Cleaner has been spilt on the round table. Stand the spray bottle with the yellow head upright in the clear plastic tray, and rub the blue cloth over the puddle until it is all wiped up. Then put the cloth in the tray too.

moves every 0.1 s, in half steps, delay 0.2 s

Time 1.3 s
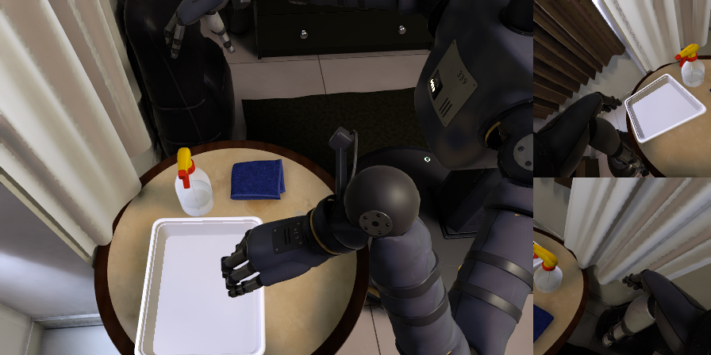C558 R466641418500600500400500492096t515488623i521606624m504606625r487607622l472604602e519641478 L502638301500600500600500507096t515512623i521394624m504394625r487393622l472396602e562651267

hold
R500502500
R499508498497500499500e503498510
R497516495494502501500e507500517
R498524492489502501500e510508517
R499532489487502501500
R499538487484504500500
R498544485482504501500
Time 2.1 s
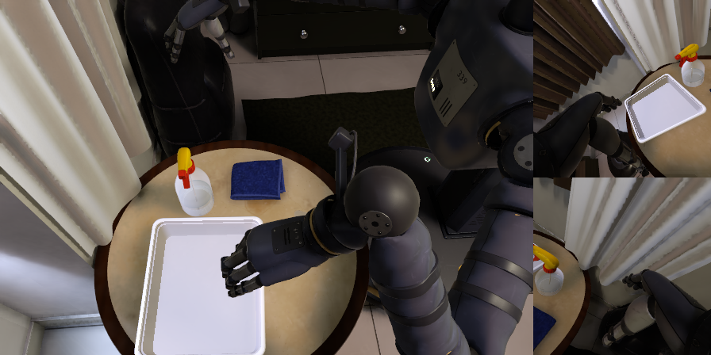C558 R465644417500600496400499493096t515488623i521606624m504606625r487607622l472604602e521642480 L502638301500600500600500507096t515512623i521394624m504394625r487393622l472396602e562651267

R497550483479504500500
R498554480476506502500
R497560479473506501500
R497560479473506501500e531564501
R494558478473506501500
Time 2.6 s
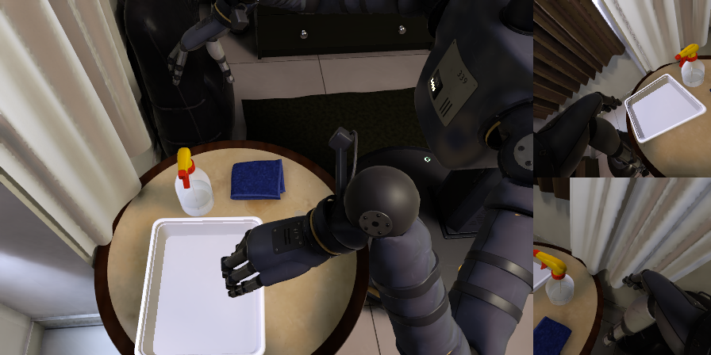C558 R464658411498597475400497498096t515488623i521606624m504606625r487607622l472604602e527656483 L502638301500600500600500507096t515512623i521394624m504394625r487393622l472396602e562651267

R494558473471506502500
R495558471469506502500
R498556471469508502500
R496552472469508502500
R497546474470506503500
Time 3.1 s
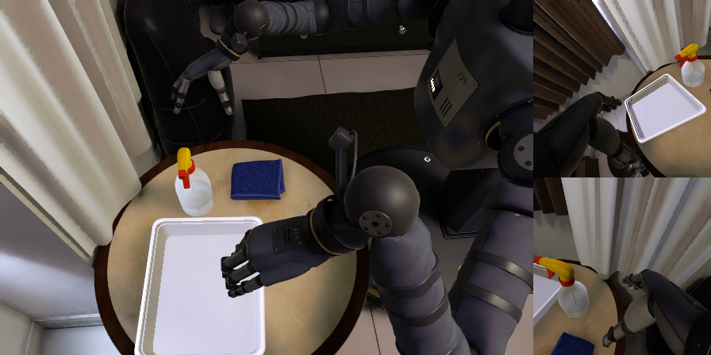C558 R463674403495586450400497505096t515488623i521606624m504606625r487607622l472604602e536673482 L502638301500600500600500507096t515512623i521394624m504394625r487393622l472396602e562651267

R496542477471506502500
R496538477473506501500
R495532480473506501500
R498530480473506501500
R499530482475506500500
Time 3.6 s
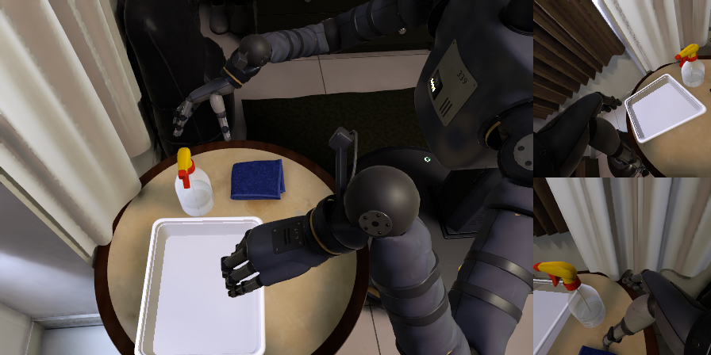C558 R462685396490572431401497511096t515488623i521606624m504606625r487607622l472604602e544682480 L502638301500600500600500507096t515512623i521394624m504394625r487393622l472396602e562651267

R497526483478506501500
R496520484480506502500
R498516488485504502500
R501512493487502501500
R502508495489502501500
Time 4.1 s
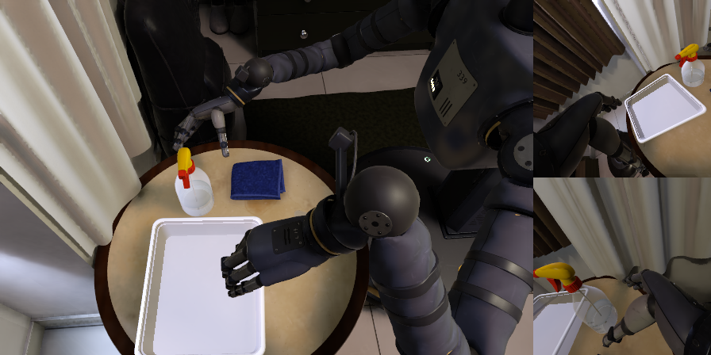C558 R460692390485553417401499517096t515488623i521606624m504606625r487607622l472604602e553691474 L502638301500600500600500507096t515512623i521394624m504394625r487393622l472396602e562651267

R502506495493502499500
hold
hold
R500500500
R500502496
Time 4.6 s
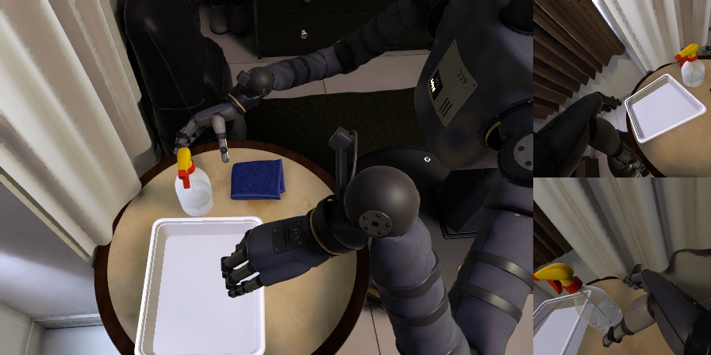C558 R460693389484547413402500518096t515488623i521606624m504606625r487607622l472604602e554693473 L502638301500600500600500507096t515512623i521394624m504394625r487393622l472396602e562651267

R499502489
R497504479
R496508468
R495510462
R494512460e490504469
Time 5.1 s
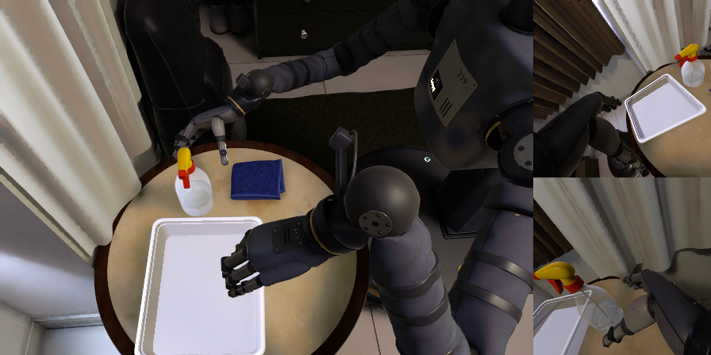C558 R460694385484547413402500518096t515488623i521606624m504606625r487607622l472604602e554694469 L502638301500600500600500507096t515512623i521394624m504394625r487393622l472396602e562651267

R493512458
R492512457
R492510461
R492510470
R494508478
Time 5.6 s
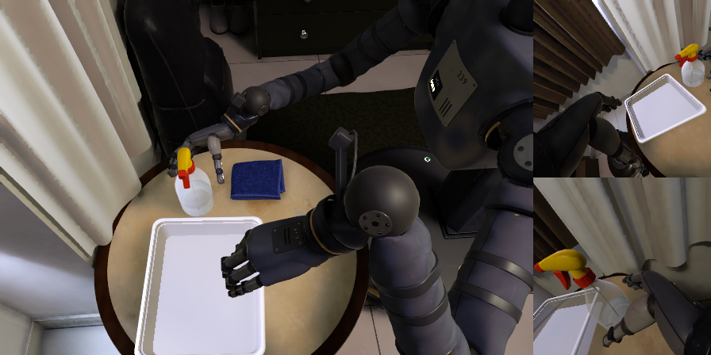C558 R458697375484547413402500518096t515488623i521606624m504606625r487607622l472604602e551695461 L502638301500600500600500507096t515512623i521394624m504394625r487393622l472396602e562651267

R497504483
R500502491
hold
hold
hold
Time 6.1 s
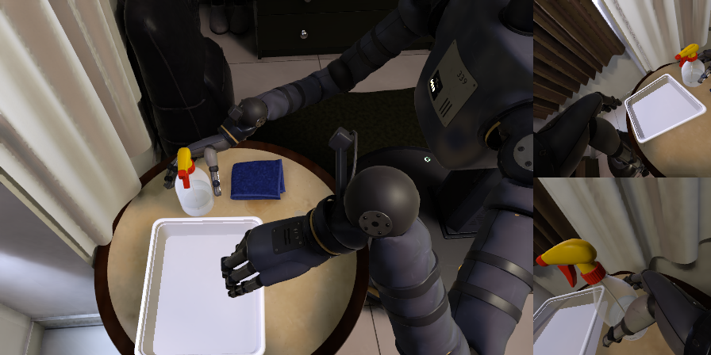C558 R457699369484547413402500518096t515488623i521606624m504606625r487607622l472604602e550695456 L502638301500600500600500507096t515512623i521394624m504394625r487393622l472396602e562651267

Rt500508501i500492501m500492500r500492500l500494503
Rt500512501i500488501m500488500r500488500l500491505
Rt500512501i500487501m500488500r500488500
Rt500512500i500489500m500488500r500488500l501494503
Rt500505500i500499500m500498500r500494500l501494502
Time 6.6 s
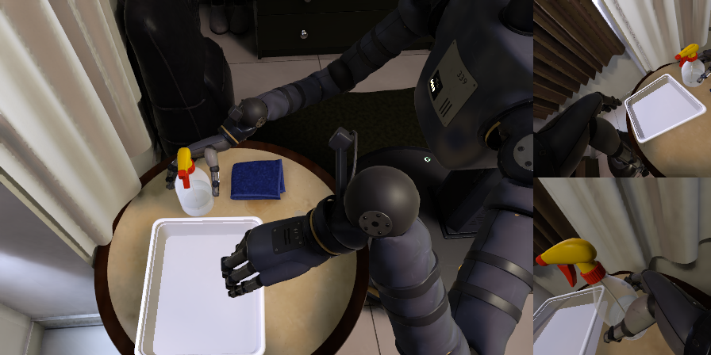C558 R457699369484547413402500518088t515495624i521597626m504599625r488599622l472599605e550695456 L502638301500600500600500507096t515512623i521394624m504394625r487393622l472396602e562651267

Rt500506501i500499500m500501500r500497500
Rt500513501i500495501m500499500
Rt501523500i500490501m500496500
Ri500490500m500495500r500496500
Rt501521499i499488500m500494500l499502499
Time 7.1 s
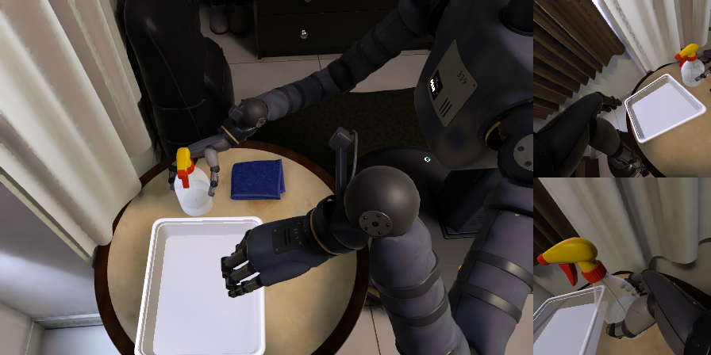C558 R457699369484547413402500518072t515504625i521591626m504592625r488590622l474587610e550695456 L502638301500600500600500507096t515512623i521394624m504394625r487393622l472396602e562651267

Rm500493500
Rt501521498
hold
hold
hold
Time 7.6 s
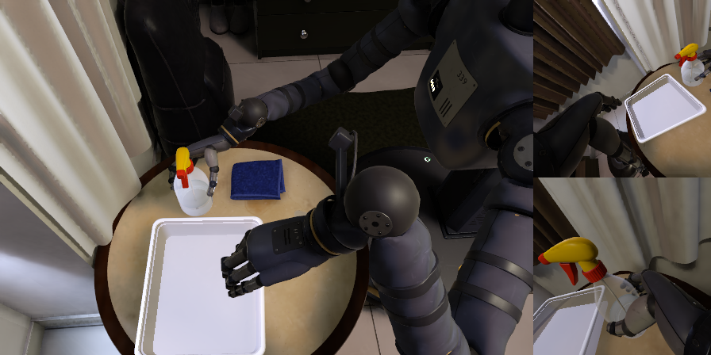C558 R457699369484547413402500518070t515506625i521590626m504592625r487590622l473586610e550695456 L502638301500600500600500507096t515512623i521394624m504394625r487393622l472396602e562651267

Re490490515
Re473474538
Re461462549
Re457456550
Re458452544
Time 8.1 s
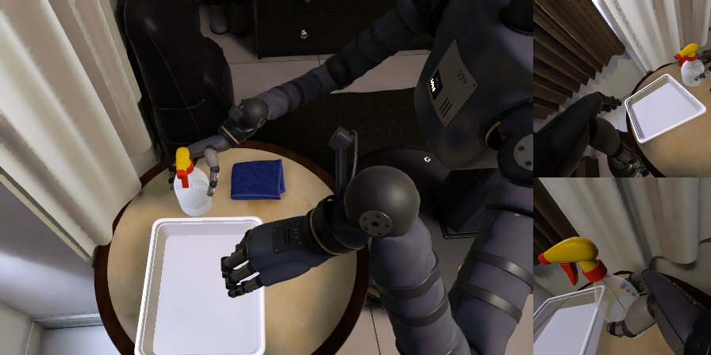C558 R457699369484547413402500519070t515506625i521590626m504592625r487590622l473586610e545690462 L502638301500600500600500507096t515512623i521394624m504394625r487393622l472396602e562651267

Re460450539
Re460448531
Re462448526
Rt500520499i500488500e464446522
Re464446518
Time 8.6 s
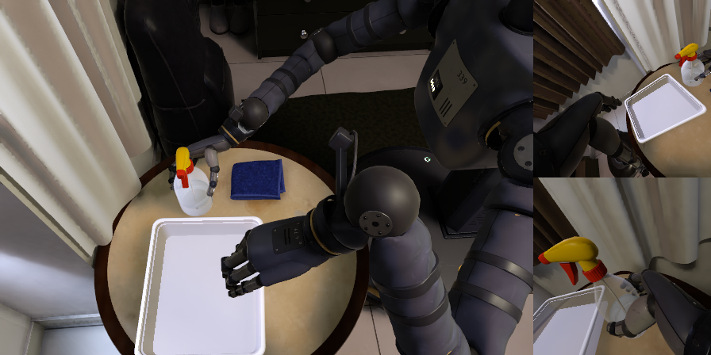C558 R457699369483547413402500519070t515506625i521590626m504592625r487590622l473586610e535677472 L502638301500600500600500507096t515512623i521394624m504394625r487393622l472396602e562651267

Re466444512
Re468446509
R500496500e478460506
R500492500e490480503
R498484501e495486503
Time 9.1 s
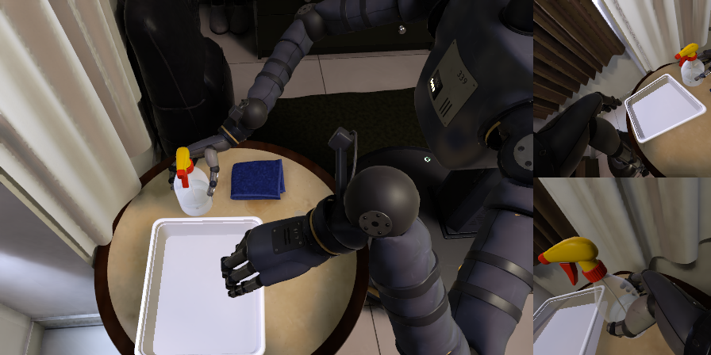C558 R457699369484547413402500519070t515506625i521590626m504591625r487589622l473586610e528665475 L502638301500600500600500507096t515512623i521394624m504394625r487393622l472396602e562651267

R498478501e494484506
R499470503e492480507
R500460500e491476508
R503454496e490472506
R505450493e489470504
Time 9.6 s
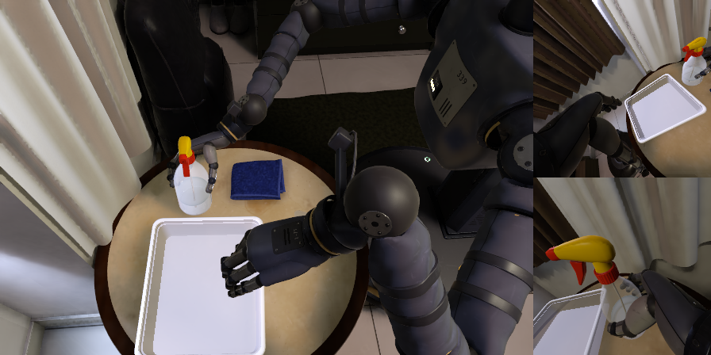C558 R456694370484547413402500519068t514506625i521588626m504591626r487589622l473586610e525659477 L502638301500600500600500507096t515512623i521394624m504394625r487393622l472396602e562651267

R506446485e485466497
R504448475e481466487
R504452463
R509458456t503520498i500492500m500496499r501495500
R511466446
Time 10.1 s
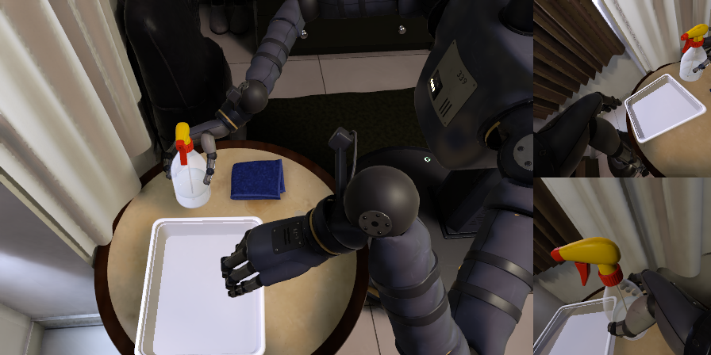C558 R457680365484547413402500519067t514507625i521587626m504590626r487590622l473586610e521651474 L502638301500600500600500507096t515512623i521394624m504394625r487393622l472396602e562651267

R510476437e482492448
R509486431e484496438
R507494427e488504433
R507500427e492506433
R508502429e496508431
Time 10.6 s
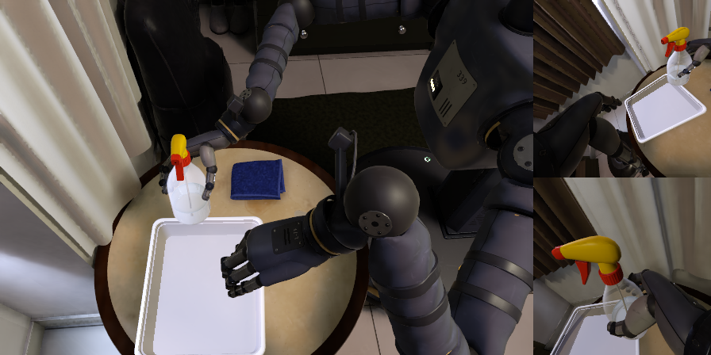C558 R459674350484547413402500518067t515507624i521588625m504590625r487589622l473586610e517650463 L502638301500600500600500507096t515512623i521394624m504394625r487393622l472396602e562651267

R512504427e499508429
R513508426e503508427
R510510428e506510425
R507514432e510510428
R508516433e513508429
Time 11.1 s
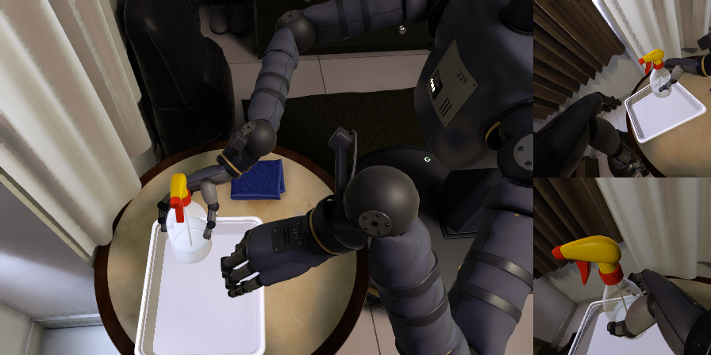C558 R461675330484547413402500518067t515507624i521588625m504590625r487589622l473587610e516652444 L502638301500600500600500507096t515512623i521394624m504394625r487393622l472396602e562651267

R508520433e517508428
R508524441e520508434
R507526450e520508443
R503528461e521510452
R503530469e521512460
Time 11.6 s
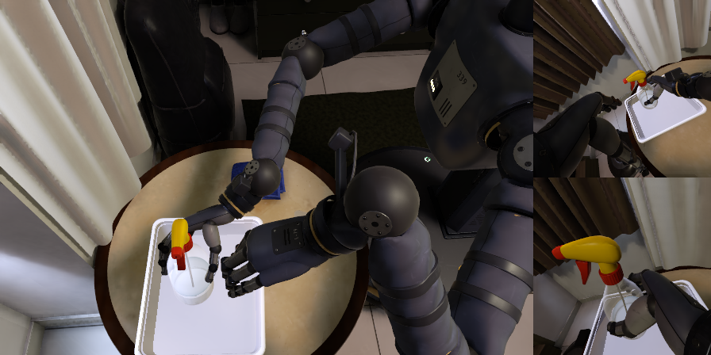C558 R463681311484547413402500518067t515507624i521588625m504590625r487589622l473587610e520654424 L502638301500600500600500507096t515512623i521394624m504394625r487393622l472396602e562651267

R502530476e520514461
R504530479t500520499e520512470
R505528484e518512474
R503524489e514510480
R503516494e509506488
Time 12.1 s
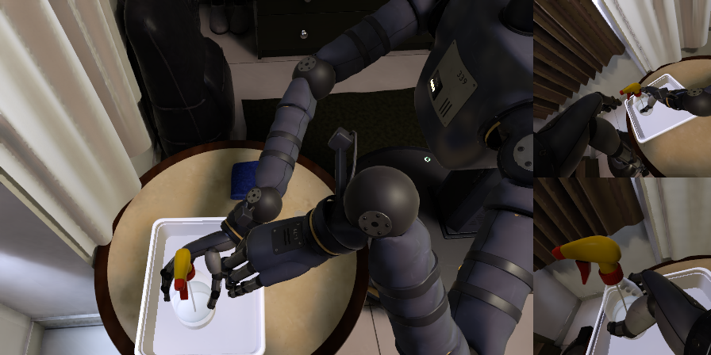C558 R464690303484547413402500518067t515507624i521588625m504590625r487589622l473587610e526657413 L502638301500600500600500507096t515512623i521394624m504394625r487393622l472396602e562651267

R503508498
R502502499
hold
R500498500
hold
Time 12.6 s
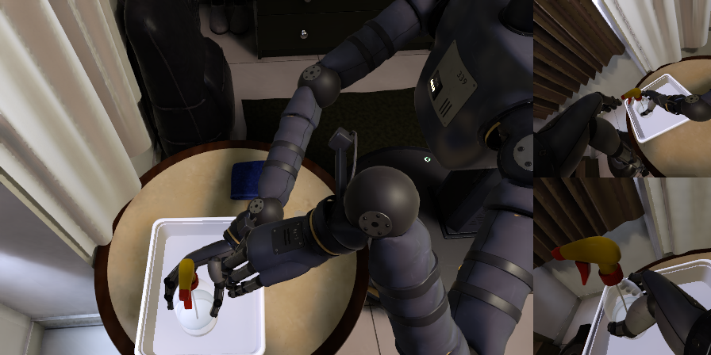C558 R464694301484547413402500518067t514507625i521588625m504590625r487589622l473588610e528659410 L502638301500600500600500507096t515512623i521394624m504394625r487393622l472396602e562651267

hold
R499496503503500501500
R498494505504498500500t502520499
R495494507507496501500
R493494508512494500500
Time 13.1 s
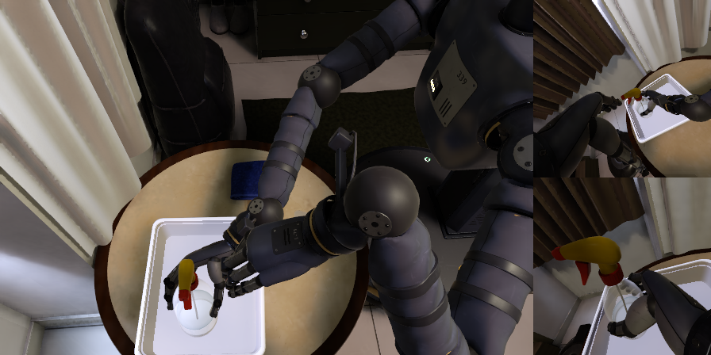C558 R464694301484548414402500518067t514507625i521588625m504590625r487589622l473588610e528659410 L502638301500600500600500507096t515512623i521394624m504394625r487393622l472396602e562651267

R493494508513492499500
R494496510515492498500
R494498510515492498500
R492498509513494499500
R493498508512494500500
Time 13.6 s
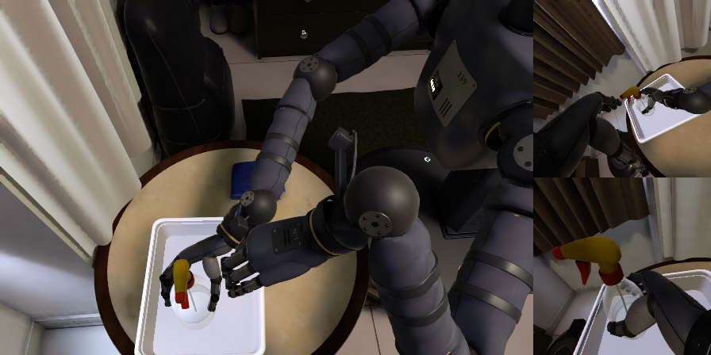C558 R463694303489557418401499513067t515507625i521588625m504590625r487589622l473588610e525654411 L502638301500600500600500507096t515512623i521394624m504394625r487393622l472396602e562651267

R497498506507496501500
R499496503504498500500
hold
hold
hold
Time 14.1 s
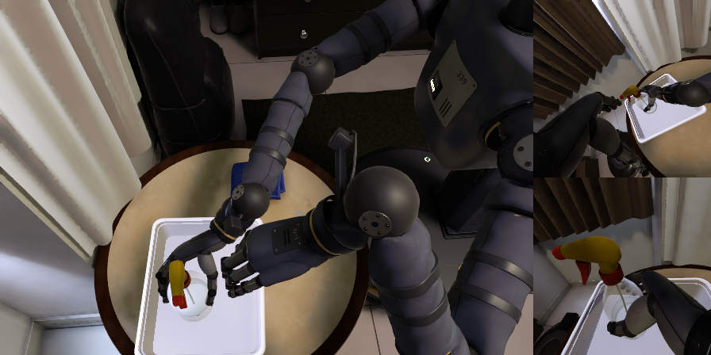C558 R462694305493564423400499508067t515507625i521588625m504590625r487589622l473588610e524650411 L502638301500600500600500507096t515512623i521394624m504394625r487393622l472396602e562651267

R500500500
R501502502
R501502502
R499502503
R500502500
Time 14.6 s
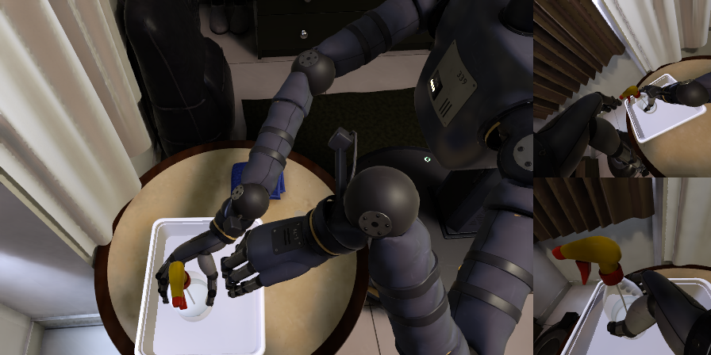C558 R462694305493564424400499508067t515507625i521588625m504590625r487589622l473588610e524650411 L502638301500600500600500507096t515512623i521394624m504394625r487393622l472396602e562651267

R500502500
R500502500
R500502500
R502502499
R503502501
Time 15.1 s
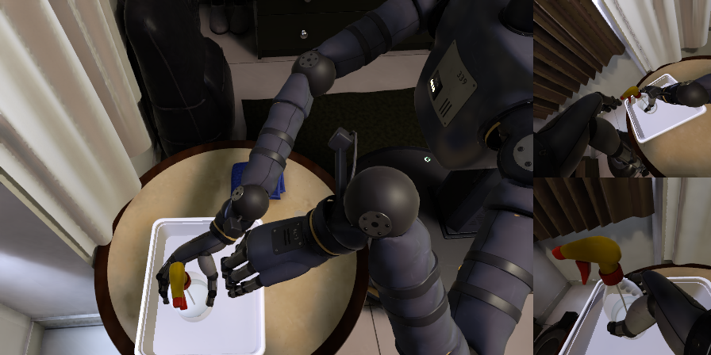C558 R462695305493564424400499508067t515507625i521588625m504590625r487589622l473588610e524651411 L502638301500600500600500507096t515512623i521394624m504394625r487393622l472396602e562651267

R503504501
R500504500
R500498500
hold
hold
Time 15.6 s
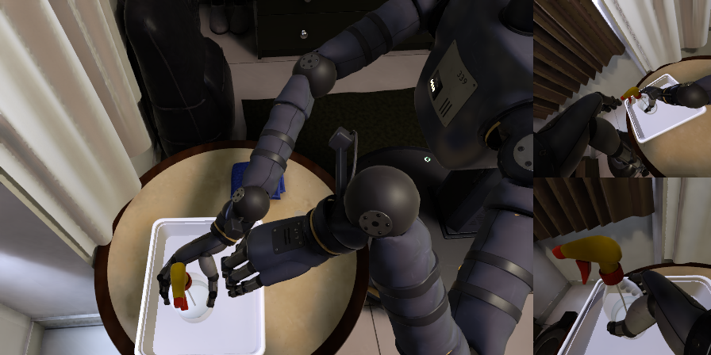C558 R462696305493564423400498508067t516507625i521588625m504590625r488589622l473588610e525652410 L502638301500600500600500507096t515512623i521394624m504394625r487393622l472396602e562651267

hold
hold
hold
Rt500519499
R500500500t500509500i500496500m500498500r500498500l500501500
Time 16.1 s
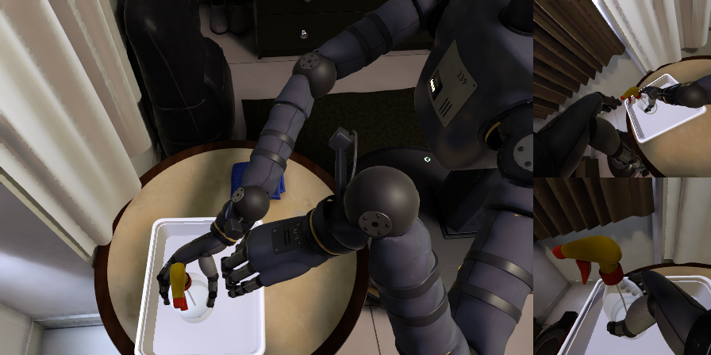C558 R462696305493564424400499508067t516507625i521588625m504590625r488589622l473588610e524652411 L502638301500600500600500507096t515512623i521394624m504394625r487393622l472396602e562651267

Rt500499500i500501500m500501500r500501500
Rt500499500i500502500m500502500r500502500l500502500
Rt500498500i500503500m500503500r500503500l500503499
Rt500497500i500504500m500504500r500504500l500503499
Rt500490500i500509500m500508500r500508500l500508497
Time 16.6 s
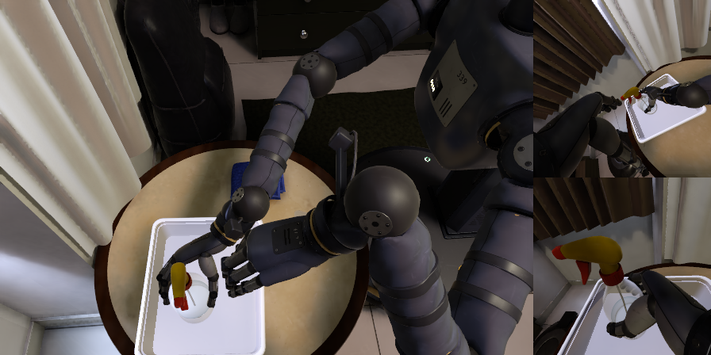C558 R462696305493564424400498508070t515505625i521589625m504591625r487591622l473589609e525652410 L502638301500600500600500507096t515512623i521394624m504394625r487393622l472396602e562651267

Rt500484498i500515499m500513500r500514500l500510495
hold
Rl499507496
hold
Rt500499500l499506497
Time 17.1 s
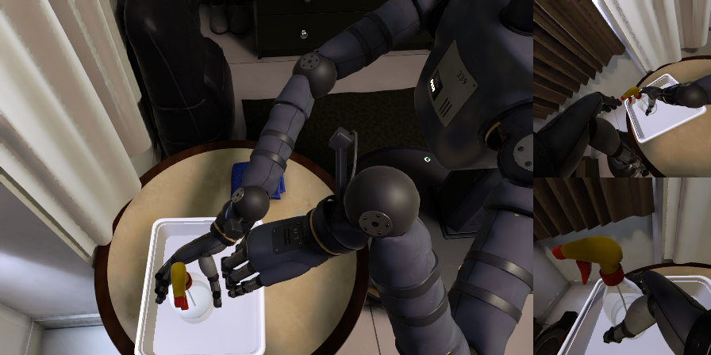C558 R462696305493564424400499508096t515489623i521605624m504606625r487606622l473597606e525652410 L502638301500600500600500507096t515512623i521394624m504394625r487393622l472396602e562651267

Rl499506497
hold
hold
hold
hold
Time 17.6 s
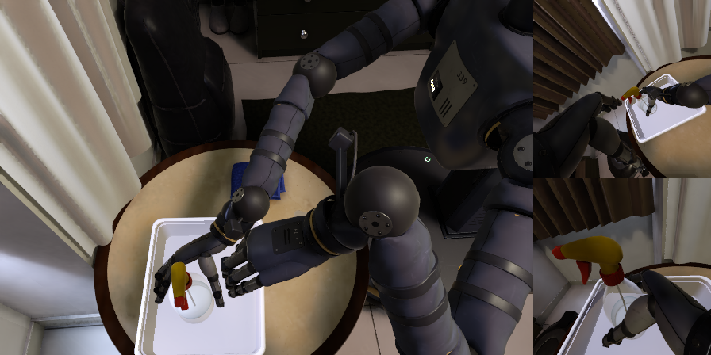C558 R462696305493564424400499508096t515488623i521605625m504606625r487607622l472604602e525652410 L502638301500600500600500507096t515512623i521394624m504394625r487393622l472396602e562651267

hold
hold
hold
hold
hold
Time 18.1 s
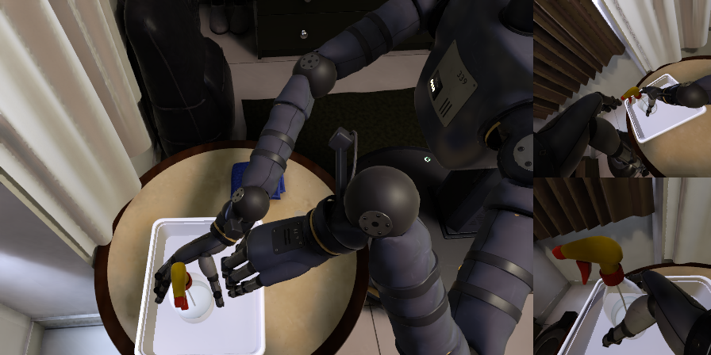C558 R462696305493564424400499508096t515488623i521605625m504606625r487607622l472605602e525652410 L502638301500600500600500507096t515512623i521394624m504394625r487393622l472396602e562651267

hold
hold
hold
hold
hold
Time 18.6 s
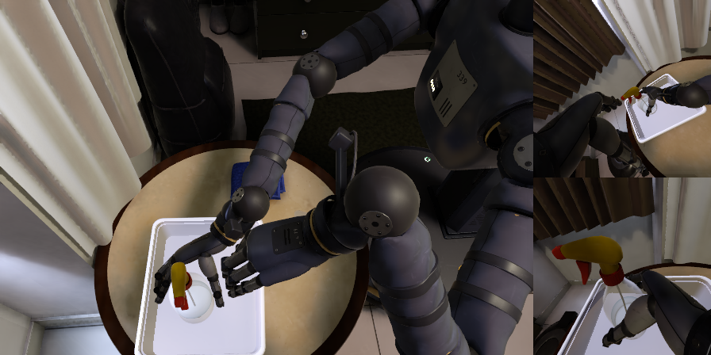C558 R462696305493564424400499508096t515488623i521605625m504606625r487607622l472605602e525652410 L502638301500600500600500507096t515512623i521394624m504394625r487393622l472396602e562651267

hold
hold
hold
hold
hold
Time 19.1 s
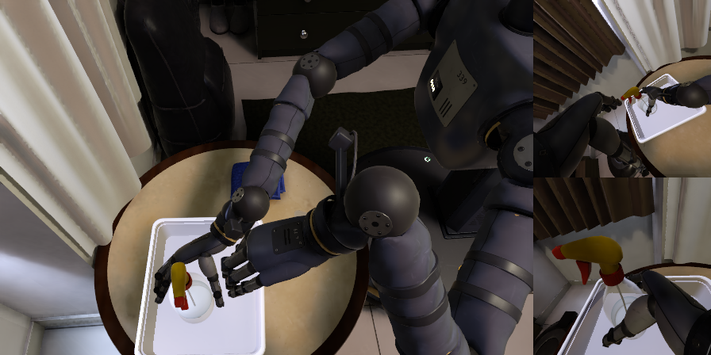C558 R462696305493564424400499508096t515488623i521605625m504606625r487607622l472605602e525652410 L502638301500600500600500507096t515512623i521394624m504394625r487393622l472396602e562651267

hold
hold
hold
hold
hold
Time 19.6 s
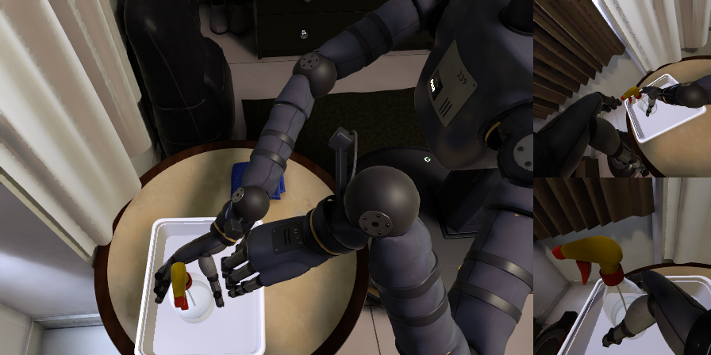C558 R462696305493564424400499508096t515488623i521605625m504606625r487607622l472605602e525652410 L502638301500600500600500507096t515512623i521394624m504394625r487393622l472396602e562651267

hold
hold
hold
hold
hold
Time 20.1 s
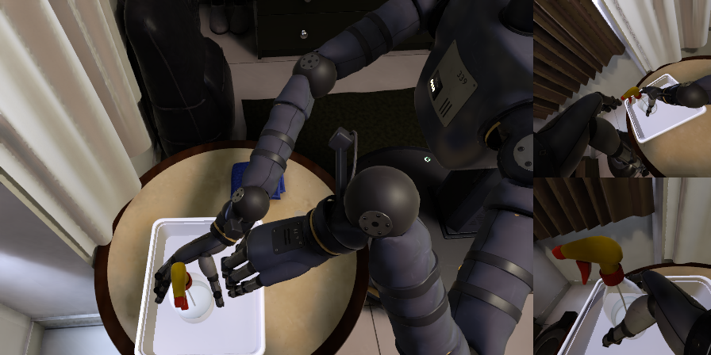C558 R462696305493564424400499508096t515488623i521605625m504606625r487607622l472605602e525652410 L502638301500600500600500507096t515512623i521394624m504394625r487393622l472396602e562651267

R501498502
R501496506
R501494511
R502492515
R501488522
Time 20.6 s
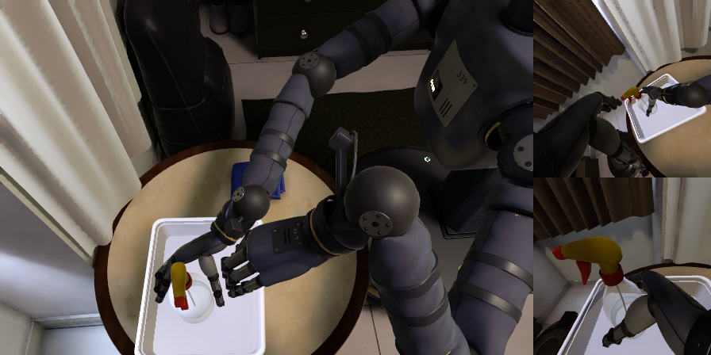C558 R462696305493564424400499508096t515488623i521605625m504606625r487607622l472605602e524652411 L502638301500600500600500507096t515512623i521394624m504394625r487393622l472396602e562651267

R501486530
R501484534
R502482536
R504480539e482490549
R504476544e481486552
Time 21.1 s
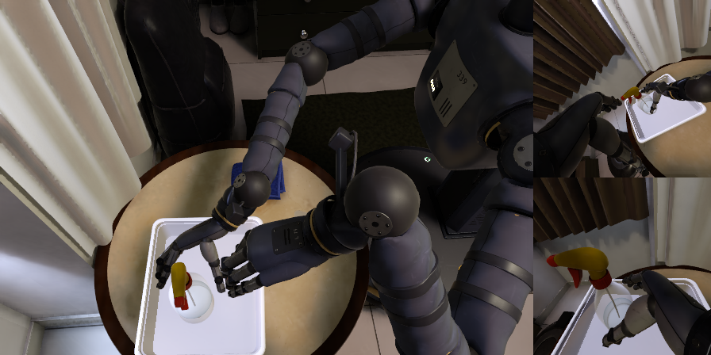C558 R462692313493564424400498508096t515488623i521605625m504606625r487607622l472605602e519651423 L502638301500600500600500507096t515512623i521394624m504394625r487393622l472396602e562651267

R503476546e483486555
R503476546e486486556
R503478551
R506478556502498499500t500509502i500496501m500496500r500496500l500497502
R510480559506498499500t500517502i500488501m500488500r500488500l500491505
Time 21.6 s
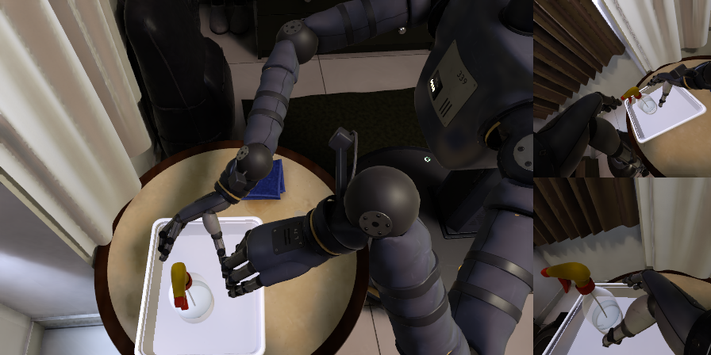C558 R463686324492564424400498508096t515488623i521605625m504606625r487607622l472605602e516648435 L502638301500600500600500507096t515512623i521394624m504394625r487393622l472396602e562651267

R515480560509498500500t500515501m500488500r500488500e492474559
R516482562512498500500t500504500i500492499m500488500r500489500l501490504e493468557
R517482564513498499500t500502499i500499499m500495500r500495500l501496502e495468553
R521484562517498497500t499500500i500501500m501500500r500496500l500497501e498466549
R523486561518498499500t500508500i500499500m500499500e500460548
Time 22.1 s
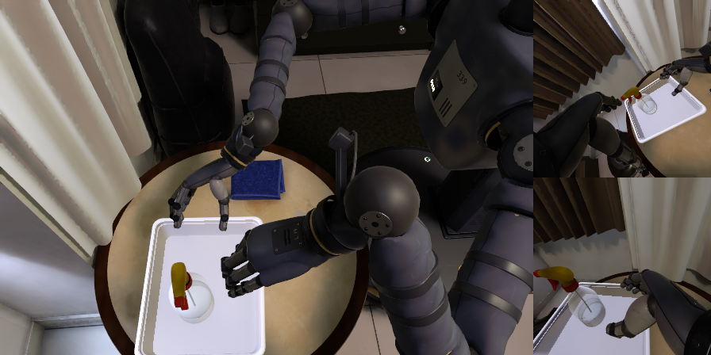C558 R467681342493570428400498507074t515502625i521591626m504592625r487592622l473593608e514641454 L502638301500600500600500507096t515512623i521394624m504394625r487393622l472396602e562651267

R525492561521498500500t500501500i500497500m500498500r500499500
R526498563522498499500t500507500
R531506563524496498500t500497500i500499500l500499501
R535508563524496498500l500500501
R541510560524496498500t500496500e507468533
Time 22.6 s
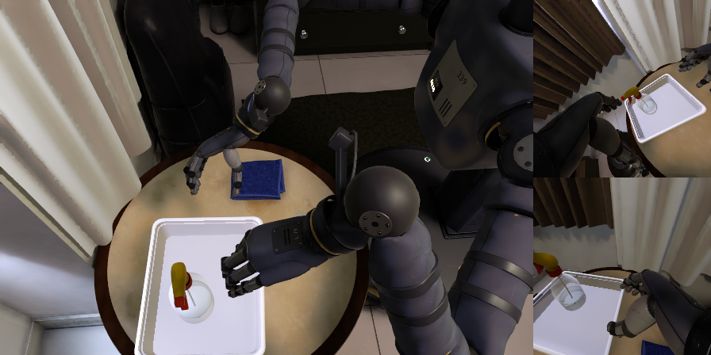C558 R474679360495581442400498506066t515508625i521589626m504590625r487590622l472592608e515633467 L502638301500600500600500507096t515512623i521394624m504394625r487393622l472396602e562651267

R542510554524496498500
R538510547525498500500
R531514540527498499500l501499501
R524520530526498497500
R519524521524496498500
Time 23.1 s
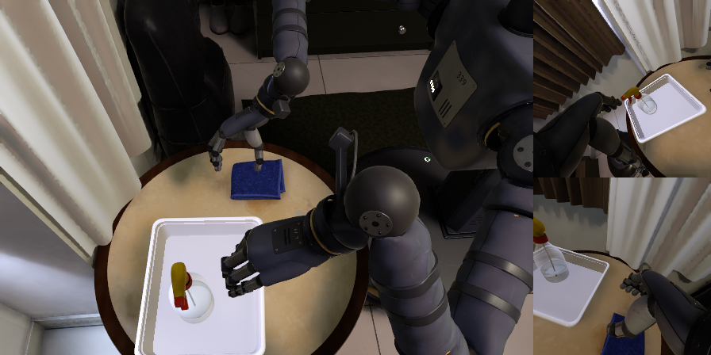C558 R484681374497591460400498503070t515504625i521589626m504590625r487590622l472591608e516627473 L502638301500600500600500507096t515512623i521394624m504394625r487393622l472396602e562651267

R516530516522496499500l500501500
R515536514522498499500
R512540509521498500500e491502473
R509542508519498501500e493502472
R508538507518498499500
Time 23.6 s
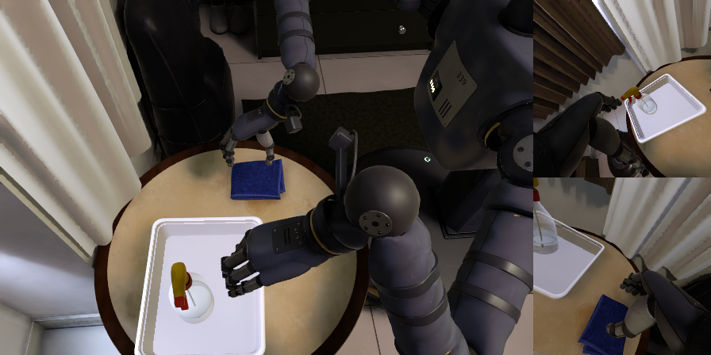C558 R490689381499598481400499500070t515504625i521589626m504590625r487590622l473591608e515626470 L502638301500600500600500507096t515512623i521394624m504394625r487393622l472396602e562651267

R507536505515498498500
R504528503512500500500
R503522501509500500500
R504514500506500499500
R503510501504500500500
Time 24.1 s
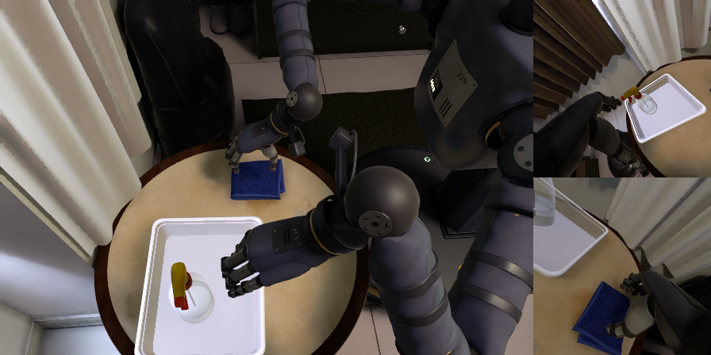C558 R492699383500600496400500498070t515504625i521589626m504590625r487590622l473591609e513628464 L502638301500600500600500507096t515512623i521394624m504394625r487393622l472396602e562651267

hold
hold
hold
R500502500
R498506501
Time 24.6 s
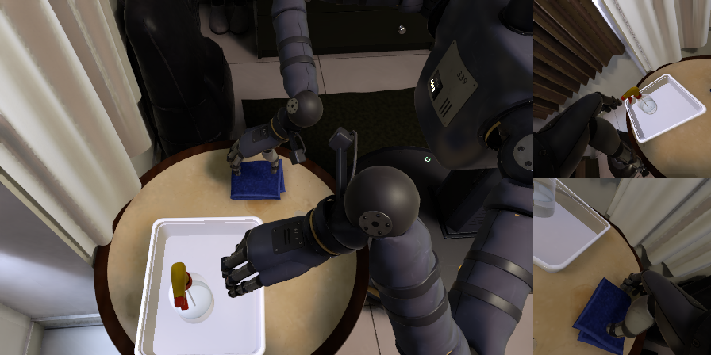C558 R492702384500600500400500498070t515504625i521589626m504590625r487590622l473591609e513629462 L502638301500600500600500507096t515512623i521394624m504394625r487393622l472396602e562651267

R498510501
R500510500
R502510499
R501510502
R500508500
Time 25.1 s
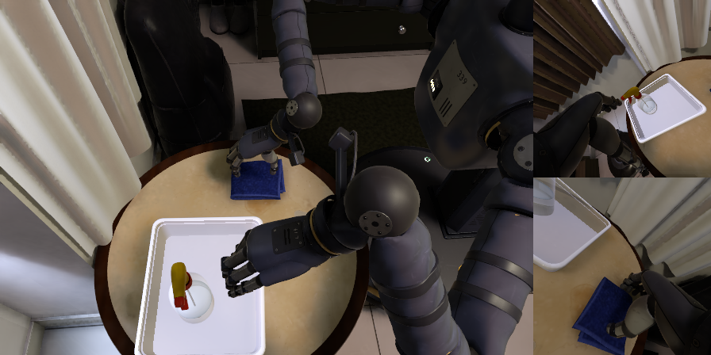C558 R492703384500600500400500498070t515504625i521589626m504590625r487590622l473591609e513630462 L502638301500600500600500507096t515512623i521394624m504394625r487393622l472396602e562651267

R500508500
R500510500
R500510500
R498510501e499496494
R498508501e500500496
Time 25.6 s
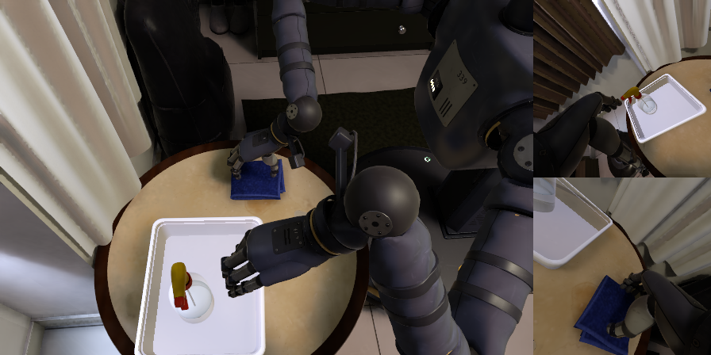C558 R492706384500600499400500498070t515504625i521589626m504590625r487590622l473591609e513632461 L502638301500600500600500507096t515512623i521394624m504394625r487393622l472396602e562651267

R500506500e500502500
R501508502e500504500
R503510501
R502508499
R502508499
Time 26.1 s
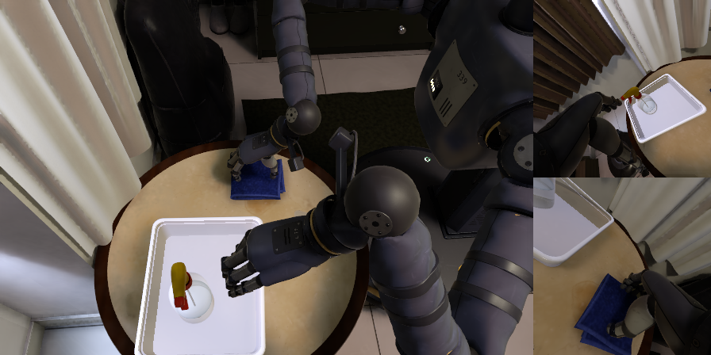C558 R492709384500600499400500498070t515504625i521589626m504590625r487590622l473591609e513632461 L502638301500600500600500507096t515512623i521394624m504394625r487393622l472396602e562651267

R502510499
R503510501
R501508502
R501508502
R500510500
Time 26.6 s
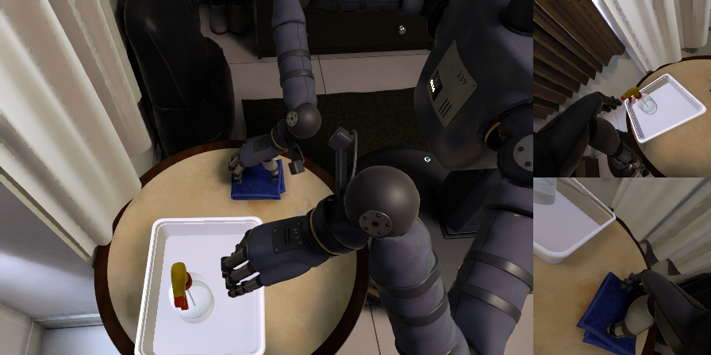C558 R493711384500600499400500498070t515504625i521589626m504590625r487590622l473591609e513634460 L502638301500600500600500507096t515512623i521394624m504394625r487393622l472396602e562651267

R500512500
R500500500
hold
hold
hold
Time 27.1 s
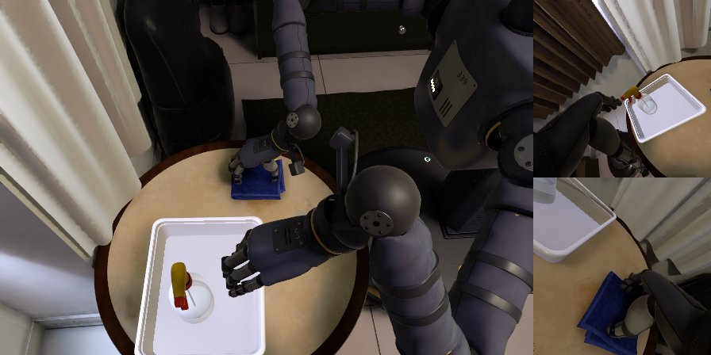C558 R492711384500600499400500498070t515504625i521589626m504589625r487590622l473591609e513634460 L502638301500600500600500507096t515512623i521394624m504394625r487393622l472396602e562651267

hold
Rt500500499
hold
hold
R503504501i501500499
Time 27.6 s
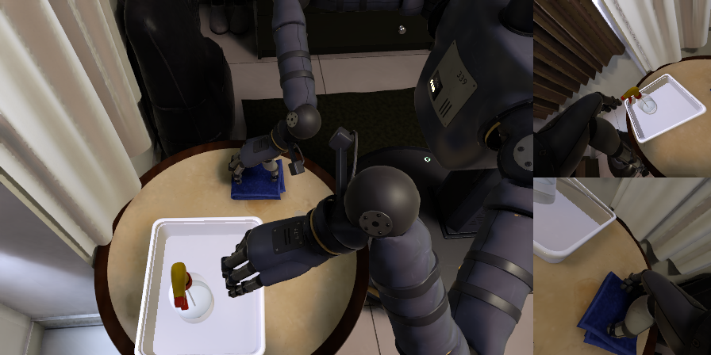C558 R492711384500600499400500498070t515504624i521589626m504589625r487590622l473591609e513634460 L502638301500600500600500507096t515512623i521394624m504394625r487393622l472396602e562651267

R503506501
R500506500t501500501
hold
Rt500503501i500497501r500497500l500497501
R502506499t500504500i500496501m500499500r500496500l500496501
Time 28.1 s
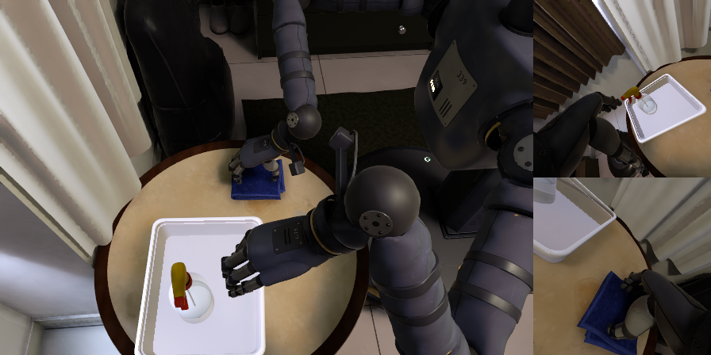C558 R492712384500600499400500498070t515504624i521589625m504589625r487590622l473591609e513635460 L502638301500600500600500507096t515512623i521394624m504394625r487393622l472396602e562651267

Rt501511500i500493501m500497500r500493500l500494500
R501506502t501519499i500489500m500495500
Rt502527497i500485499m500492500r500496500l499498499
Rt502527495i500483498m500490499r500495500l499497500
Rt501516496i500488498r500494500l500495500
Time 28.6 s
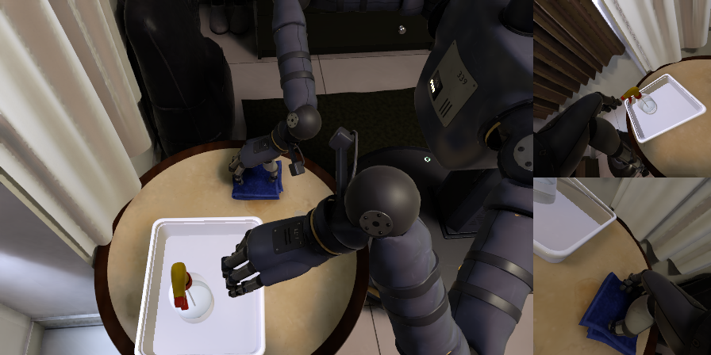C558 R492712384500600499400500498052t515516624i521581625m504585625r487583622l473584609e513635460 L502638301500600500600500507096t515512623i521394624m504394625r487393622l472396602e562651267

Rt500501500i500497500m500498500r500497500l500497500
Rt499485503i500506501m500503501r500502500l500502500
R503506501t499479503i500510501m500505501r500504500l500505500
Rt499480502i500510501r500504500
Rt499484501i500508500m499503501r500503500
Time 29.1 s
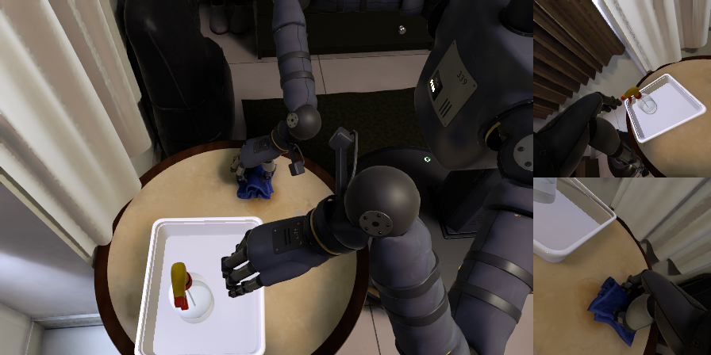C558 R492712384500600499400500498030t516530622i521573625m504578624r488579622l472581609e513635460 L502638301500600500600500507096t515512623i521394624m504394625r487393622l472396602e562651267

Rt499489500i500506500m499502501
Rt500492500i500505500r500502500
Rt500499500i500502500r500497500l500497500
Rt501516499i500493500m500497500r500494500l500494500
Rt502530496i500486499m500493499l500495500
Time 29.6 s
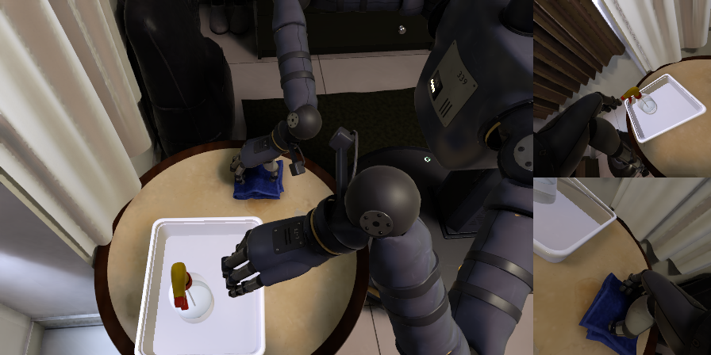C558 R493712383500600499400500498060t514507624i521583625m504582625r488583621l472584609e513635460 L502638301500600500600500507096t515512623i521394624m504394625r487393622l472396602e562651267

Rt503539491i500480497m501490498
Rt503532490i500481496m501489498r500494500l500495500
Rt501513496i500488498m500491499r500492500l500492500
Rt501505500i500491499m500494500r500493500
R500506500t500499501i500494499m500497500r500497500l500498500
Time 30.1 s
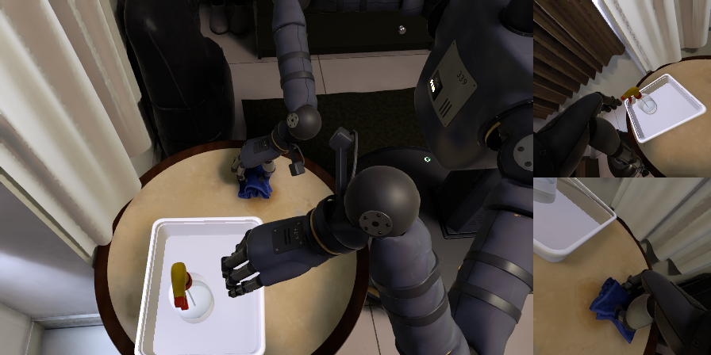C558 R493712384499600499400499498018t516539620i521570624m504573624r488574621l472576609e513635460 L502638301500600500600500507096t515512623i521394624m504394625r487393622l472396602e562651267

Rt499489503i500501500m500501501r500502500l500503500
Rt499484503i500505501m500504501r500505500l500505500
Rt499485502i500506501r500505500
Rt500487501m500504501r500504500
Rt500490501i500504500m500503501r500503500
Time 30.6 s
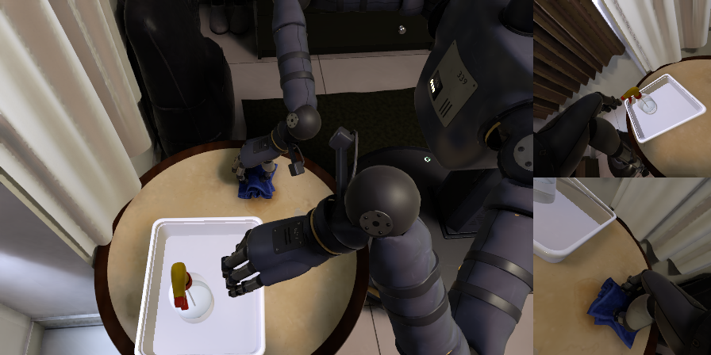C558 R492712383499600499400499498031t515526623i521571625m504572624r488573621l472575609e513635460 L502638301500600500600500507096t515512623i521394624m504394625r487393622l472396602e562651267

Ri500504500
Rt500498501i500502501r500497500l500497500
Rt501515498i500494500m500497500r500494500l500495500
Rt502529493i500486497m500493498
R501506502t504537488i499481495m500491498r500496500
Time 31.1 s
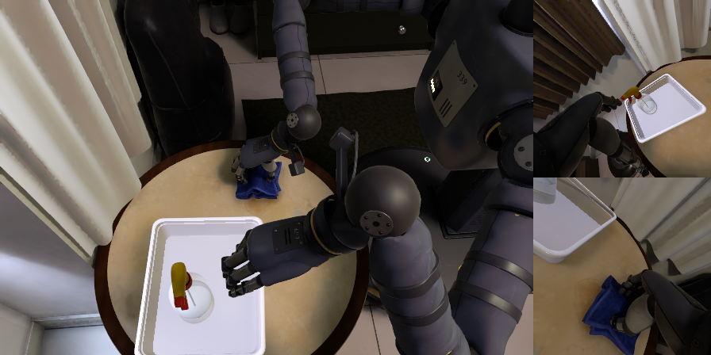C558 R492712383500600499400500498042t515517624i521574625m504575625r488574621l472575609e513635460 L502638301500600500600500507096t515512623i521394624m504394625r487393622l472396602e562651267

Rt503527490i499484496m500491498r500495500l500496500
R503506501t502517494r500495500l500496500
Rt503517493i500485496m500493499r500495500l500496500
Rt503517493i500485496m500493499r500496500l501496500
R501508502t503519492i500484496m500492499r500496500
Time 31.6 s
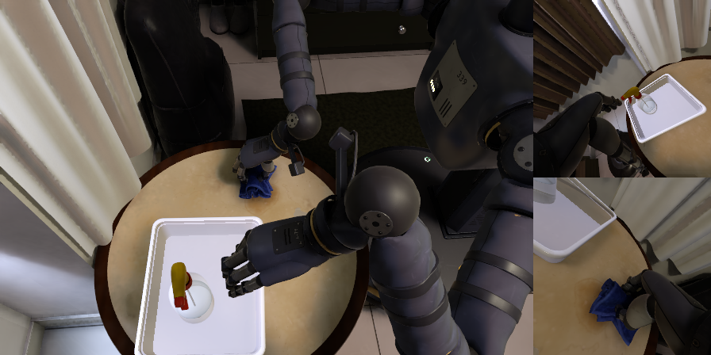C558 R492712383499600499400499498014t515538621i520567624m504568624r488567621l472569609e513635460 L502638301500600500600500507096t515512623i521394624m504394625r487393622l472396602e562651267

Rt503522491i499482495m500491498l500497500
Rt503523490r500497500l500498500
Rt503525489i499481494m501491497r500497500l500498500
Rr500497500l500498500
R504506503m501491497l500498500
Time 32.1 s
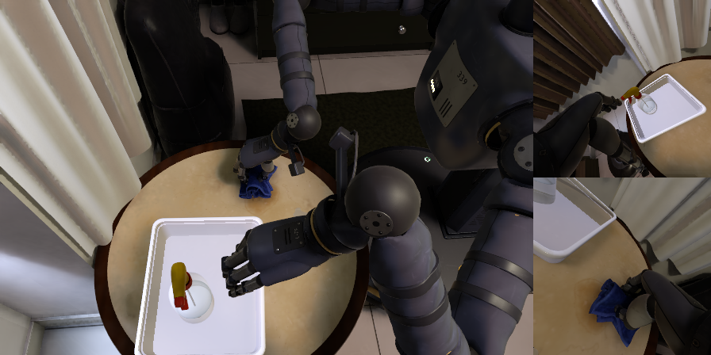C558 R492712383499600499400499498013t515537622i520566625m504565624r487563622l472564609e513635460 L502638301500600500600500507096t515512623i521394624m504394625r487393622l472396602e562651267

Rt504526488i500480493m500490497r500497499
R503508501l500499500
hold
Rr500497500l500499500
Ri499479493
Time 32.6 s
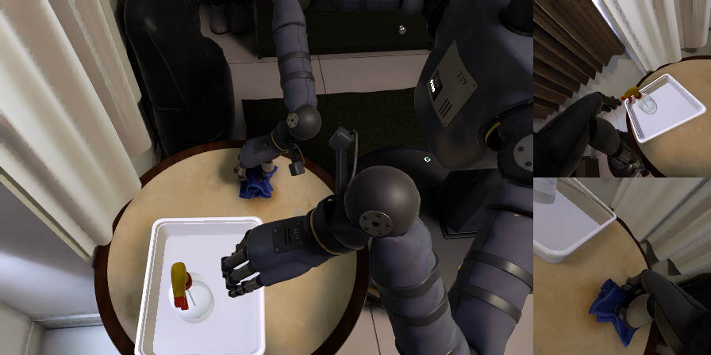C558 R492712383499600499400499498012t515538622i521565625m504564625r487561622l472561609e513635460 L502638301500600500600500507096t515512623i521394624m504394625r487393622l472396602e562651267

hold
hold
Rt504527488m500490497
Rl500499500
Rt504528487r500497499
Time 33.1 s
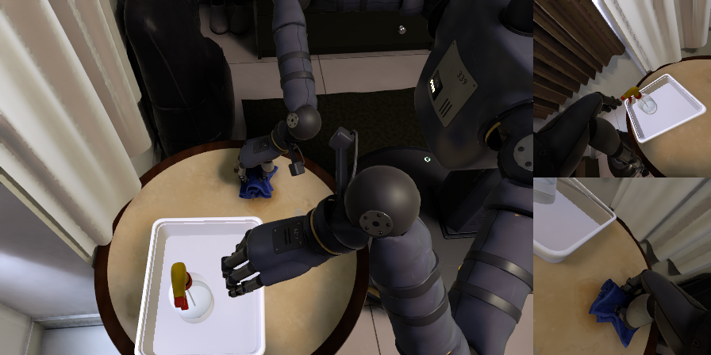C558 R492712383499600499400499498012t515537622i521565625m504564625r487560622l472560609e513635460 L502638301500600500600500507096t515512623i521394624m504394625r487393622l472396602e562651267

Ri500478493l500499500
Rm501489496
Ri499478492l500499500
R503508501t503529486r501497499
R503506501
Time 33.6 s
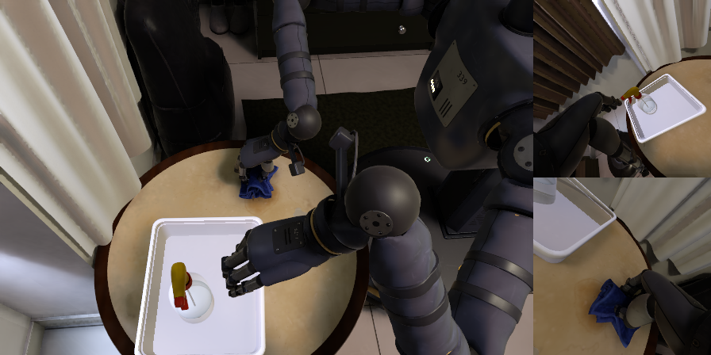C558 R492712383499600499400499498012t516537623i522564626m504563625r487559622l472559609e513635460 L502638301500600500600500507096t515512623i521394624m504394625r487393622l472396602e562651267

R503502501501498497500i499478492
R505494502501494497500
R507484501502492499500
R508476498500490500500
R513474490500486500500
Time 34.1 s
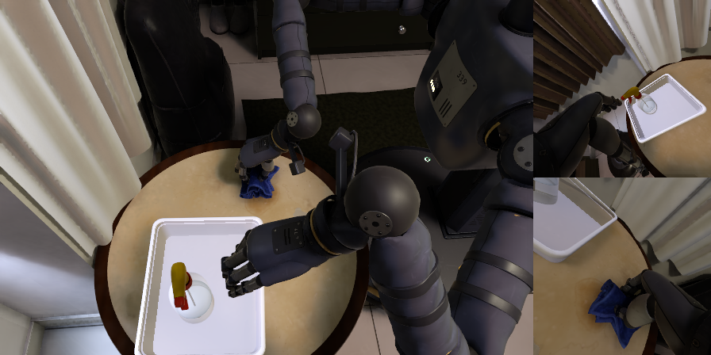C558 R493711384500600500400500495012t516537623i521564626m504563625r488558622l472559609e513634461 L502638301500600500600500507096t515512623i521394624m504394625r487393622l472396602e562651267

R522478483500482500500l500499500
R532482475500480500500
R540486469500480500500r500498500e496490481
R546494467500480500500e496494477
R548500471502480499500m500490496e496496477
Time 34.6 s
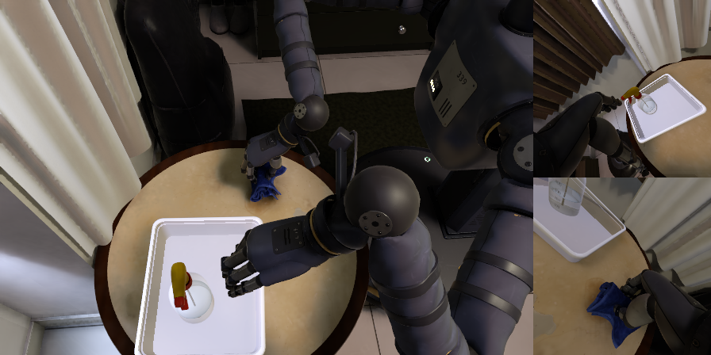C558 R499705379500600500402500480011t517537623i520565626m504562625r488558622l472558609e513630460 L502638301500600500600500507096t515512623i521394624m504394625r487393622l472396602e562651267

R548504471502478499500e497500474
R545506470500478500500
R540508473499482498500t501530486i500477492m501490496
R534512479499484498500
R528516484500484500500r500499500
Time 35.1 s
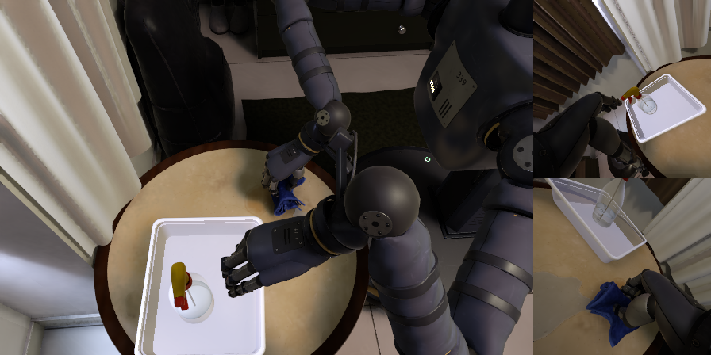C558 R510705371500600501407500463011t518537623i520565626m503562625r488557622l472558609e512630454 L502638301500600500600500507096t515512623i521394624m504394625r487393622l472396602e561652267

R520516491500488500500t501530485i498477491m501489496r500498500l500499500
R510514494500492500500
R505512497500494500500i499476491r500498499
hold
hold
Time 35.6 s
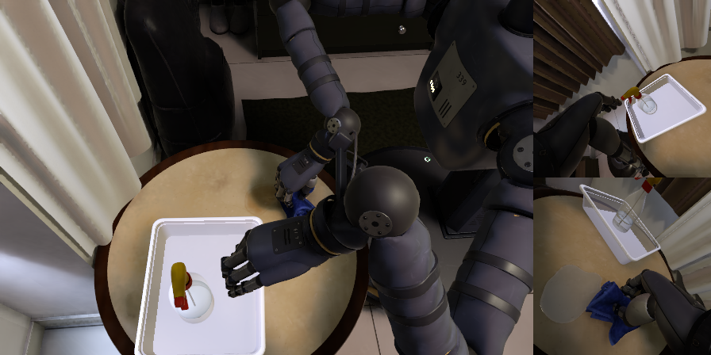C558 R517709367500600501412501452009t519538623i519564626m504561625r488556622l472557609e512633451 L502638301500600500600500507096t515512623i521394624m504394625r487393622l472396602e561652267

R500500500
hold
hold
R500504500
R500506500
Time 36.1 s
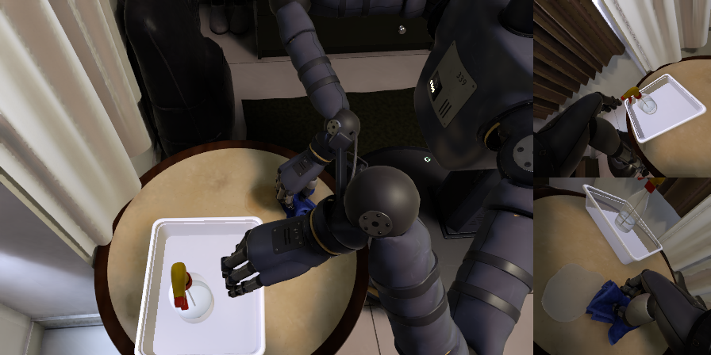C558 R517710367501600501413501451009t520538623i522564626m504561625r487555622l472557609e512634451 L502638301500600500600500507096t515512623i521394624m504394625r487393622l472396602e561652267

R500506500
R500504500
R500504500l500499500
R501504497t500531485
R500504491
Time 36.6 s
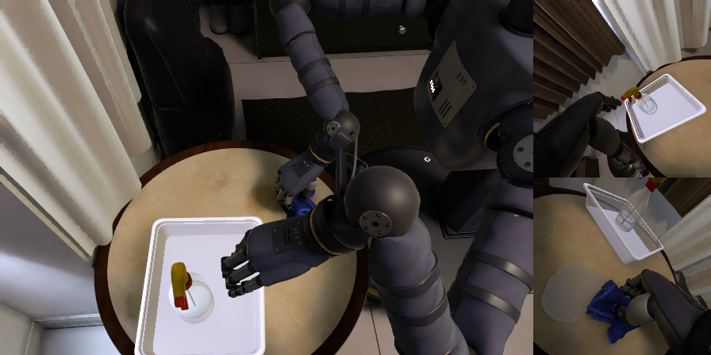C558 R517711367501600501413501451009t520538623i522564626m504561625r487555622l472557609e512635451 L502638301500600500600500507096t515512623i521394624m504394625r487393622l472396602e562652267

R497504483r500499500
R496504477m500489496
R498504471r500498500
R500504468i498476491
R501504465m501489495
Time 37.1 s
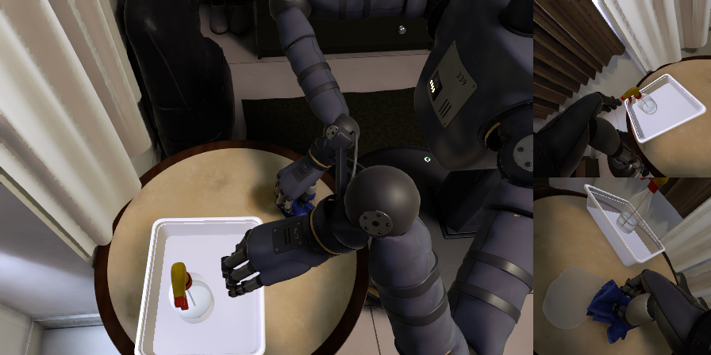C558 R517711364500600501413501451009t520538623i522564626m504561625r487555622l472556609e512636448 L502638301500600500600500507096t515512623i521394624m504394625r487393622l472396602e562652267

R500504463
R500504463t501532484
R501504465i501476491
R504504466
R505504465
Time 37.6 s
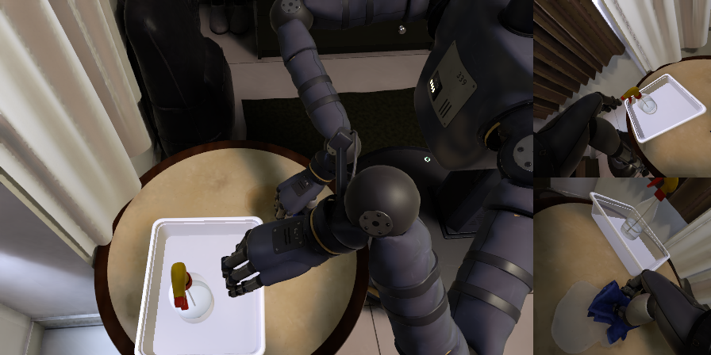C558 R516711355500600501413501451009t519538623i519563626m504560626r487554622l472556609e513637440 L502638301500600500600500507096t515512623i521394624m504394625r487393622l472396602e562652267

R504504463l501499500
R504504463
R507504464
R508504466
R508504466
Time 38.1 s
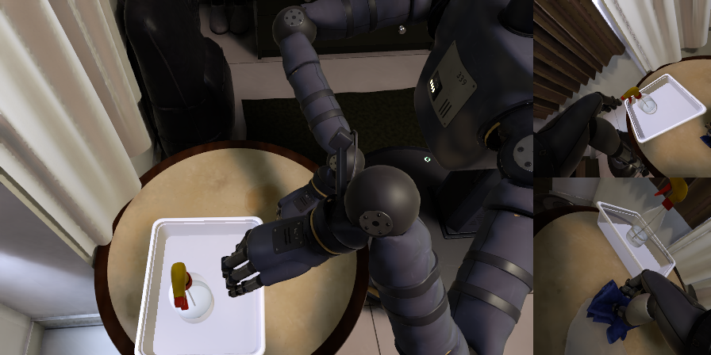C558 R517711344500600501413501451009t520537624i522563627m504560626r487554622l473555609e515640429 L502638301500600500600500507096t515512623i521394624m504394625r487393622l472396602e562652267

R509504467
R514506467
R520504466
R525504475
R525504488
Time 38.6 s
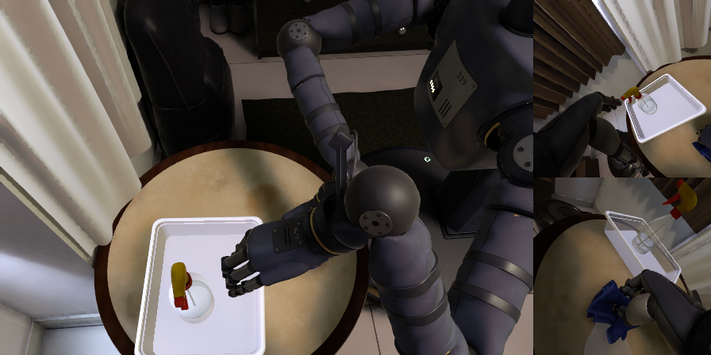C558 R520711335500600501413501451009t520537624i522563627m504560626r487554622l473555609e517642421 L502638301500600500600500507096t515512623i521394624m504394625r487393622l472396602e561652267

R525504507
R524506523
R516506532
R506504536
R501506534
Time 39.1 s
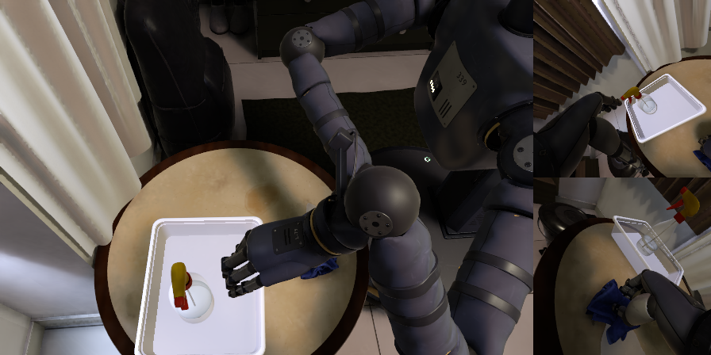C558 R525711335500600501413500451009t520538624i522563627m505560626r487554622l473555609e518643420 L502638301500600500600500507096t515512623i521394624m504394625r487393622l472396602e562652267

R498506533
R496506534
R497506536
R496506537
R496506537
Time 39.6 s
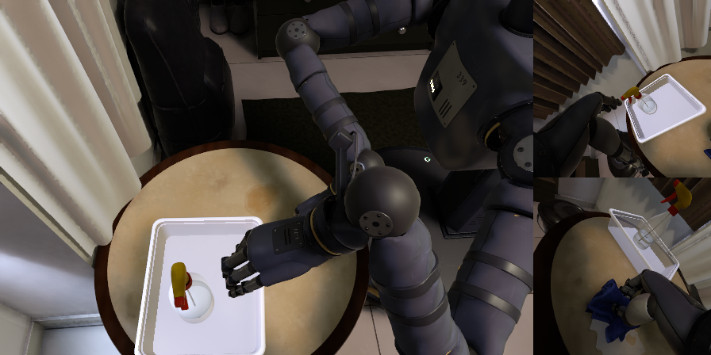C558 R526711344500600500413500451009t520537624i522563627m505560626r487554622l473555609e515643429 L502638301500600500600500507096t515512623i521394624m504394625r487393622l472396602e562652267

R496506537
R497506539
R497506539
R497506539
R498506540
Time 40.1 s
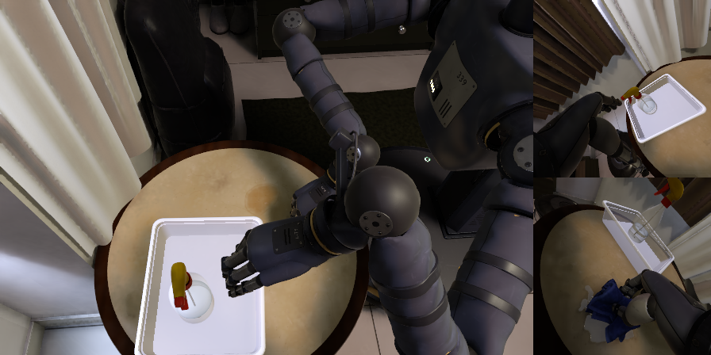C558 R525711353500600500413500451009t520537624i522563627m505560626r487554622l473555609e514643438 L502638301500600500600500507096t515512623i521394624m504394625r487393622l472396602e561652267

R496506541
R497506539
R496506537
R497506531
R498506524
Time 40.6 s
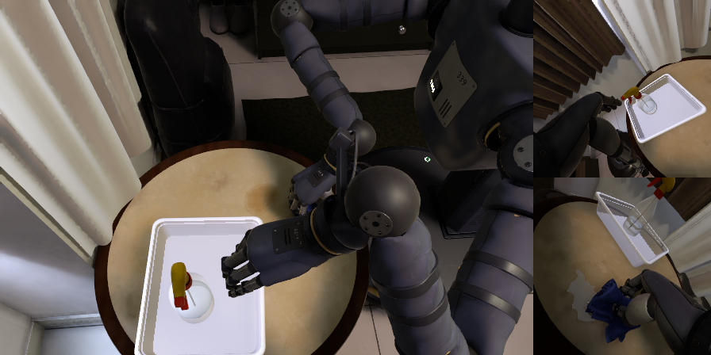C558 R525711363500600500413500451009t520537624i522563627m505560626r487554622l473555609e513642448 L502638301500600500600500507096t515512623i521394624m504394625r487393622l472396602e562652267

R498506517
hold
hold
hold
R505504504
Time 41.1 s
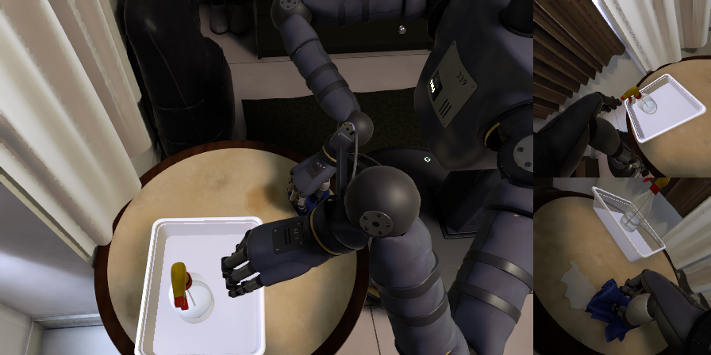C558 R524711367500600500413500451009t520537624i522563627m505560626r487554622l473555609e513642451 L502638301500600500600500507096t515512623i521394624m504394625r487393622l472396602e562652267

R512504505
R521506504
R529506502
R533504502
R536506503
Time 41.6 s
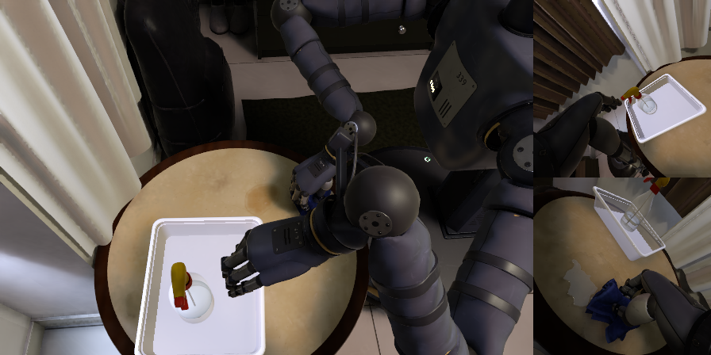C558 R527711367500600500413500451009t520537624i522563627m505560626r487554622l473555609e513643450 L502638301500600500600500507096t515512623i521394624m504394625r487393622l472396602e561652267

R534506499
R532504491
R529506482
R527506471
R523504467
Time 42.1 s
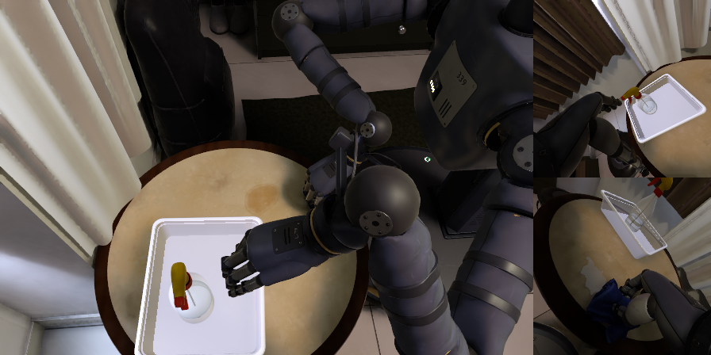C558 R535711366500600501413500451009t520537624i522563627m505560626r487554622l473555609e514647444 L502638301500600500600500507096t515512623i521394624m504394625r487393622l472396602e561652267

R516504463
R512504464
R507504464
R504504463
R504504463
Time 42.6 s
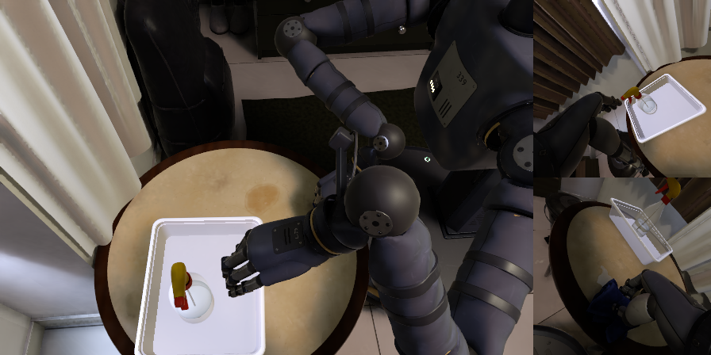C558 R539711358500600501413501451009t520537624i522563627m505560626r487554622l473555609e516649436 L502638301500600500600500507096t515512623i521394624m504394625r487393622l472396602e562652267

R506504462
R503504461
R502504462
R502504462
R502504462
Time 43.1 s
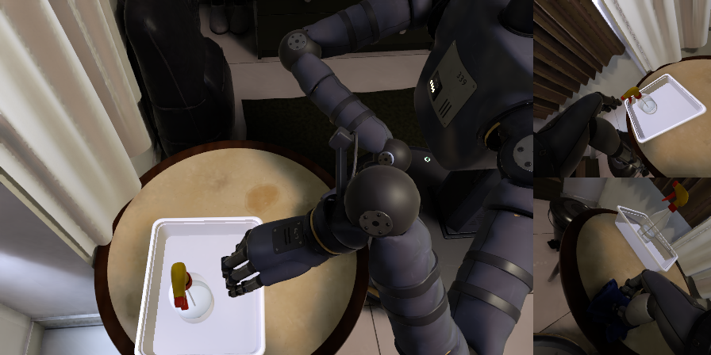C558 R540711347500600501413501451009t520537624i522563627m505560626r487554622l473555609e518651426 L502638301500600500600500507096t515512623i521394624m504394625r487393622l472396602e561651267

R499504462
R497504463
R496504464
R489504465
R483504466
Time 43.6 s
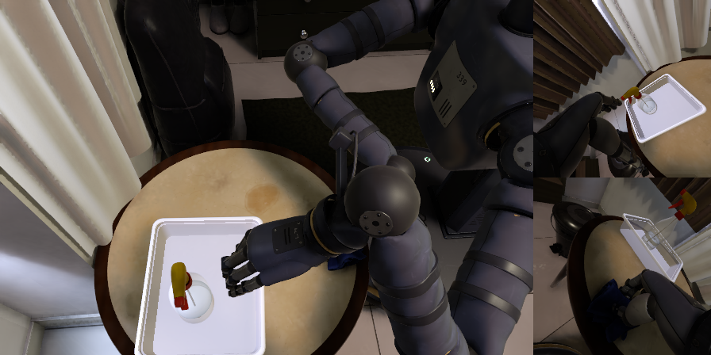C558 R540711337500600501413501451009t520537624i522563627m505560626r487554622l473555609e521652418 L502638301500600500600500507096t515512623i521394624m504394625r487393622l472396602e561651267

R478504481
R473504501
R475504521
R481506531
R488506536
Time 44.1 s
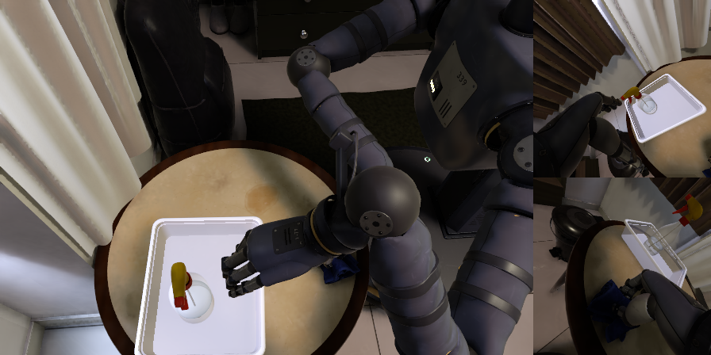C558 R536711332501600501413501451009t520537624i522563627m505560626r487554622l473555609e522652417 L502638301500600500600500507096t515512623i521394624m504394625r487393622l472396602e562652267

R493504541
R498506540
R499506539
R498506540
R498506540
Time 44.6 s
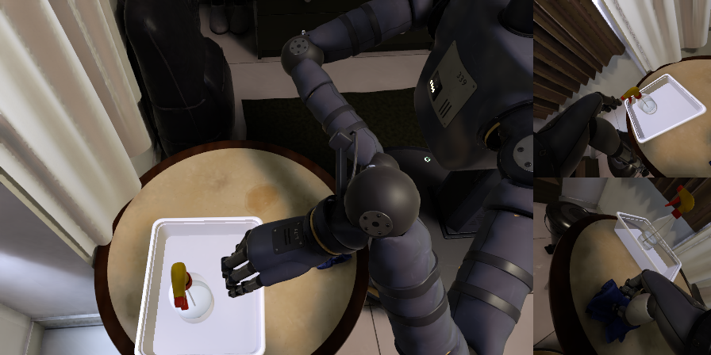C558 R533711342500600500413500451009t520537624i522563627m505560626r487554622l473555609e518652427 L502638301500600500600500507096t515512623i521394624m504394625r487393622l472396602e562652267

R498506540
R498506540
R496506541
R496506541
R497506539
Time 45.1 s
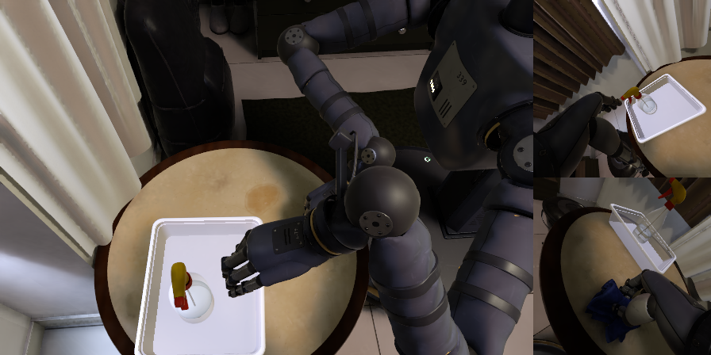C558 R533711352500600500413500451009t520537624i522563627m505560626r487554622l473555609e516652437 L502638301500600500600500507096t515512623i521394624m504394625r487393622l472396602e562652267

R497506539
R495506540
R495506540
R495506540
R495506535
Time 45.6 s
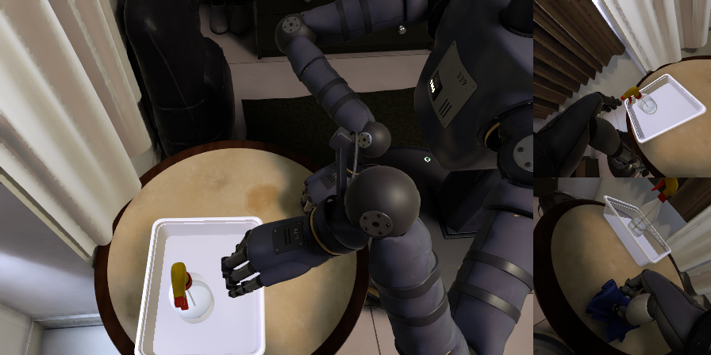C558 R532711362500600500413500451009t520537624i522563627m505560626r487554622l473555609e516652447 L502638301500600500600500507096t515512623i521394624m504394625r487393622l472396602e562652267

R496506530
R497506523
R497506515
hold
hold
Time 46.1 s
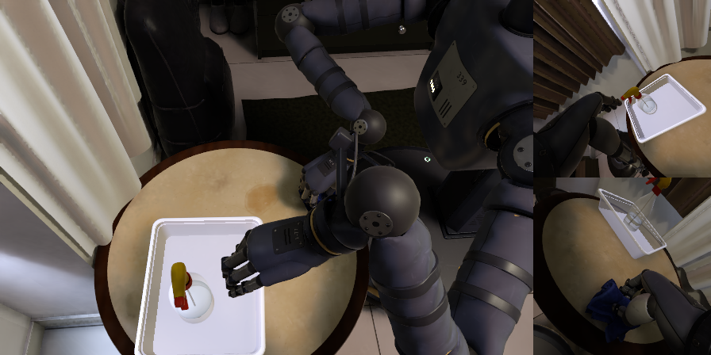C558 R531711369500600500413500451009t520537624i522563627m505560626r487554622l473555609e516651452 L502638301500600500600500507096t515512623i521394624m504394625r487393622l472396602e562652267

hold
hold
R497498504
R496490505502502499500
R495478503500504500500
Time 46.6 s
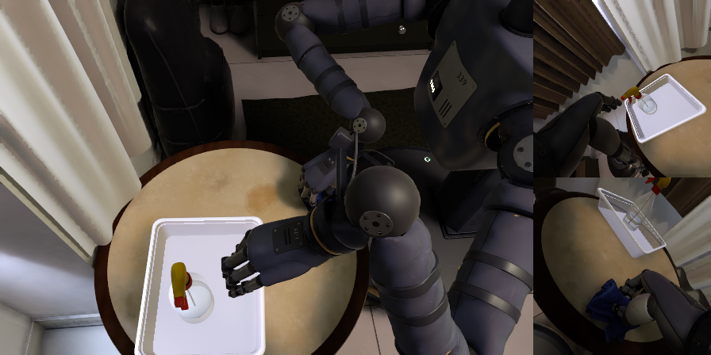C558 R531711369500600500413500451009t520537624i522563627m505560626r487554622l473555609e516651453 L502638301500600500600500507096t515512623i521394624m504394625r487393622l472396602e562652267

R492466498500506500500e494478494
R487456493500506500500
R479452491500506500500
R469454490500508500500
R461454488500508500500
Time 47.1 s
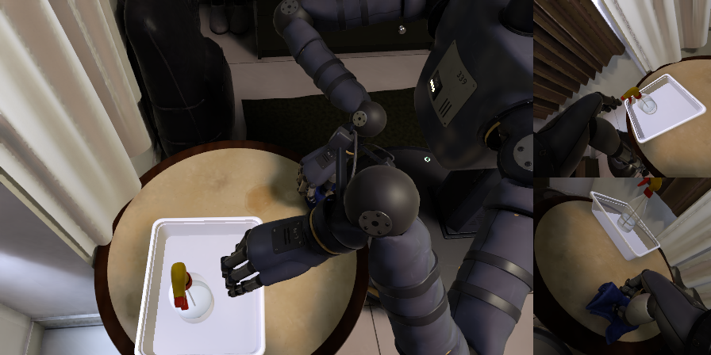C558 R529704369500600501411501454009t520537624i522563627m505560626r487554622l473555609e515647453 L502638301500600500600500507096t515512623i521394624m504394625r487393622l472396602e562651267

R457456485500508500500
R456462483501508502500m500489495r500498499e494472490
R456468483501508502500e494472490
R458474482500508500500
R462480485498508501500
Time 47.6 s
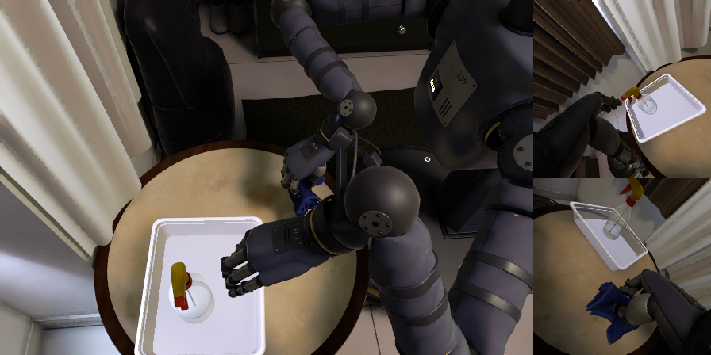C558 R517692365500600501408501462009t519537624i523563627m504560626r487554622l473555609e513639451 L502638301500600500600500507096t515512623i521394624m504394625r487393622l472396602e562651267

R466484485498506501500
R474488487
R483492491500502500500
hold
R497500499
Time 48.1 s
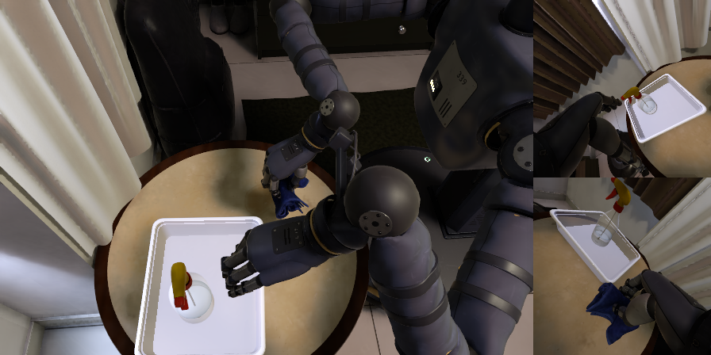C558 R508687361500600501406501466009t519537624i523563627m504560626r487554622l473555609e512637448 L502638301500600500600500507096t515512623i521394624m504394625r487393622l472396602e562651267

hold
hold
hold
hold
hold
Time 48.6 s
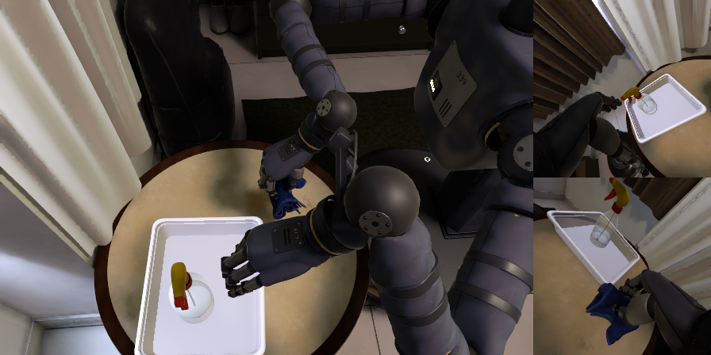C558 R507687361500600501406501467009t519537624i523563627m504560626r487554622l473555609e512637448 L502638301500600500600500507096t515512623i521394624m504394625r487393622l472396602e562651267

hold
hold
R498498497
R494496494
R487492489
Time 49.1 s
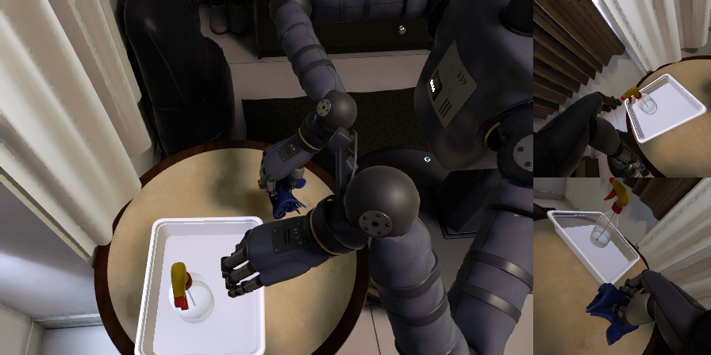C558 R507687361500600501406501467009t519537624i523563627m504560626r487554622l473555609e512637448 L502638301500600500600500507096t515512623i521394624m504394625r487393622l472396602e562651267

R477492483500502500500
R471492477
R467492475
R463494470e500490472
R460494465498502501500e501492469
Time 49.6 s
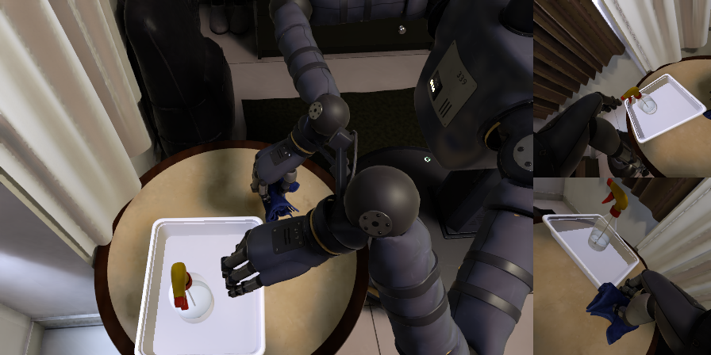C558 R502685356501600501405501468009t519537624i523563627m504560626r487554622l473555609e512636444 L502638301500600500600500507096t515512623i521394624m504394625r487393622l472396602e562651267

R459494459e503494464
R457498456499502503500
R454502450
R453504449500502500500
R454508450i497476491
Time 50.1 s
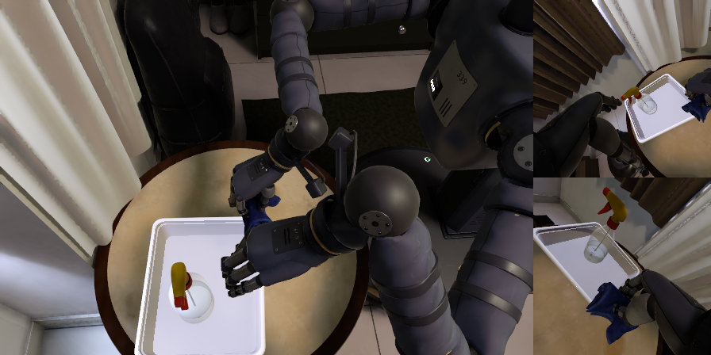C558 R490684346500600501405500469009t519537624i523563627m504560626r487554622l473555609e513634433 L502638301500600500600500507096t515512623i521394624m504394625r487393622l472396602e562651267

R457514456498502501500
R461522463
R469532469498502501500t502534483i500476490m501488495
R478544478l500499500
R487552485499502503500e511518475
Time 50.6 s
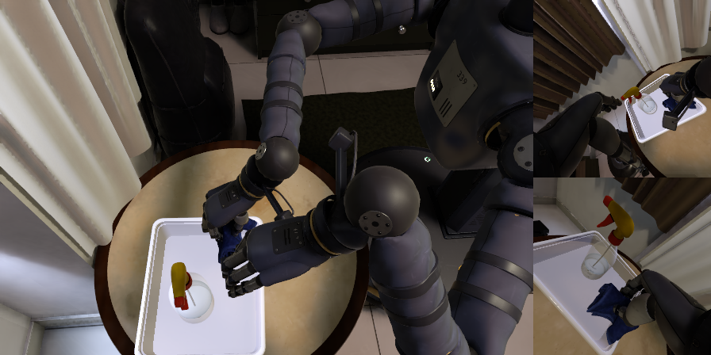C558 R478688333501600500405501470009t517537624i519562627m504560626r487554622l473555609e517637420 L502638301500600500600500507096t515512623i521394624m504394625r487393622l472396602e562651267

R493552492e509520483
R496542497498502501500t503534483m500489495
R498536501
R498530501500502500500
R500522500e509526495
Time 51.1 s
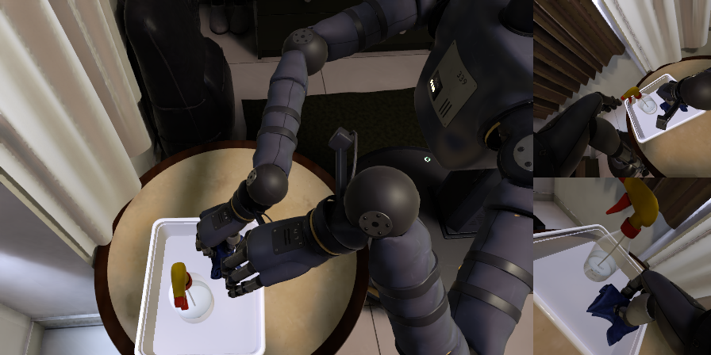C558 R475701331500600500404500472009t516537624i517562626m504560626r487554622l473554609e519643416 L502638301500600500600500507096t515512623i521394624m504394625r487393622l472396602e562651267

R499514498e508526498
hold
R500500500
hold
hold
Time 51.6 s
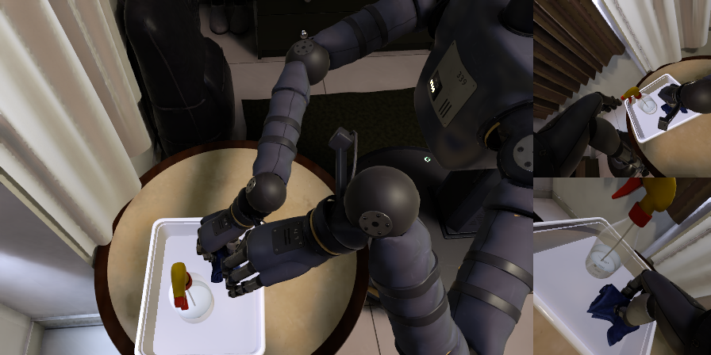C558 R475705330500600500404500472009t516537624i516562626m503560626r487554622l473554609e521647415 L502638301500600500600500507096t515512623i521394624m504394625r487393622l472396602e562651267

hold
hold
R500502500
R500506500
R500508500
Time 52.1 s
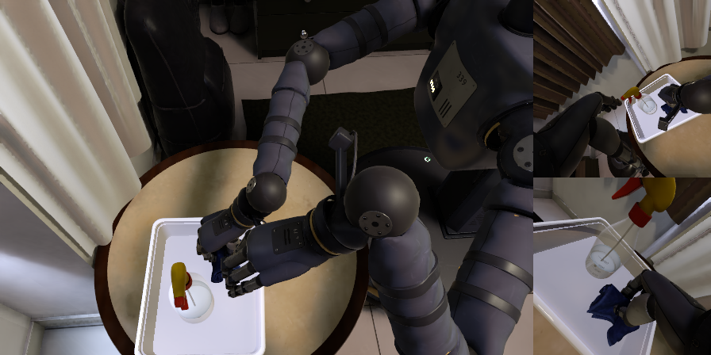C558 R475705330500600500404500472009t516537624i516562626m503560626r487554622l473554609e521647415 L502638301500600500600500507096t515512623i521394624m504394625r487393622l472396602e562651267

R500510500
R500510500
R503510501
R503510501
R500510500
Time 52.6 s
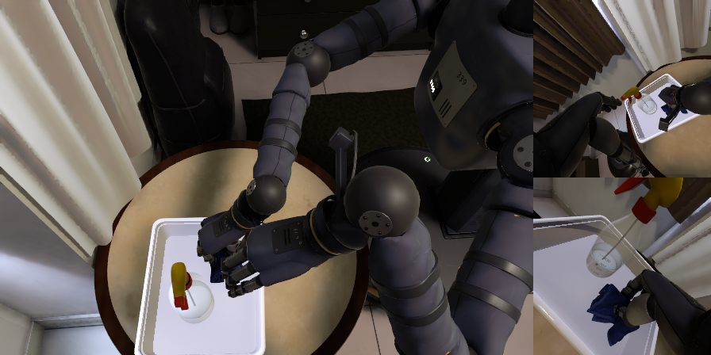C558 R475707330500600500404500472009t516537624i516562626m503560626r487554622l473554609e521648415 L502638301500600500600500507096t515512623i521394624m504394625r487393622l472396602e562651267

R500508500
R502508499
hold
R500498500
hold
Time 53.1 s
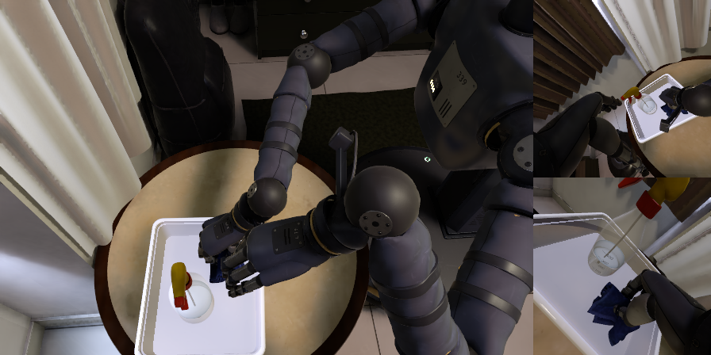C558 R475710330500600500404500472009t516537624i516562626m503560626r487554622l473554609e522649415 L502638301500600500600500507096t515512623i521394624m504394625r487393622l472396602e562651267

hold
hold
hold
hold
Rt503533484i503477491r500499500l500501500
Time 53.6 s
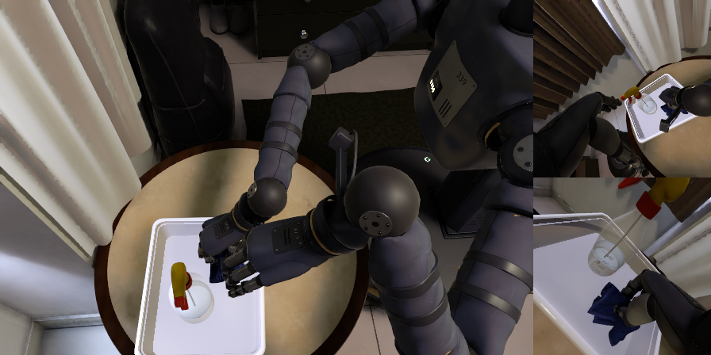C558 R475709330500600500404500472009t516537624i516562626m503560626r487554622l473554609e522649415 L502638301500600500600500507096t515512623i521394624m504394625r487393622l472396602e562651267

Rt501519492i503487495m501497498r500506501l498508501
Rt499494500i504505499m501511500r500515501l498515502
Rt499479500i504516499m501515499r501520500l500521501
Rt498477500i503517499m500515499l501516500
Rt499479499i502515499m500514499r501510499
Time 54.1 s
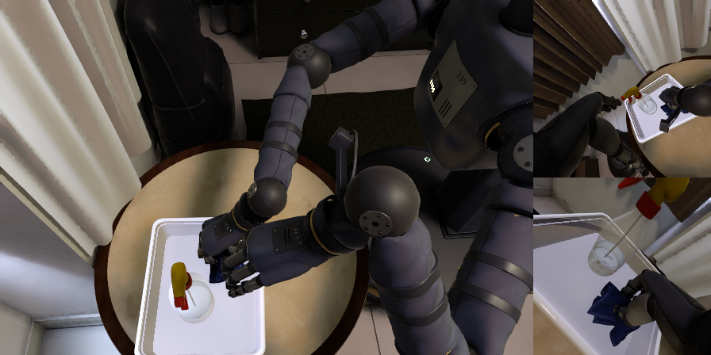C558 R475709330500600500404500472013t517535624i518564626m504563626r487560623l471562610e522649415 L502638301500600500600500507096t515512623i521394624m504394625r487393622l472396602e562651267

Rt500492500i501505500m500507500r500507499l501507498
Rt500499500i500499500m500502500
Rt500503501m500499501
hold
hold
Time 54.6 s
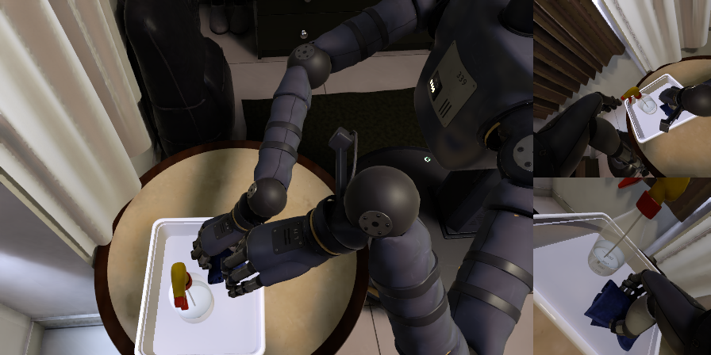C558 R475709330500600500404500472053t515512624i521580625m504580625r488579621l473581609e522649415 L502638301500600500600500507096t515512623i521394624m504394625r487393622l472396602e562651267

hold
R498494501
R498486501
R501474502500502500500
R504462503
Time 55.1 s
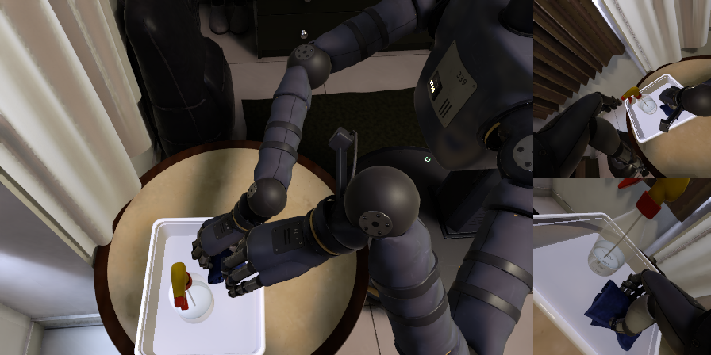C558 R475709330500600500404500472050t515514625i521579625m504580625r488580621l473582609e522649415 L502638301500600500600500507096t515512623i521394624m504394625r487393622l472396602e562651267

R505448504500502500500
R506438510500502500500
R509432520500502500500
R510428531500504500500e479460532
R515430542
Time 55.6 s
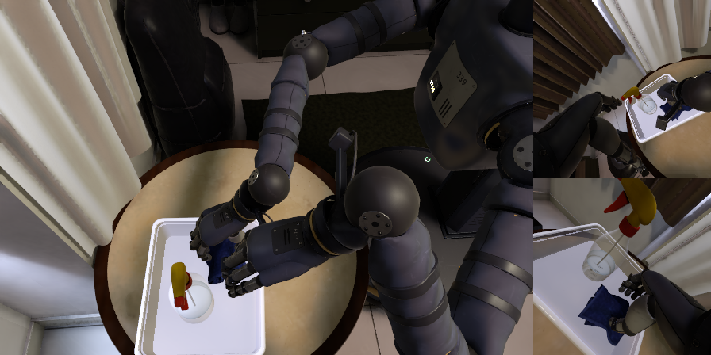C558 R476697331500600500403500474050t515514625i521579625m504580625r488580621l473582609e519644417 L502638301500600500600500507096t515512623i521394624m504394625r487393622l472396602e562651267

R518434552502504499500t500496500i500504501m500504500r500504500l500505500
R520436564t500490500i500510501m500510500r500510500l500510500e480460562
R522438575499504498500i500509500m500509500e480448575
R523446586499504498500e485452580
R525454589502504499500
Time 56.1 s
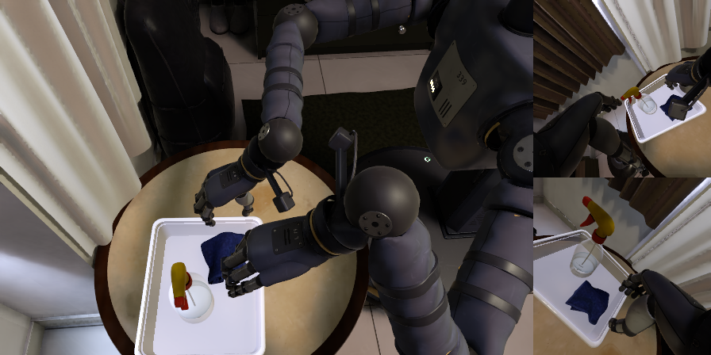C558 R480678344499600500403499477058t515510625i521584626m504584626r488584621l472587609e514634431 L502638301500600500600500507096t515512623i521394624m504394625r487393622l472396602e562652267

R521460587502504499500
R518464581501504497500
R517468580501504497500
R514472577
R510480570502502499500
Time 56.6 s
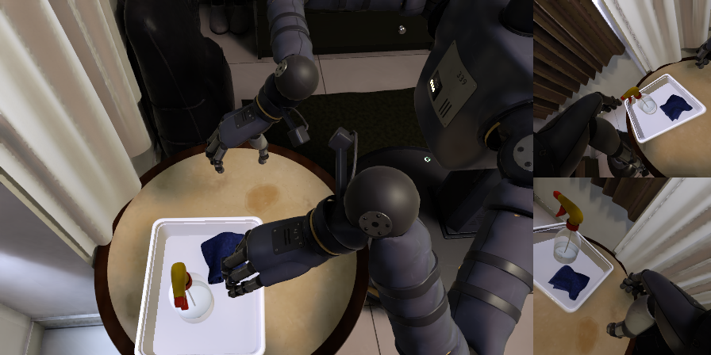C558 R487665369499600499402499481070t515504625i521589625m504589625r488590621l472591608e512626457 L502638301500600500600500507096t515512623i521394624m504394625r487393622l472396602e562651267

R508486562502504499500e512490558
R507488553e512490550
R507490544e512494542
R503492530e509498527
R503494517e505496513
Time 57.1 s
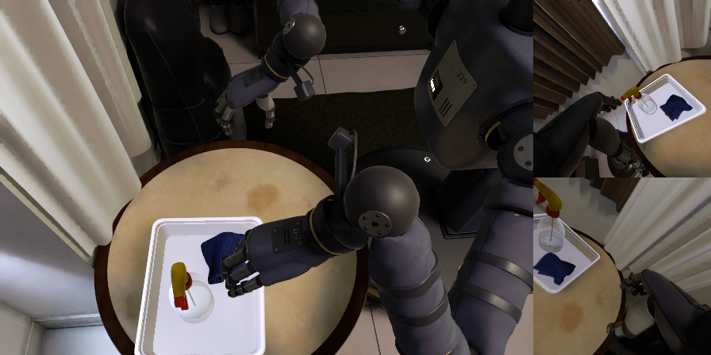C558 R490660386499600500401499484070t515504625i521589625m504589625r488590621l472591608e516624472 L502638301500600500600500507096t515512623i521394624m504394625r487393622l472396602e562651267

R502498508
hold
R500500500500502500500
hold
hold
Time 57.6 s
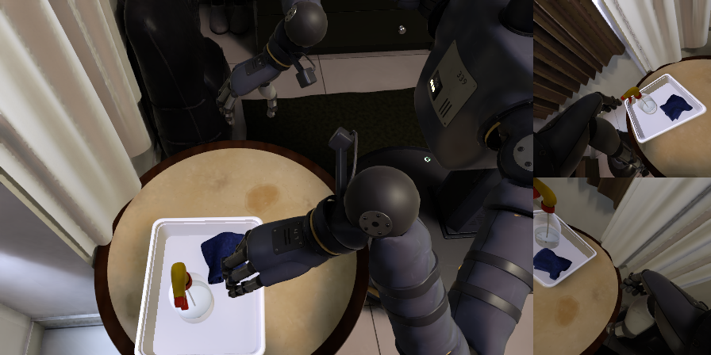C558 R491659390500600500401500484070t515504625i521589625m504589625r488590621l472591608e517623474 L502638301500600500600500507096t515512623i521394624m504394625r487393622l472396602e562651267

hold
hold
hold
hold
hold
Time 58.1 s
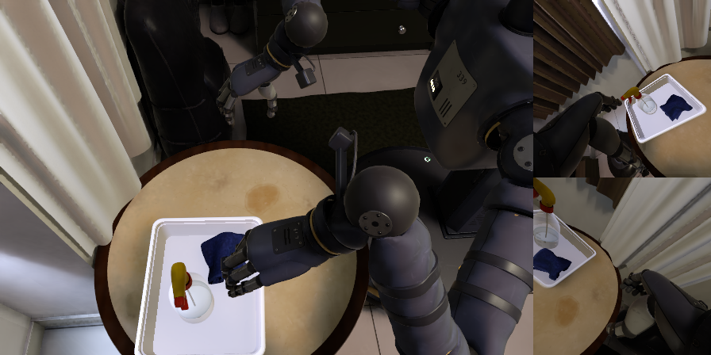C558 R491659390500600500401500484070t515504625i521589625m504589625r488590621l472591608e516623474 L502638301500600500600500507096t515512623i521394624m504394625r487393622l472396602e562651267

hold
hold
hold
hold
hold
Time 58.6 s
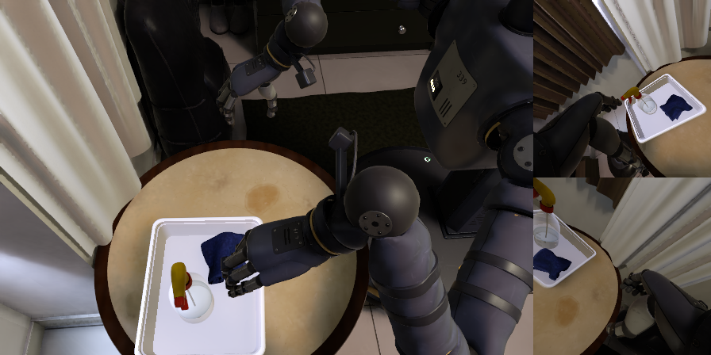C558 R491659390500600500401500484070t515504625i521589625m504589625r488590621l472591608e516623474 L502638301500600500600500507096t515512623i521394624m504394625r487393622l472396602e562651267

hold
hold
hold
hold
hold
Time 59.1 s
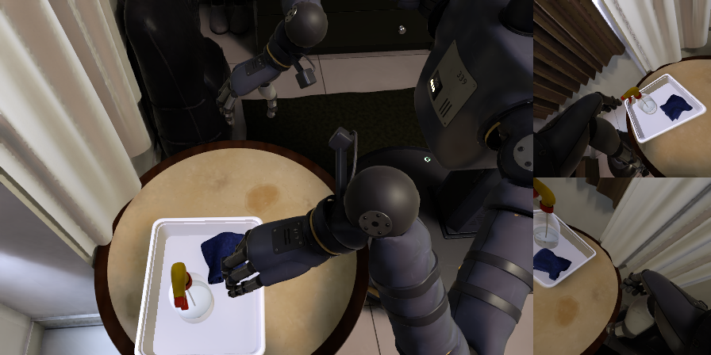C558 R491659390500600500401500484070t515504625i521589625m504589625r488590621l472591608e516623474 L502638301500600500600500507096t515512623i521394624m504394625r487393622l472396602e562651267

done
